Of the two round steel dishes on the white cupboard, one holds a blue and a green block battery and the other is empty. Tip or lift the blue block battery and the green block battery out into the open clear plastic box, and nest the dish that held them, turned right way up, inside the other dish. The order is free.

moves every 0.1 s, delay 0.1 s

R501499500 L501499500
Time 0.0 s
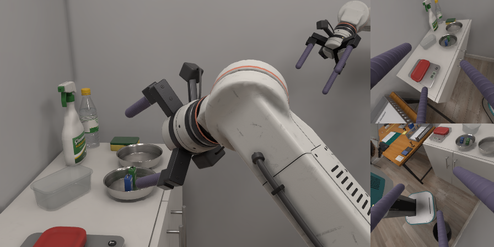C518 R594559512446561443416464540116e726532546 L486562396450548572585512551116e578594305

L500501505499502500500
L497505514497505501486
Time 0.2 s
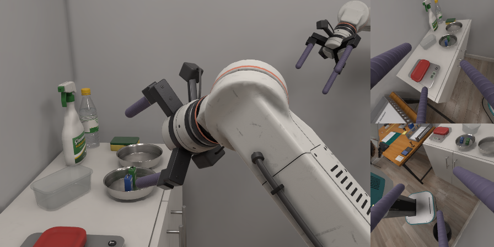C518 R594559512446561443416464540116e726532546 L485562397451549572586512550116e577593305

L493509526495508502500
L491513536493511502490
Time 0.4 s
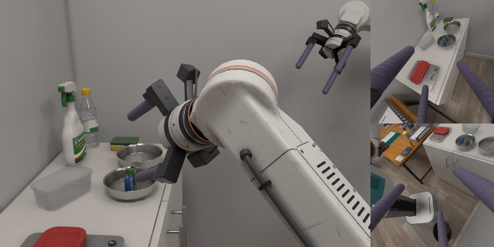C518 R594559512446561443416464540116e726532546 L484564403455551573589515544102e572591305

L490515541492513502500
L490516543491513502491
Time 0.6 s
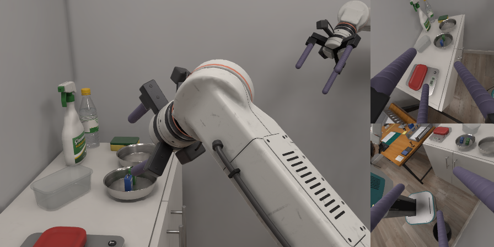C518 R594559512446561443416464540116e726532546 L481568412462555574592519534092e563586306

L490516544491513503500
R502499499 L490516543491514503490
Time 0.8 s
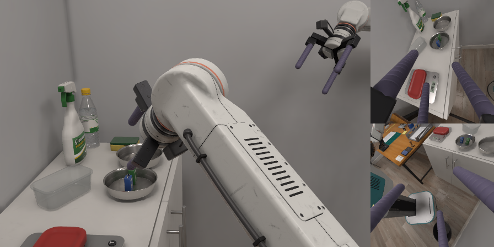C518 R594559512446561443416464540116e726532546 L478572422468560574595522522083e553580308

L489516543491514502500
L489516543492514502491
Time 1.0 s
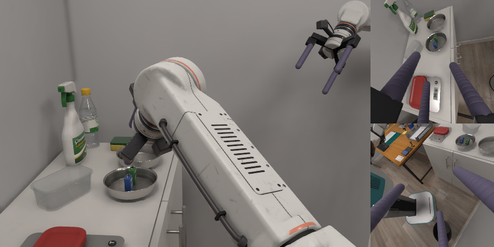C518 R594559512446561443416464540116e726532546 L476576432476565572596525510073e543574312

L489516543492514503500
L489516543491514503491
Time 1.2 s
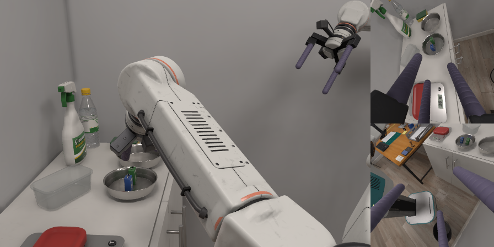C518 R594559512446561443416464540116e726532546 L473580442483569570596527498064e534567318

L489516543491513503500
L489516543492513503493
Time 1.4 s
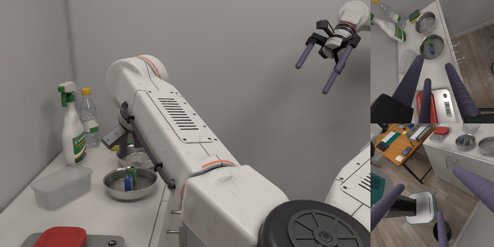C518 R594559512446561443416464540116e726532546 L470584451489574566595528485054e524559326

L490518542492513502500
L490520541493512502493
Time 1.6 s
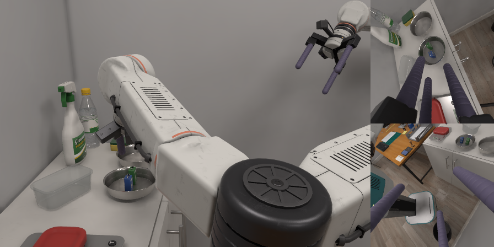C518 R594559512446561443416464540116e726532546 L467588461494578562592528474047e517552335

L491521540494510502500
L491523540495509502500
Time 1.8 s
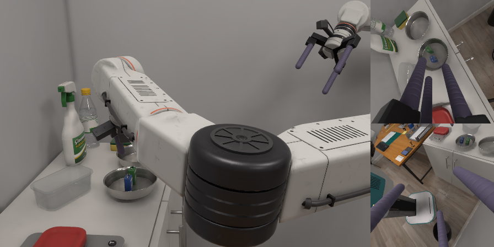C518 R594559512446561443416464540116e726532546 L465593470499581559590527465040e511546345

L492524538495508502500e481490547
L494525535496506502500e485494544
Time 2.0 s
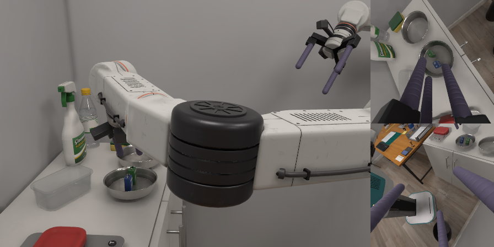C518 R594559512446561443416464540116e726532546 L463599479502584555587526458040e507544356

L496522528498504502500e489498536
L497514520499502501500e494500524
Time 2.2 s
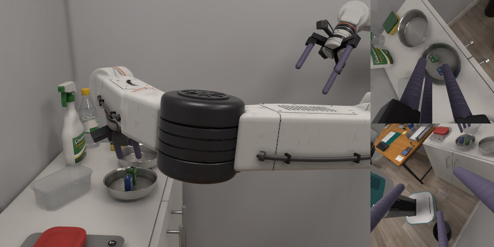C518 R594559512446561442416464540116e727532546 L462605486503585553585526454040e504543364

L499508511500501501500
hold
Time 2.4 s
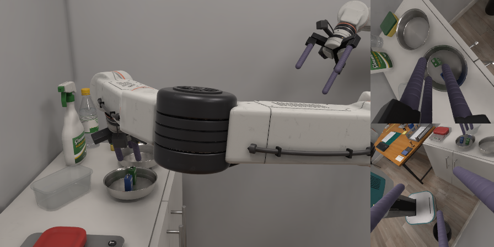C518 R594559512446561442416464540116e727532546 L461607488503585552584526453040e504543367

hold
hold
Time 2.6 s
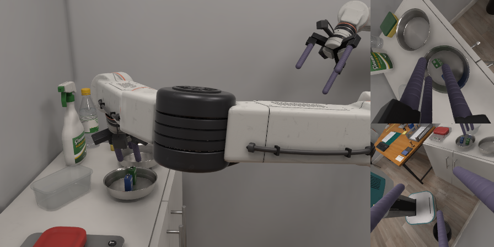C518 R594559512446561442416464540116e727532546 L461607489503585553584526453040e504543367

hold
L501499500
hold
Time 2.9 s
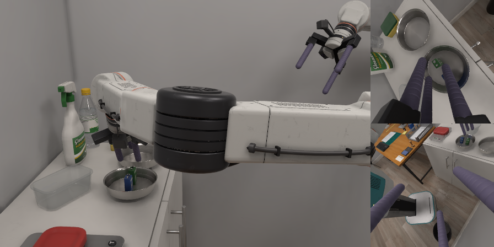C518 R594559512446561442416464540116e727532546 L461607489503585553584527453040e504543367

L502498499
hold
hold
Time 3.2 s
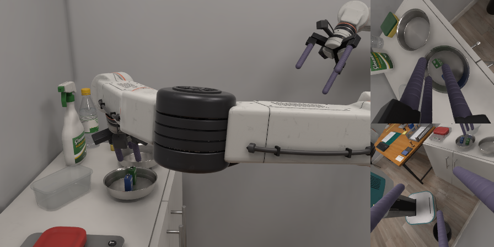C518 R594559512446561442416464540116e727532546 L461607489503585553584527453040e504543367

L501498500
hold
L501501500
L501511503500501500500
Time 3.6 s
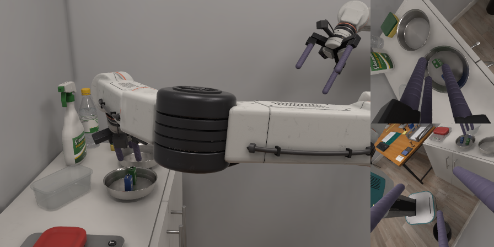C518 R594559512446561442416464540116e727532546 L461607489503585553584527453040e504543367

L501521506500502499500
L501526510500502500500
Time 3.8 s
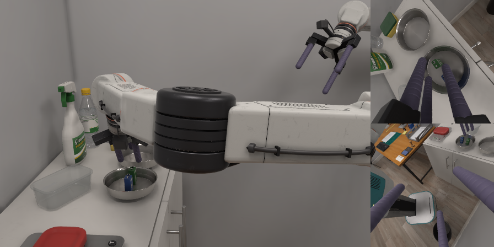C518 R594559512446561443416464540116e727532546 L461610490504585553584526452040e503544369

L501525512
L502520511
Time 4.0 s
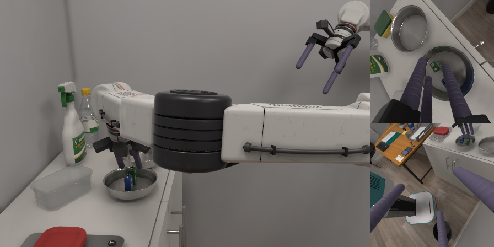C518 R594559512446561443416464540116e727532546 L461617492504585552583526451040e502546373

L502513508
L502505504
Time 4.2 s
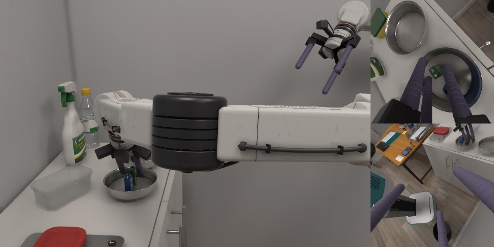C518 R594559512446561442416464540116e727532546 L461621495504585552583526451040e502547375

hold
hold
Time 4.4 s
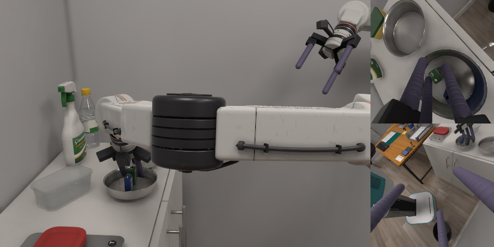C518 R594559512446561442416464540116e727532546 L462622495504585553583526451040e502547375

hold
L501499499500500500469
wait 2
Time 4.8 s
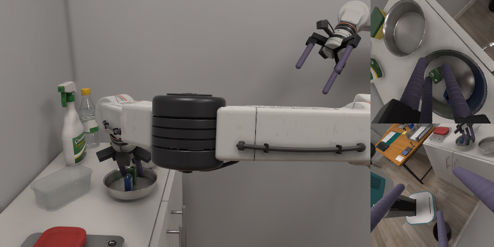C518 R594559512446561442416464540116e727532546 L462622495504585553583526451040e502547375

hold
hold
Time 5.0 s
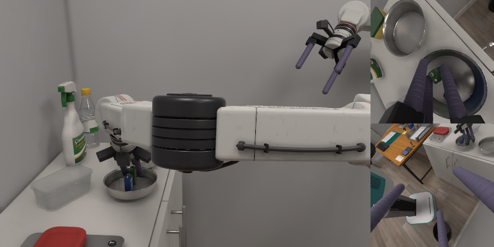C518 R594559512446561442416464540116e727532546 L462622495504585553583526451021e502547375

L501498500
hold
L501491500
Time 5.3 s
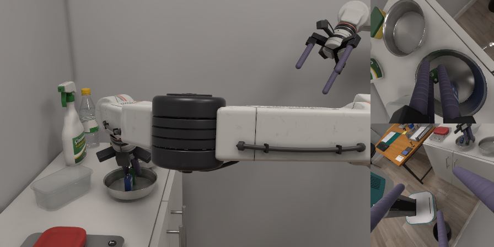C518 R594559512446561442416464540116e727532546 L462622495504585553583526451021e502547375

L501481499
L499468499500499500500
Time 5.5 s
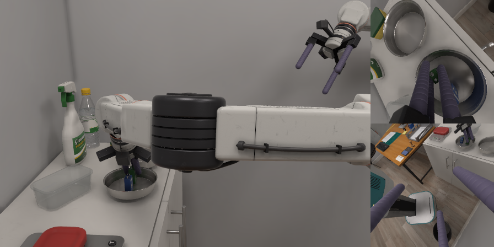C518 R594559512446561442416464540116e727532546 L462620495504585553583526451021e502546375

L496457498500496500500
L491460497500491500500
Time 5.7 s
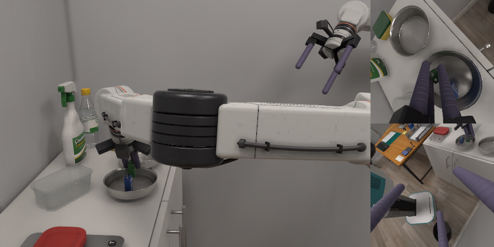C518 R594559512446561442416464540116e727532546 L461612495503585553584526452021e502543373

L485473496499486500500
L480485496499483500500
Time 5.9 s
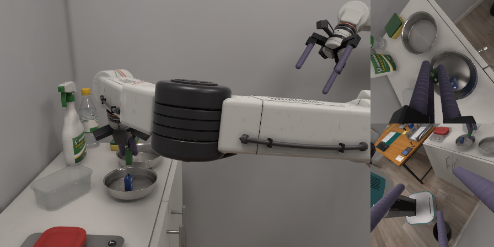C518 R594559512446561442416464540116e727532546 L458604494499585553588526460021e503540373

L478491496500482500500
L479496495500482500500
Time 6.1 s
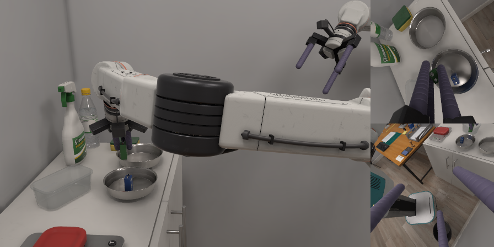C518 R594559512446561442416464540116e727532546 L453601494492585552593525472021e503539373

L480498494500481500500
L480499494500481501500
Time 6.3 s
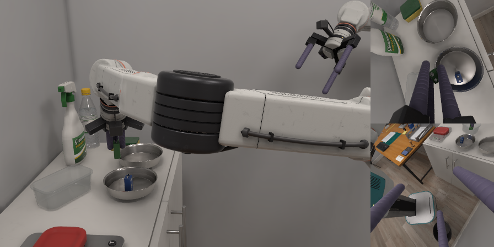C518 R594559512446561442416464540116e727532546 L448601493485585550596525485021e503538373

L480499494499482501500
L480499494499482500500
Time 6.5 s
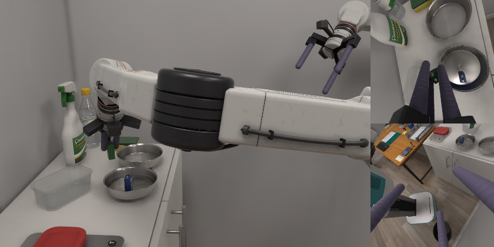C518 R594559512446561442416464540116e727532546 L444601491478585547597525499021e503537374

L480499494500482500500
L479500494500482501500
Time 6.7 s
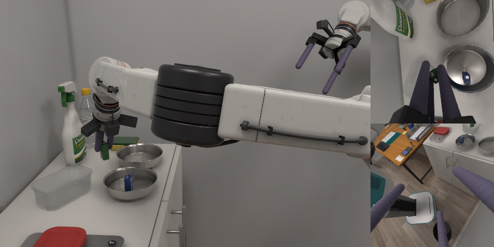C518 R594559512446561442416464540116e727532546 L439601490472586543596525513021e503536376

L477500493499482501500
L474502492499482500500
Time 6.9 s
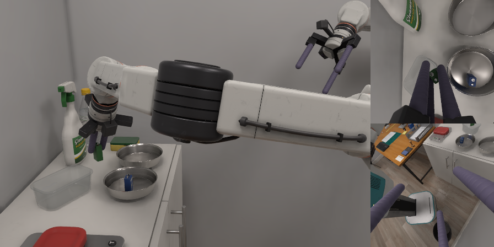C518 R594559512446561442416464540116e727532546 L434602489466586539593525526021e503536379

L471504491500482500500
L472505492500486501500
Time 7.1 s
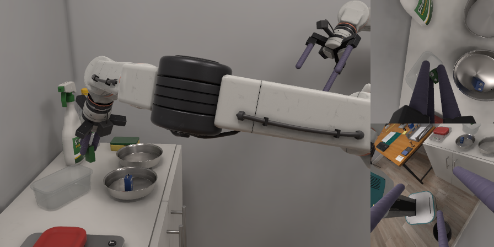C518 R594559512446561443416464540116e727532546 L427602487462586533589525539021e503535383

L477505493500491501500
L486503495500495501500
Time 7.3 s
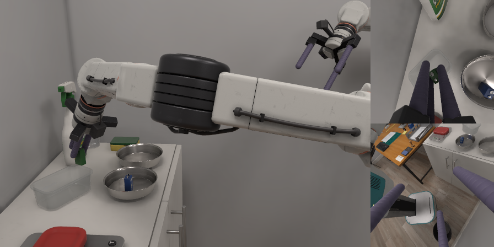C518 R594559512446561443416464540116e727532546 L421604485458586529585525547021e502536386

L496500498
hold
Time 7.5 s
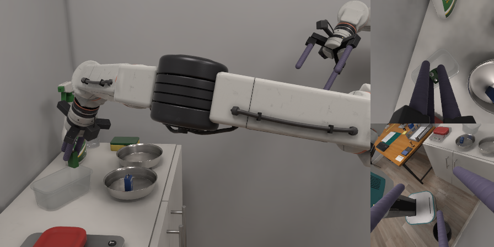C518 R594559512446561442416464540116e727532546 L418605485457586528583525549021e502536386

L502498499500500500500
hold
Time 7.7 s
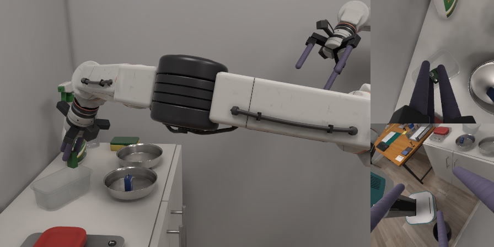C518 R594559512446561442416464540116e727532546 L419605485457586528583526549021e502536386

L501504499
L500513499
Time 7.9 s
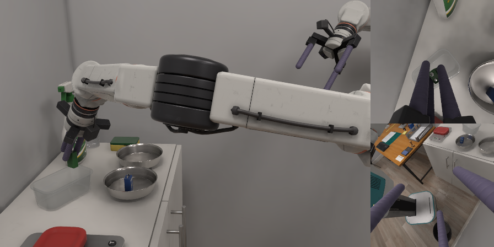C518 R594559512446561442416464540116e727532546 L419605484457586528583526549021e502537386

L500523499
L501531499
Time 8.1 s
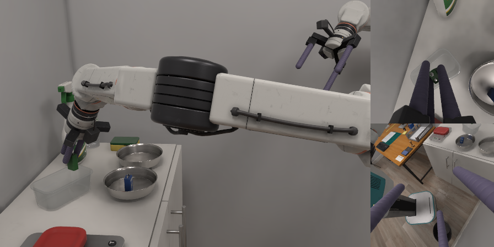C518 R594559512446561442416464540116e727532546 L418609484457586528583525549021e502539387

L501529499
L501522499500501500500
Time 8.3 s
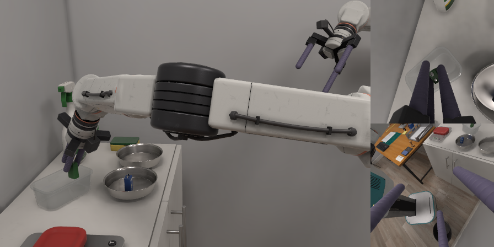C518 R594559512446561442416464540116e727532546 L418617484457586528583525549021e501541388

L502516499
L502512500
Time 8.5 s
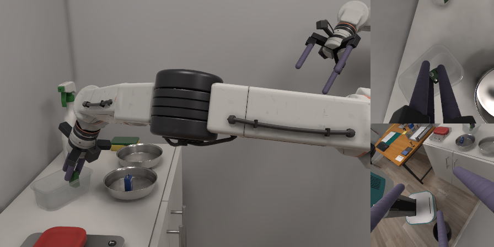C518 R594559512446561442416464540116e727532546 L418621484458586528584525549021e501543388

L501508500
hold
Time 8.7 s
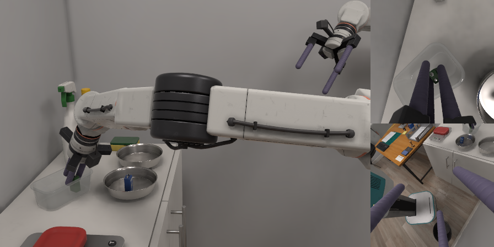C518 R594559512446561442416464540116e727532546 L419624484458586528584525549021e501544389

hold
L502498499500500500515
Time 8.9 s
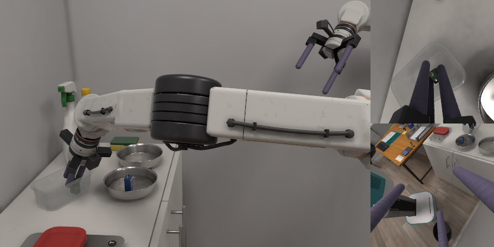C518 R594559512446561442416464540116e727532546 L418625484457586528584525549021e501544389

L502498499500500500507
hold
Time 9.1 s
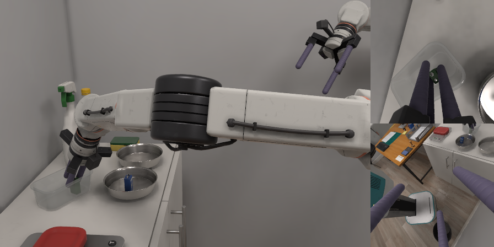C518 R594559512446561442416464540116e727532546 L419625484458586528584525549031e501544389

hold
hold
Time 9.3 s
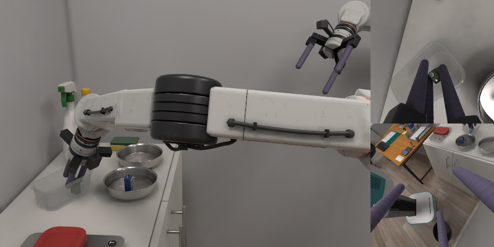C518 R594559512446561442416464540116e727532546 L419625484458586528584525549028e501544389

L502492499
L505482497
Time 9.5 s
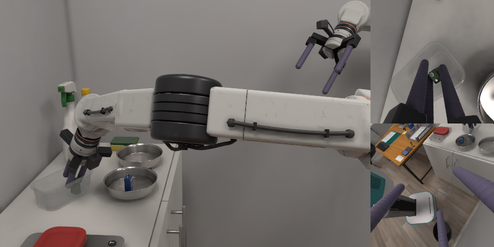C518 R594559512446561442416464540116e727532546 L419624484458586528584525549028e501543388

L509469494500501500500
L514460493500503500500
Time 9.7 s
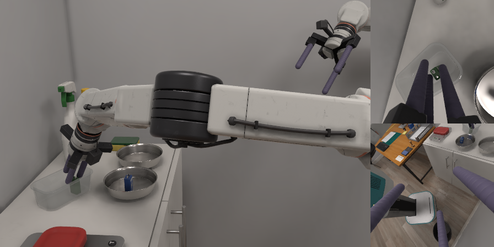C518 R594559512446561442416464540116e727532546 L420617483458586529584525548028e502541385

L517462494500508500500
L520473494500514500500
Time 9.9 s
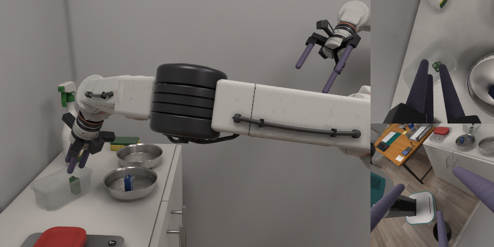C518 R594559512446561442416464540116e727532546 L424609482459586531586526543028e502537380

L520484495500518500500
L519491497500519500506
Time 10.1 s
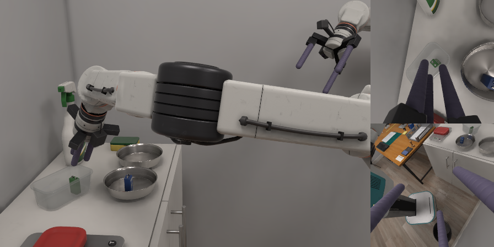C518 R594559512446561442416464540116e727532546 L428605481463586536591526531028e503537374

L519495498500518499500
L519497498500518499500
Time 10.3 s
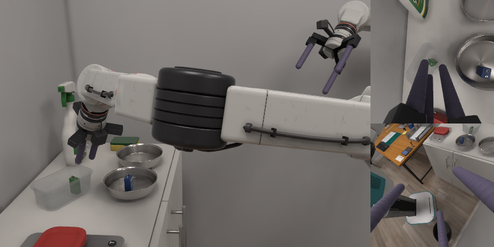C518 R594559512446561442416464540116e727532546 L432604480469586541595526518034e504538371

L519497497500519500500
L519498497500519500507
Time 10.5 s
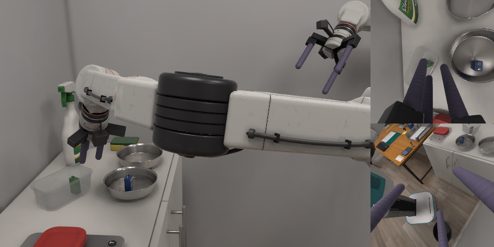C518 R594559512446561442416464540116e727532546 L436604480475586545596526504034e504539368

L519498497500518500500
L519499496500518499500
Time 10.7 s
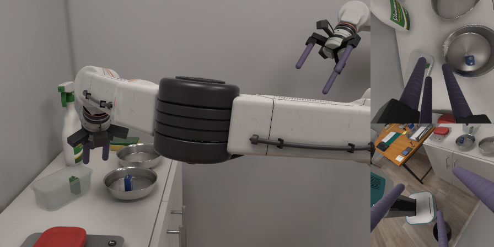C518 R594559512446561442416464540116e727532546 L440604479481586548596526490041e504540365

L521499496500518499500
L523500496501518500500
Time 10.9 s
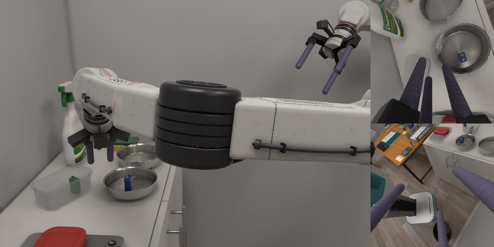C518 R594559512446561442416464540116e727532546 L445604478489586550594526477041e505541363

L527502495501518500500
L530504493500517500500
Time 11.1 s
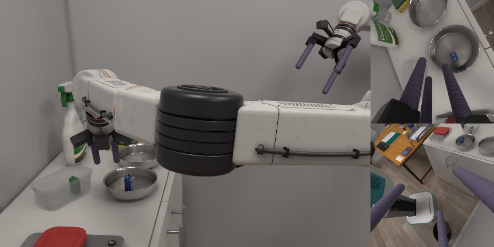C518 R594559512446561442416464540116e727532546 L450604478496585552590526464041e505542361

L528505493500514500500
L524505495500509499500
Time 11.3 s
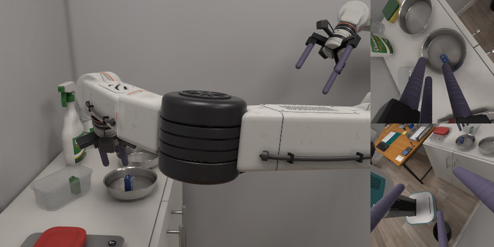C518 R594559512446561442416464540116e727532546 L457606476501585552585527455041e506543358

L516503497500505499500
L507501498
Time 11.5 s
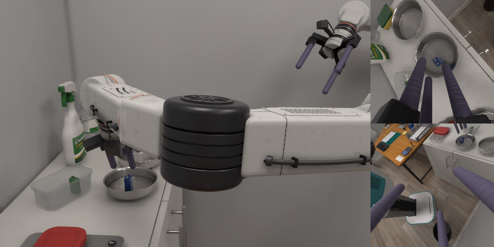C518 R594559512446561442416464540116e727532546 L460607475504585552583526451041e507544357

hold
hold
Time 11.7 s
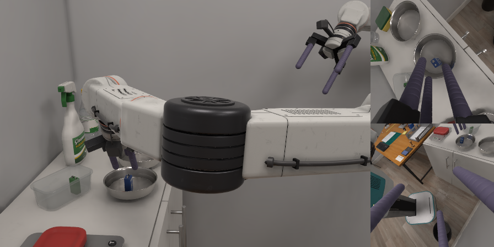C518 R594559512446561442416464540116e727532546 L461607475504585552583526451041e507544356

L501500500
L501506502
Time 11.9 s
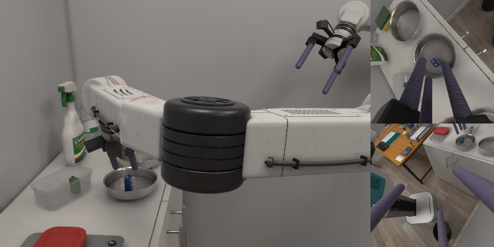C518 R594559512446561442416464540116e727532546 L460607475504585552583526451041e507544357

L500513505499501500500
L500519508
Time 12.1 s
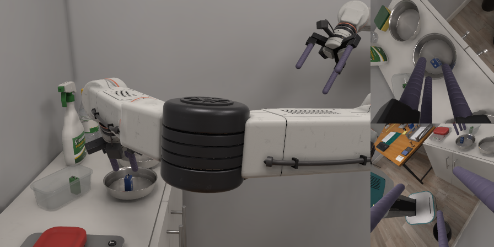C518 R594559512446561443416464540116e727532546 L460610476505586551583525450041e506544358

L501521510
L502520510
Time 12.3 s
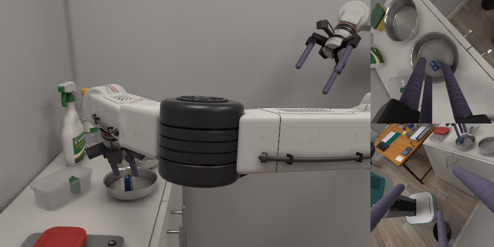C518 R594559512446561442416464540116e727532546 L460615479505586551583525450041e505545361

L502516510
L501512507
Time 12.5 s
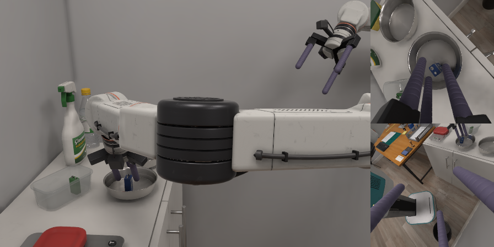C518 R594559512446561442416464540116e727532546 L460619481505586551583525450041e504545364

L502508505
L502504503
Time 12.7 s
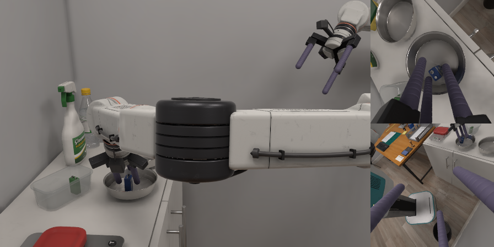C518 R594559512446561442416464540116e727532546 L461622482505586551583525450041e504546365

hold
hold
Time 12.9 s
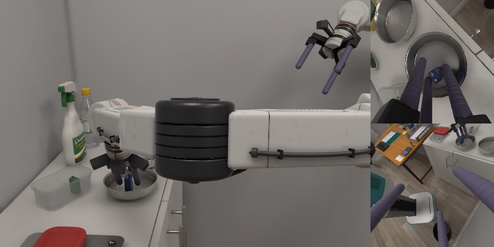C518 R594559512446561442416464540116e727532546 L461622483505586551583525450041e504546365

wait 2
L501499500500500500468
hold
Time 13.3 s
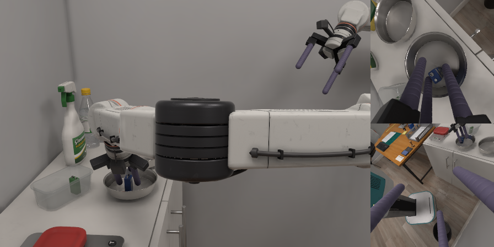C518 R594559512446561442416464540116e727532546 L461622483505586551583525450041e504546365

hold
L501498499
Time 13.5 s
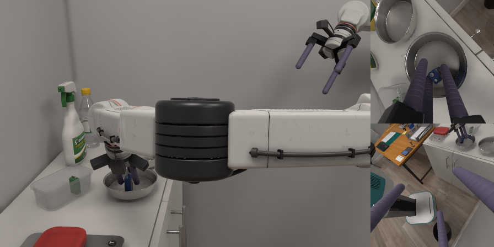C518 R594559512446561442416464540116e727532546 L461622483505586551583525450021e504546365

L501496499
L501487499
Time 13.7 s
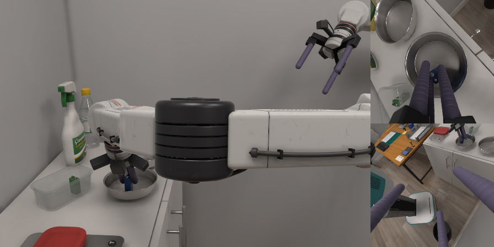C518 R594559512446561442416464540116e727532546 L461622483505586551583525450021e504546365

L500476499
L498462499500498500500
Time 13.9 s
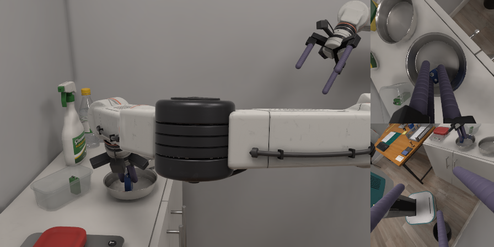C518 R594559512446561442416464540116e727532546 L461619483505586551583525450022e504544364

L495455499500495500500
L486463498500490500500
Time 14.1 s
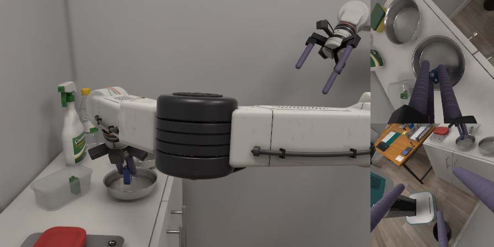C518 R594559512446561442416464540116e727532546 L460610482503586552584526452023e505542363

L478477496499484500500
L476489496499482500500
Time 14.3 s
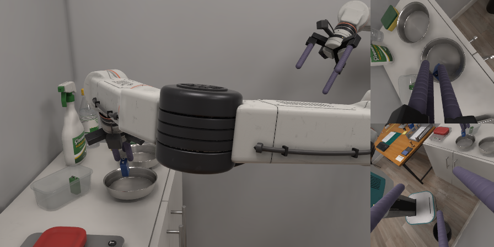C518 R594559512446561442416464540116e727532546 L456603482499586552588525460023e505540363

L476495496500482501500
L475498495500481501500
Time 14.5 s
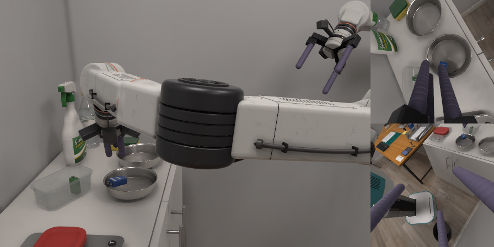C518 R594559512446561442416464540116e727532546 L450601481492586550593525473023e505539364

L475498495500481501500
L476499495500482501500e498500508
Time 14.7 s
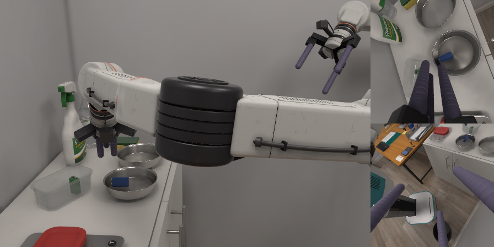C518 R594559512446561442416464540116e727532546 L444601480484586548596525487021e505539365

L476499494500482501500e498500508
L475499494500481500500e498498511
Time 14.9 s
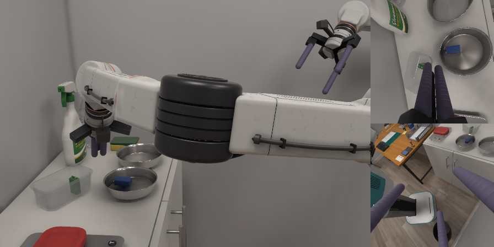C518 R594559512446561442416464540116e727532546 L438601479477586546597525500009e505539366

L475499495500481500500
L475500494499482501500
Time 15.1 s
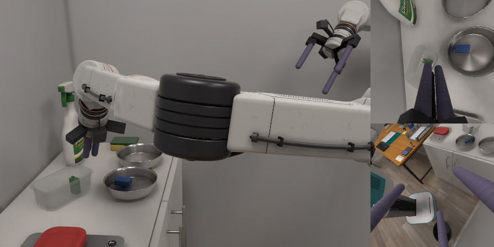C518 R594559512446561443416464540116e727532546 L432601477471586542596525515010e504538369

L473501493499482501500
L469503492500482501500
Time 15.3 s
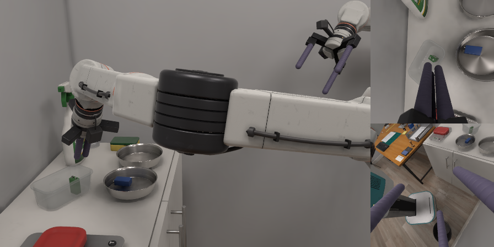C518 R594559512446561443416464540116e727532546 L427601476466586537593525528010e504537372

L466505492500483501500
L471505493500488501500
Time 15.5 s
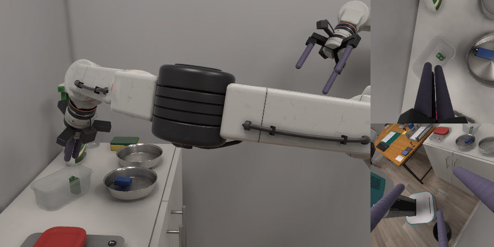C518 R594559512446561443416464540116e727532546 L419603474461586532588525540010e503537377

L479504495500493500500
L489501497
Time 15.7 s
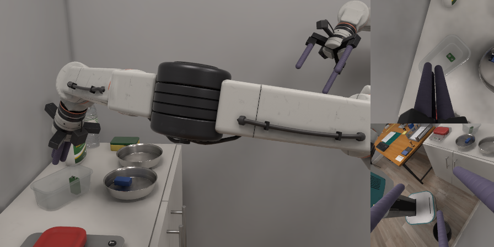C518 R594559512446561443416464540116e727532546 L413604473459586529585525547010e502538380

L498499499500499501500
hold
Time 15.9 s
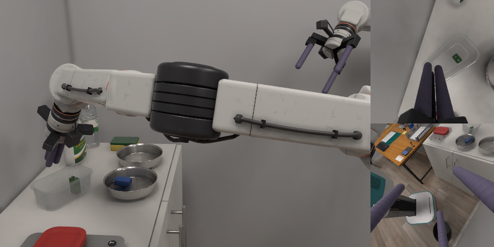C518 R594559512446561442416464540116e727532546 L411605473458586528584525548010e502538381

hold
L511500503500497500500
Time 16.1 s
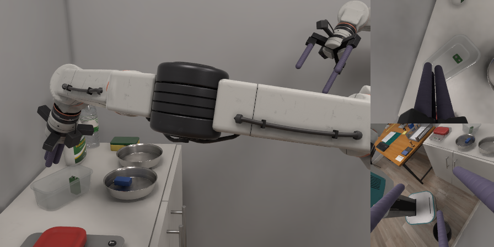C518 R594559512446561442416464540116e727532546 L411604473458586528584525549010e502538381

L522501506500494500512
L533501509500491500500
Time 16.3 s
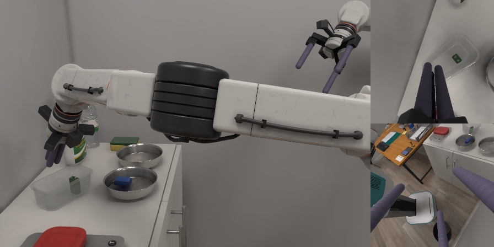C518 R594559512446561442416464540116e727532546 L414605474457586527582525551010e503537380

L542501512499489500521
L546502514499488500500
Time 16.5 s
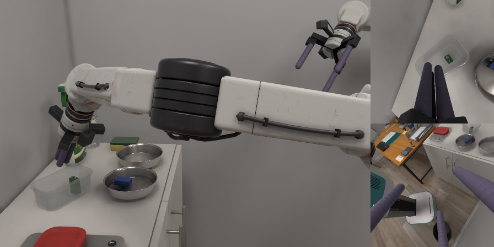C518 R594559512446561442416464540116e727532546 L422606476455586523578525557021e503534379

L547503514500487500512
L547503514500487500500
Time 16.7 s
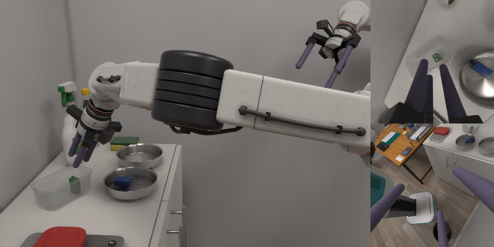C518 R594559512446561442416464540116e727532546 L432606479453586519572525565036e504532380

L547504514499487499500
L545506513499489499500
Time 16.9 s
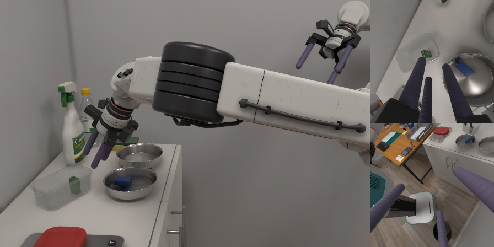C518 R594559512446561442416464540116e727532546 L442607483451586514565525571043e504529384

L541509512500492499500
L531509509500495500500
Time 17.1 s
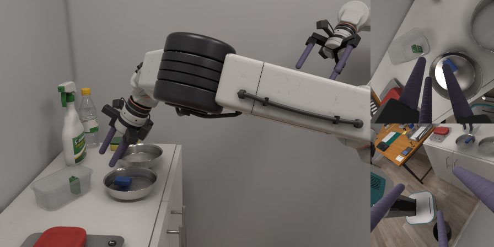C518 R594559512446561442416464540116e726532546 L452609486450586510559526576043e504528387

L521506505
L511503502500499499500
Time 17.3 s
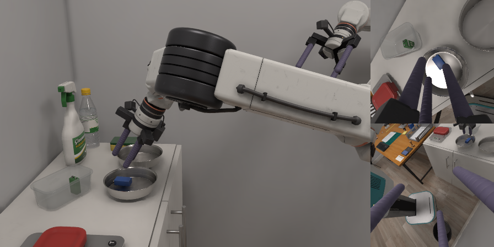C518 R594559512446561442416464540116e727532546 L458611488450586508557526578043e505528389

hold
hold
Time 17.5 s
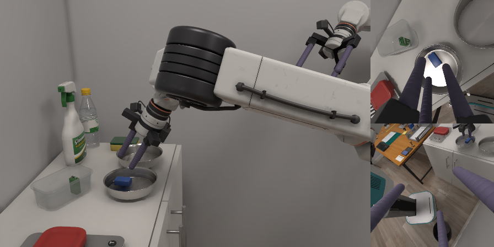C518 R594559512446561442416464540116e727532546 L460612488450586508557525578043e505528390

hold
hold
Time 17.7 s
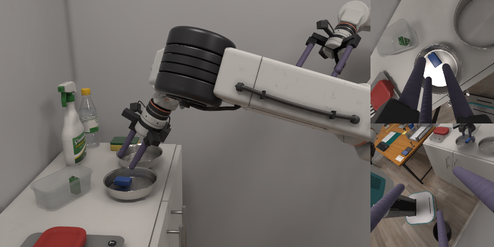C518 R594559512446561442416464540116e727532546 L460612488451587508557525578043e505528390

L498506500500501500500
L495514500500502500500
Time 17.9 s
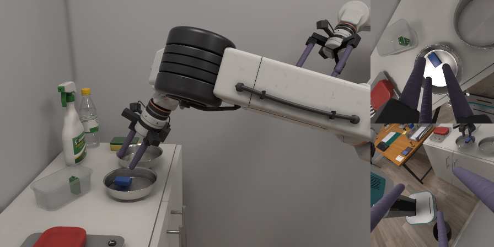C518 R594559512446561442416464540116e727532546 L459612488451587508557525578043e504528390

L492520500500502500500
L490522500500502500500e496516504
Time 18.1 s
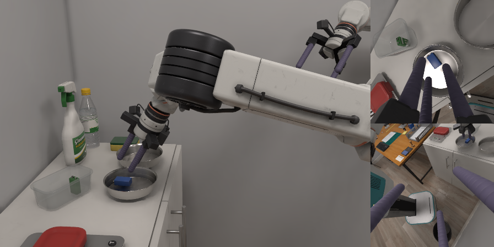C518 R594559512446561442416464540116e727532546 L458616488451587509558525577043e504530391

L490520500
L491516500
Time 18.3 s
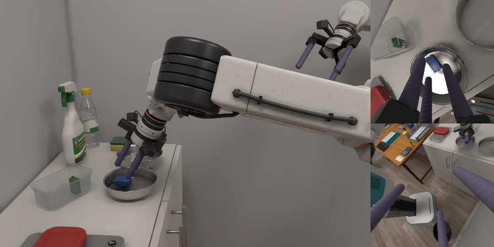C518 R594559512446561442416464540116e727532546 L455622489451587509559525577043e503534391

L493511501
L495509501
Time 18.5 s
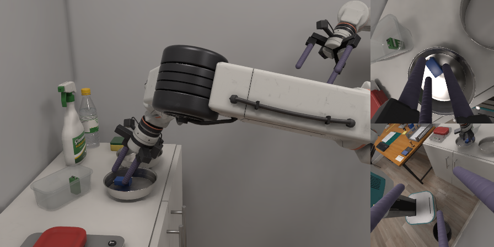C518 R594559512446561442416464540116e727532546 L453625489451587509559525576043e503535393

hold
L500500500
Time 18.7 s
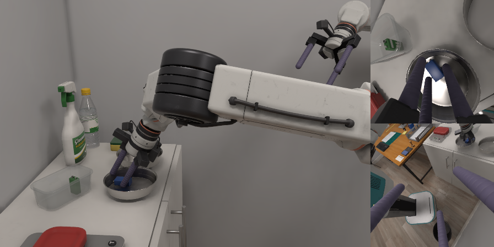C518 R594559512446561442416464540116e727532546 L452627489451587509559525576043e503536393

hold
hold
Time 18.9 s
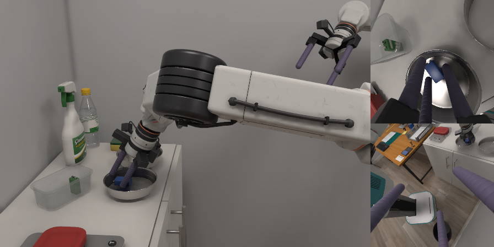C518 R594559512446561442416464540116e727532546 L452627489451587509559525576043e503536393

L501500499500500500476
hold
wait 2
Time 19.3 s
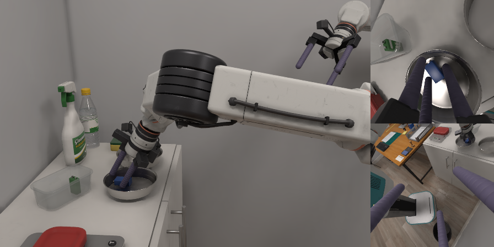C518 R594559512446561442416464540116e727532546 L452627489451587509559525576032e502536393

hold
hold
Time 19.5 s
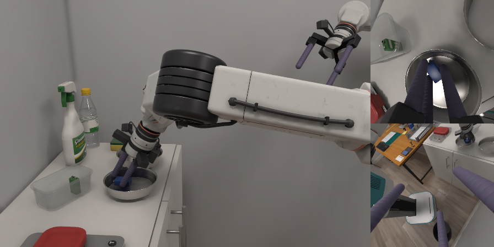C518 R594559512446561442416464540116e727532546 L452627489451587509559525576031e502536393

L500497499
L500488499
L500477499
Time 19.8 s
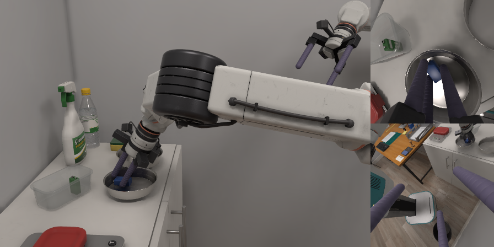C518 R594559512446561442416464540116e727532546 L452626489451587509559525576031e503535393

L500465499
L497458497500498500500
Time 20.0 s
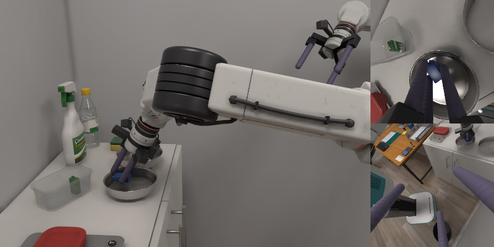C518 R594559512446561442416464540116e727532546 L452620489451587509559525576031e503532391

L486461493500492499500
L474471489500486498500
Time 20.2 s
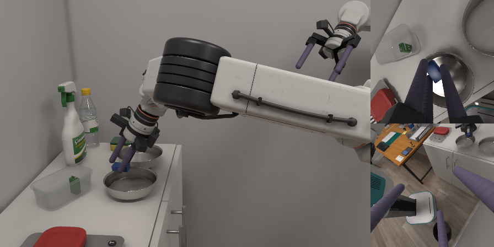C518 R594559512446561442416464540116e727532546 L451611488451587508557525578031e504529390

L469485487500483498500
L468495486500483499500
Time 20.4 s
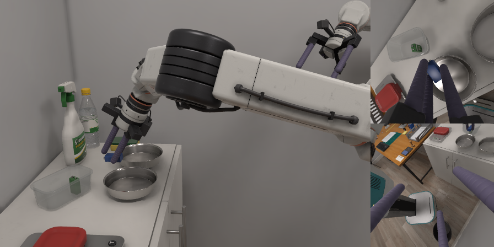C518 R594559512446561442416464540116e727532546 L444606486452588503548523585031e505528393

L467500485500483499500
L467499486501483499500
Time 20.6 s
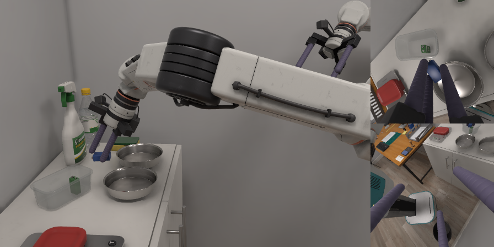C518 R594559512446561442416464540116e727532546 L436606483454588496536523590031e505529397

L467500485501483499500
L467500485500483499500
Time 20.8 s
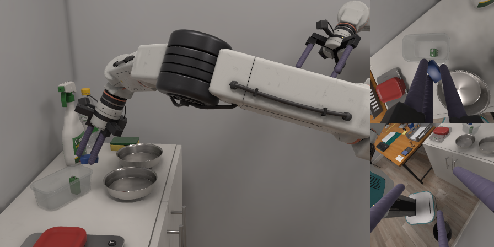C518 R594559512446561442416464540116e727532546 L429606480456589491524522594031e505531402

L468502486500486500500
L471504488500490500500
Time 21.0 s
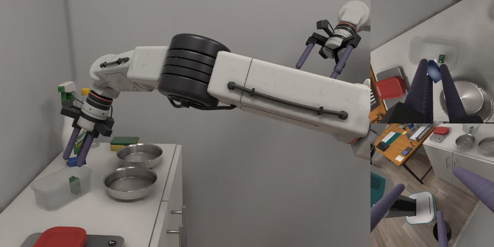C518 R594559512446561443416464540116e727532546 L421606476459590485512522597031e505534408

L473505489500492500500
L478504491500495501500
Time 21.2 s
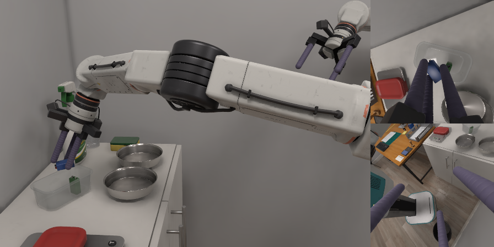C518 R594559512446561443416464540116e727532546 L415608474461590482505522597031e506538414

L486503493500497501500
L494501496
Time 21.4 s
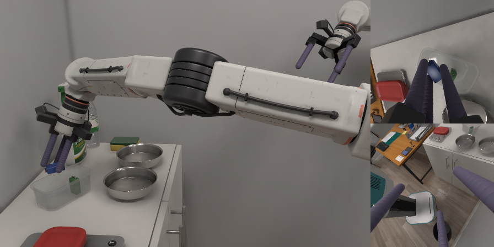C518 R594559512446561443416464540116e727532546 L410609472461590481502522598031e506541417

hold
hold
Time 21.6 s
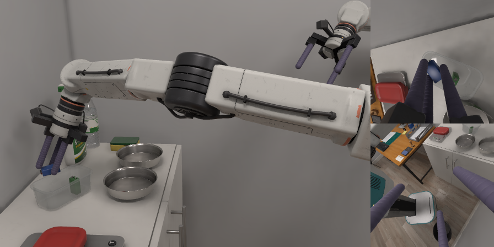C518 R594559512446561442416464540116e727532546 L409610472461590480501522598031e506541418

hold
hold
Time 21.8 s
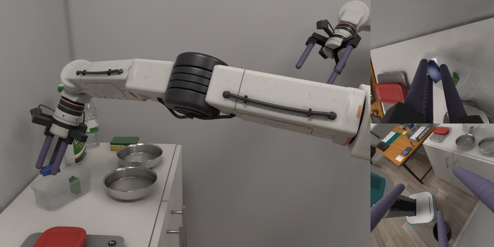C518 R594559512446561442416464540116e727532546 L409610472461590480501522598031e506541418

L502508499
L502518498
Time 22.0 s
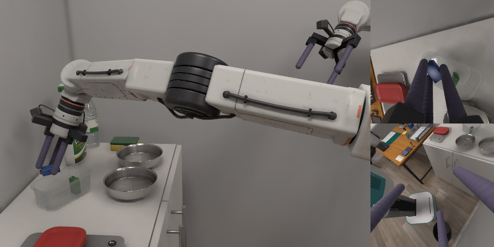C518 R594559512446561442416464540116e727532546 L409611472461590480501522598031e506542418

L501527498500501500500
L501530499
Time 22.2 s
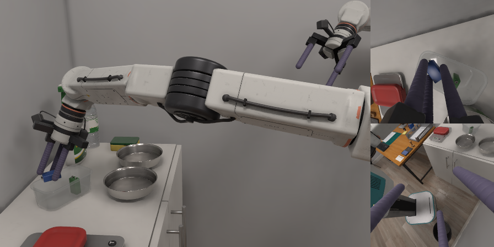C518 R594559512446561442416464540116e727532546 L409617471461590480502522598031e506545418

L502527499
L502520499
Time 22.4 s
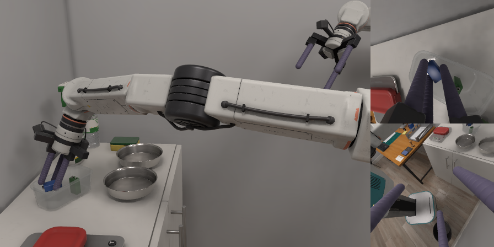C518 R594559512446561442416464540116e727532546 L409624471461590480502522598031e506548418

L502514499
L502510499
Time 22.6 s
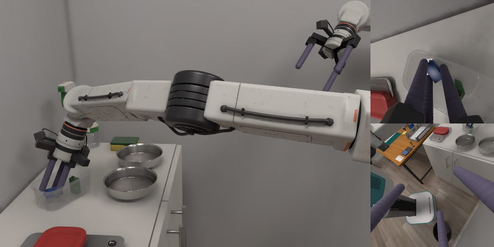C518 R594559512446561442416464540116e727532546 L409628471461590481502522598031e506550419

L502505499
hold
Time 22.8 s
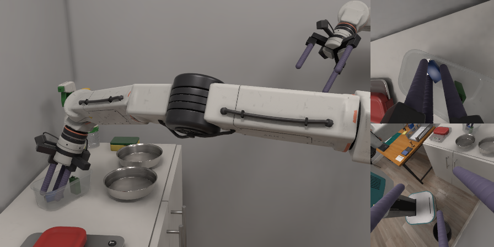C518 R594559512446561442416464540116e727532546 L409629471461590481502522598031e506551419

hold
hold
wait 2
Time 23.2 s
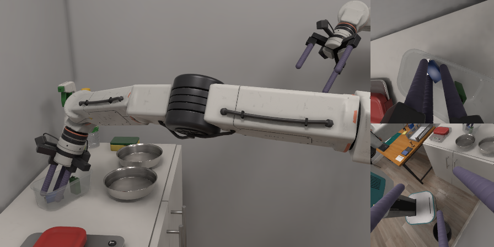C518 R594559512446561442416464540116e727532546 L409629471461590481502522598031e506551419

L502497498
hold
hold
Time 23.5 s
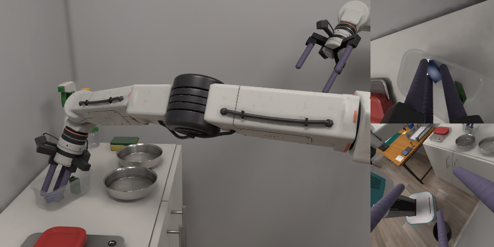C518 R594559512446561442416464540116e727532546 L409629471461590481502522598031e506551418

hold
L502499500500500500515
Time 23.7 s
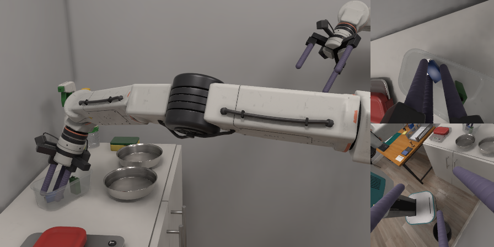C518 R594559512446561442416464540116e727532546 L409629471461590481502522598031e506551418

L502499499500500500506
hold
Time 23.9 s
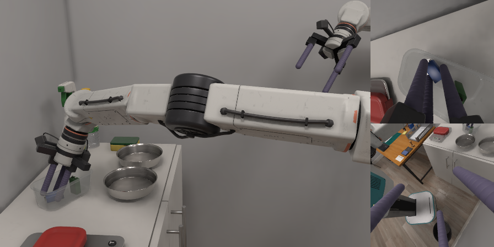C518 R594559512446561442416464540116e727532546 L409629471461590481502522598034e506551418

L501498499
L502492500
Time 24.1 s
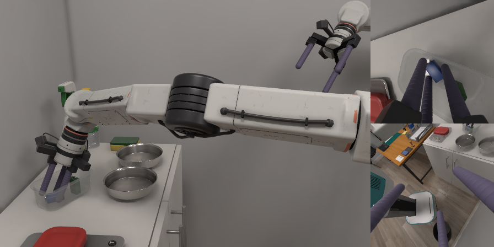C518 R594559512446561442416464540116e727532546 L409629471461590481502522598037e506551418

L505482501
L508469502
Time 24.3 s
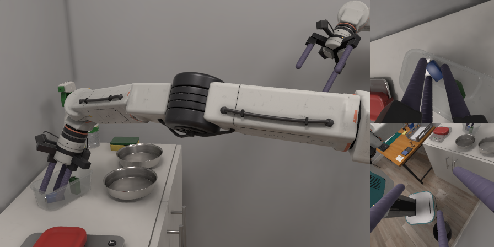C518 R594559512446561442416464540116e727532546 L410626472461590481502522598037e506548418

L511456503
L516456502500502500500
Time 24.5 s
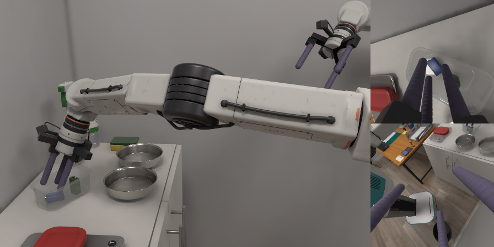C518 R594559512446561442416464540116e727532546 L412616473460590481502522598037e505542415

L522469502500505500500
L525479501500507500500
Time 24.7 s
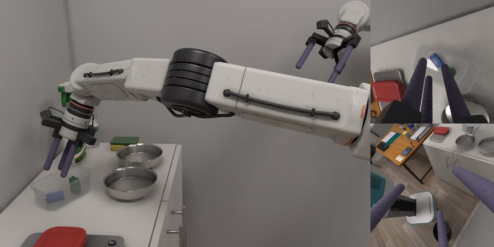C518 R594559512446561442416464540116e727532546 L416609473459590483506521597037e505536409

L528485501500509500500
L531493501499511500500
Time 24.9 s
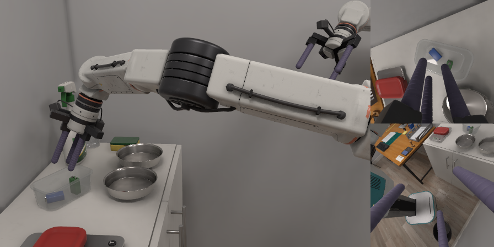C518 R594559512446561442416464540116e727532546 L422606474458590486513521597037e505532402

L535499501499513500492
L538501501500515500500
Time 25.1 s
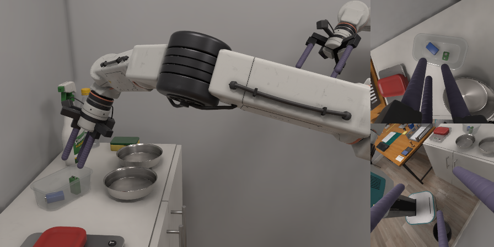C518 R594559512446561442416464540116e727532546 L430606474456589489522522595037e504529396

L542502501500516500500
L545503501500517500500
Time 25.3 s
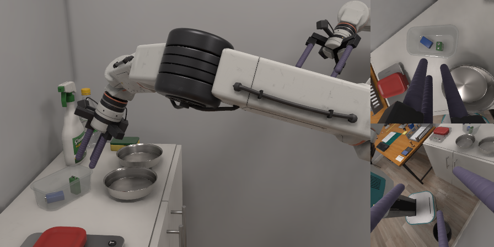C518 R594559512446561442416464540116e727532546 L439606475455589495534522591029e504528388

L547502502500518500500
L549502502500518500500
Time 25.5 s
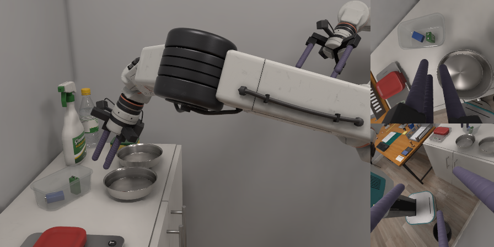C518 R594559512446561442416464540116e727532546 L449607475454589502546523586029e505527382

L551504502500518500500
L551506501499518500500
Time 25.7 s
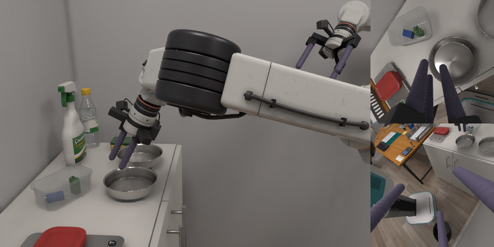C518 R594559512446561442416464540116e727532546 L461608476454588508558523578029e505528376

L549509501499516500500
L543511501500512500500
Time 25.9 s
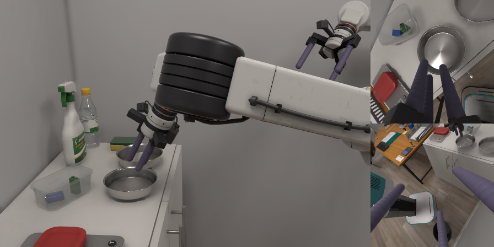C518 R594559512446561442416464540116e727532546 L472609476455588513567524570029e506528373

L532511501500507499500
L519508500500503499500
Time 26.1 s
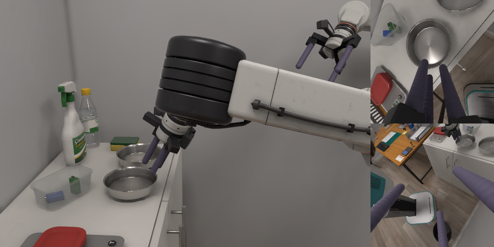C518 R594559512446561442416464540116e726532546 L479612477456588516571524566029e506529372

L508503499
hold
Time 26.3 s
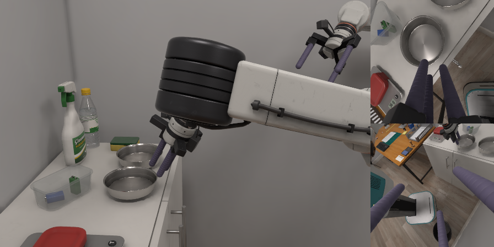C518 R594559512446561442416464540116e726532546 L481613477456588516572524566029e506529372

hold
hold
hold
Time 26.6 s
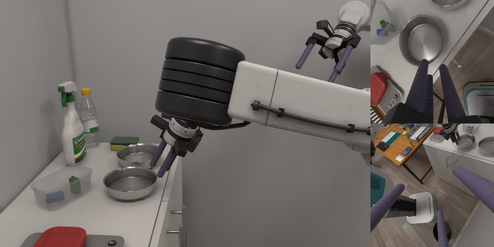C518 R594559512446561442416464540116e726532546 L481613476456588516572523566029e506529372

L500500500
hold
L500499500
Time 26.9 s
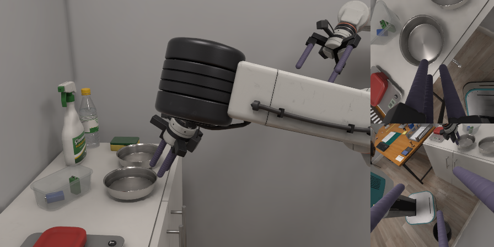C518 R594559512446561442416464540116e727532546 L481613477456588516572523566029e506529372

hold
hold
L499509499500501500500e498506502
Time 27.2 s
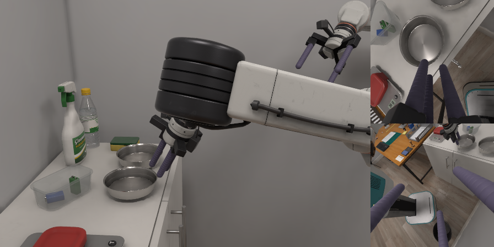C518 R594559512446561442416464540116e727532546 L481613477456588516572523566029e506529372

L497518500e496511505
L494523501
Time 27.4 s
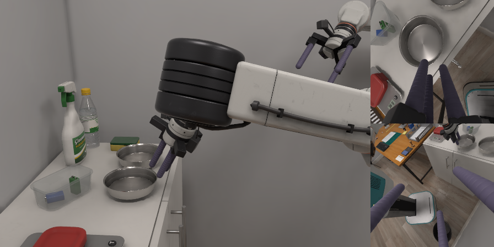C518 R594559512446561442416464540116e727532546 L480616477456588516572523565029e505531372

L492523503
L492519503
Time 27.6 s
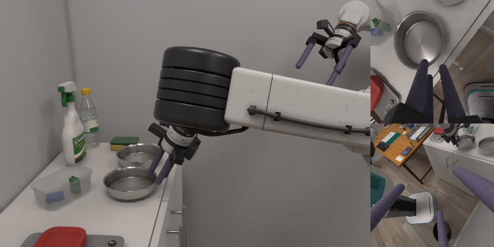C518 R594559512446561442416464540116e727532546 L479622477457589516572523565029e504533374

L494512502
hold
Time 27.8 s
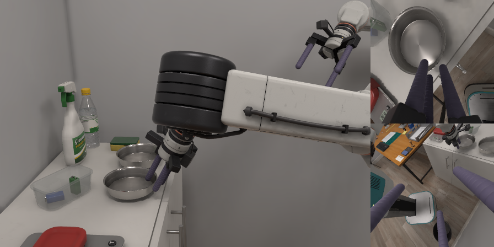C518 R594559512446561442416464540116e727532546 L477626478457589516572523565029e503534376

L500500499
L501499499
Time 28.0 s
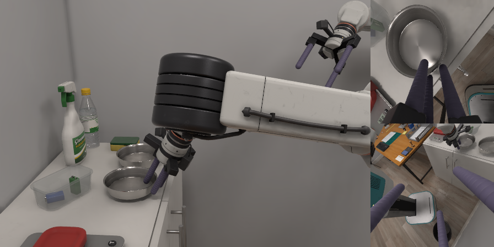C518 R594559512446561442416464540116e727532546 L476626478456588517572523565029e503535376

hold
hold
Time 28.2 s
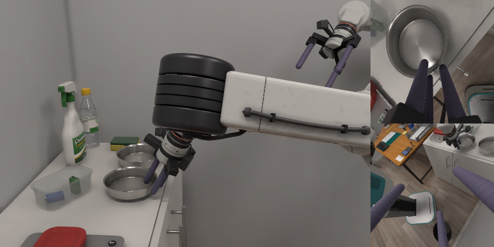C518 R594559512446561442416464540116e727532546 L476626478456588517572523565029e503535376

hold
L501499500500500501471
hold
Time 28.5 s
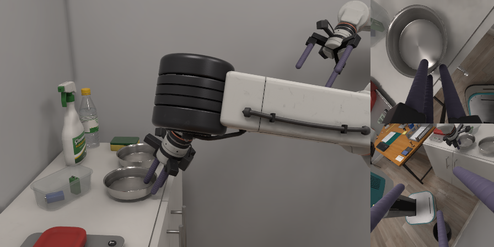C518 R594559512446561442416464540116e727532546 L476626478456588517572524565029e503534376

hold
hold
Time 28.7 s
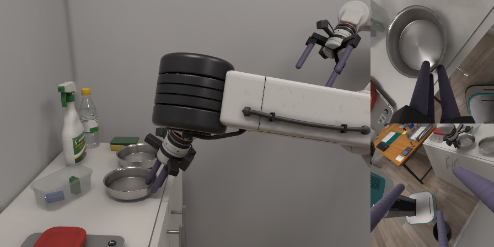C518 R594559512446561442416464540116e727532546 L476627478456588517572524565009e503534376

L500499499500500500500
hold
L500494499
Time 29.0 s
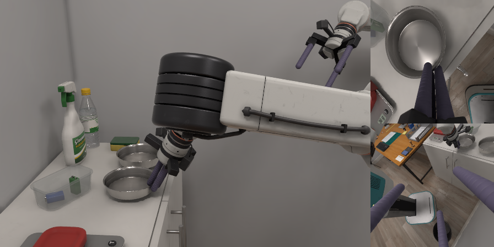C518 R594559512446561442416464540116e727532546 L476627479456588517572524565009e503534376

L500486499
L500476500
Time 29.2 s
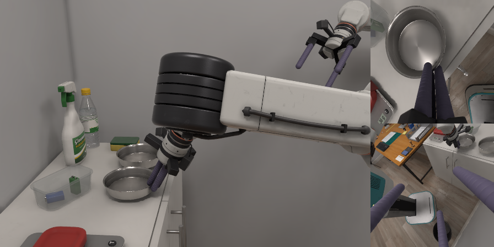C518 R594559512446561442416464540116e727532546 L476625478457589516572524565009e504534375

L501465500
L501463508500503501500
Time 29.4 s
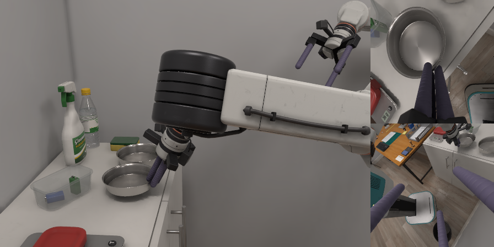C518 R594559512446561442416464540116e727532546 L476620478457589516572523565009e505531374

L500469524500508501500
L499480537500511501500
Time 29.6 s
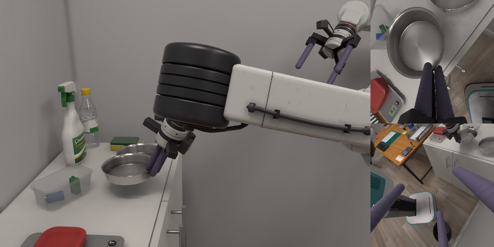C518 R594559511446561442416464540116e727532546 L476612481457589518575523562009e505528376

L498490544501514501500
L499497546501515501500
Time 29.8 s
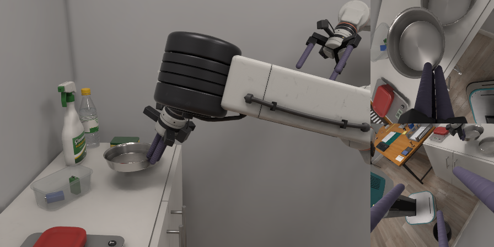C518 R594559512446561443416464540116e727532546 L476609490459589521580524555009e505527383

L499499547501514502500
L499501543502512502500
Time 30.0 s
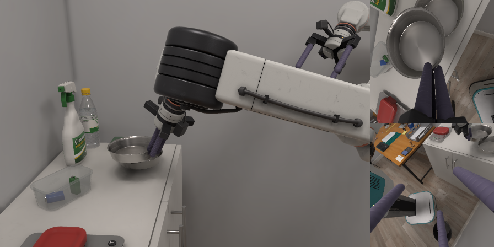C518 R594559512446561442416464540116e727532546 L475609501462589526586524545009e505527391

L499504537502509501500
L499504529501505501500
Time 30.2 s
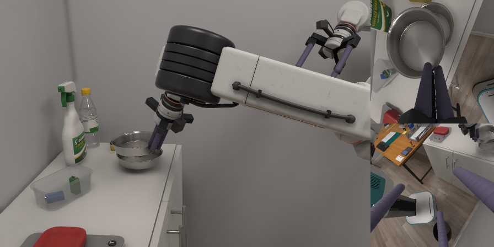C518 R594559512446561442416464540116e727532546 L475610510464589529590524538009e505528398

L499504519501503501500
L500502511
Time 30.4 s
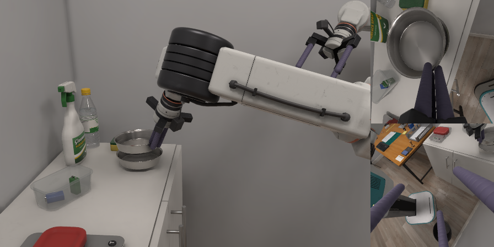C518 R594559512446561442416464540116e727532546 L475611517465589530591524535009e505529403

hold
hold
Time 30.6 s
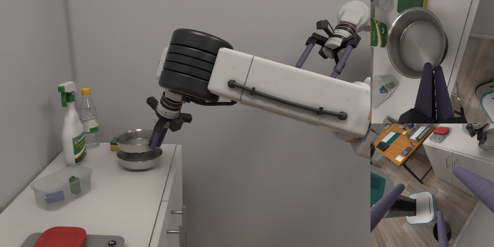C518 R594559512446561442416464540116e727532546 L475612519465589531591524534009e505530404

hold
hold
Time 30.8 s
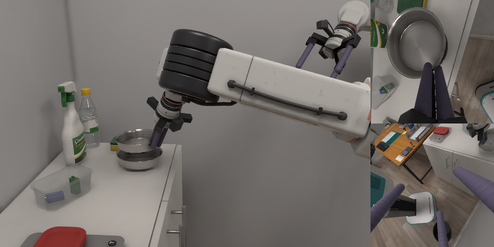C518 R594559512446561442416464540116e727532546 L475612518465588531591524534009e505530403

L499505501500500500500
L499512502500500499500
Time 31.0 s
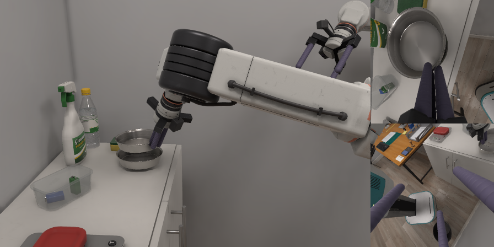C518 R594559512446561442416464540116e727532546 L475612519465589531591524534009e505530404

L500514501
L500512500
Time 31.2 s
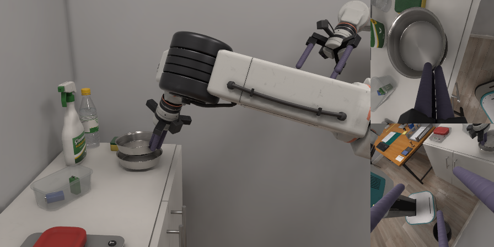C518 R594559512446561442416464540116e727532546 L474616519467589531591522534009e505532405

L500510499
L501508499
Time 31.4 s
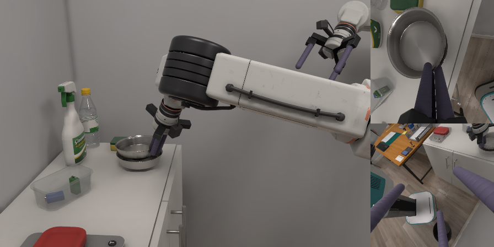C518 R594559512446561442416464540116e727532546 L474619519467589531591523534009e505533406

L501503499
L500500500500500500500
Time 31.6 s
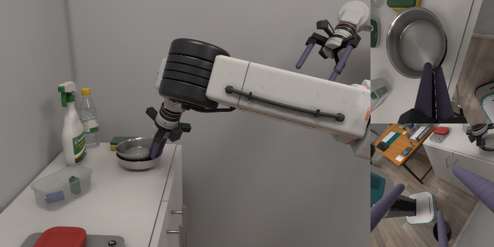C518 R594559512446561442416464540116e727532546 L474621519466589531591523534009e505534406

L500499500
hold
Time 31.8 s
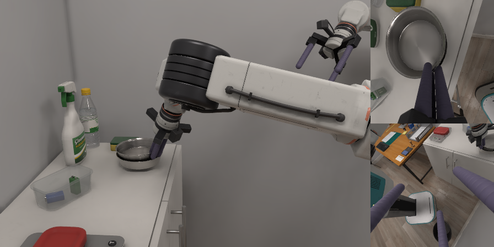C518 R594559512446561442416464540116e727532546 L474621519467589530591522534009e505534406

L500500500500500500514
hold
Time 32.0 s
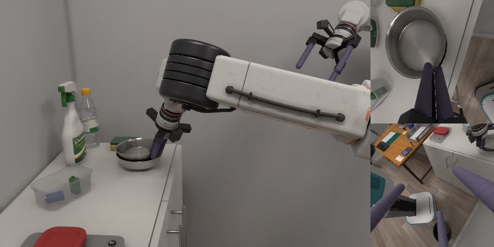C518 R594559512446561442416464540116e727532546 L474621519467589530591522534009e505534406

hold
hold
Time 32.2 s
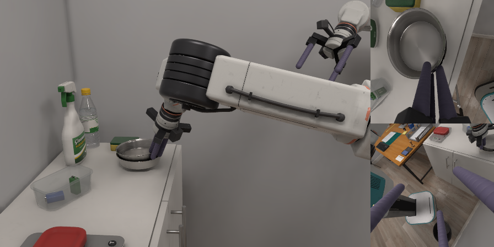C518 R594559512446561442416464540116e727532546 L474621519467589530591522534023e505534407

L500498498
L503491496
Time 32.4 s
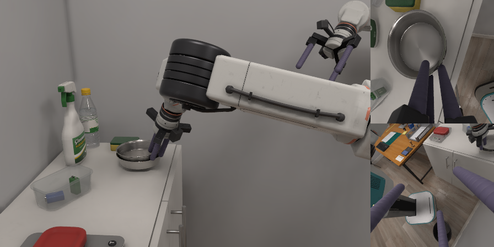C518 R594559512446561442416464540116e727532546 L474621519467589530591522534023e505534406

L507480493500500500514
L510467491
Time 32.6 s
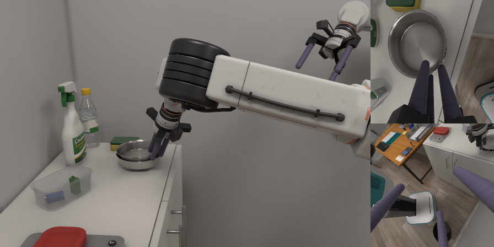C518 R594559512446561442416464540116e727532546 L475619519467589530591522534028e505531404

L511459489500500500534
L509454490
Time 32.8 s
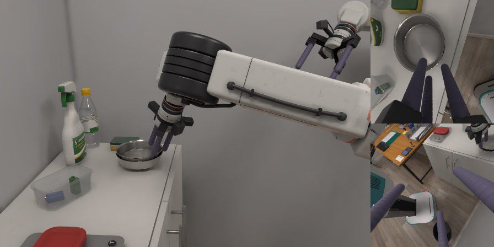C518 R594559512446561442416464540116e727532546 L477611517467589531591522534042e505527401

L507453493500500500540
L506454495499500500531
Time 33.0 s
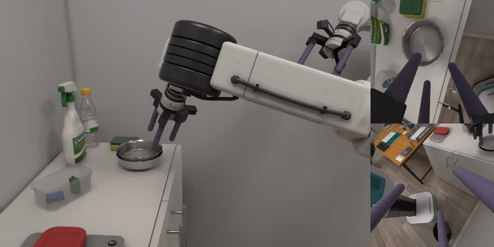C518 R594559512446561442416464540116e727532546 L479600515466589531591523534077e507523398

L505458495499500499528
L504467496
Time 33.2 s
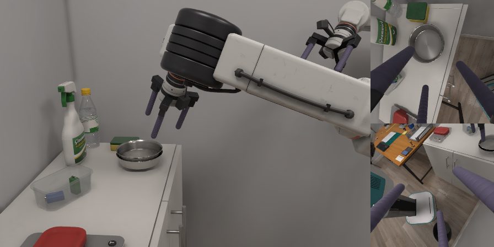C518 R594559512446561442416464540116e727532546 L480590514467589531591523534108e508519396

L503478496
L502488498
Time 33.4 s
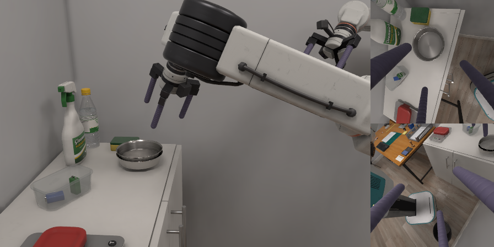C518 R594559512446561442416464540116e727532546 L481584513467589531592522534116e509517395

hold
L500499499
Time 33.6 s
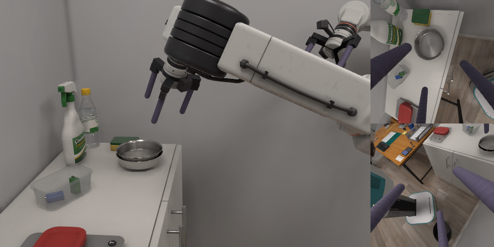C518 R594559512446561442416464540116e727532546 L481582513467589530592522534116e509516395

hold
hold
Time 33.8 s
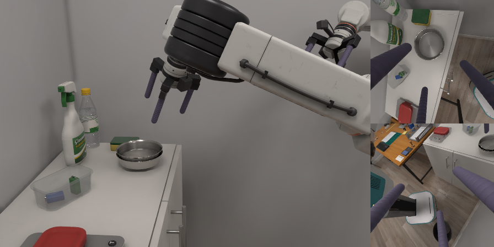C518 R594559512446561442416464540116e727532546 L481582513467590530592522534116e509516395

hold
hold
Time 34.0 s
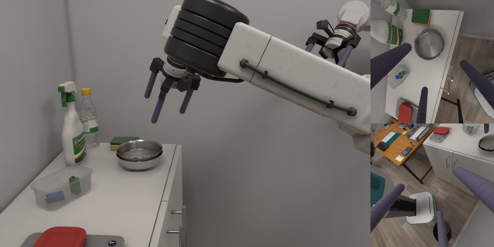C518 R594559512446561442416464540116e727532546 L481582513467590530591522534116e509516395

hold
hold
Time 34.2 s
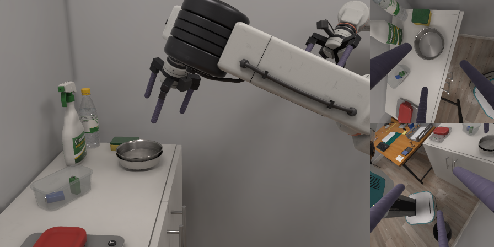C518 R594559512446561442416464540116e727532546 L481582513467589530591522534116e509516395

hold
hold
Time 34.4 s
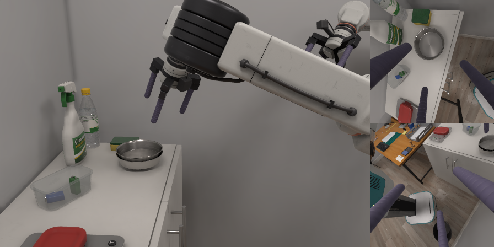C518 R594559512446561442416464540116e727532546 L481582513467589530591522534116e509516395

done
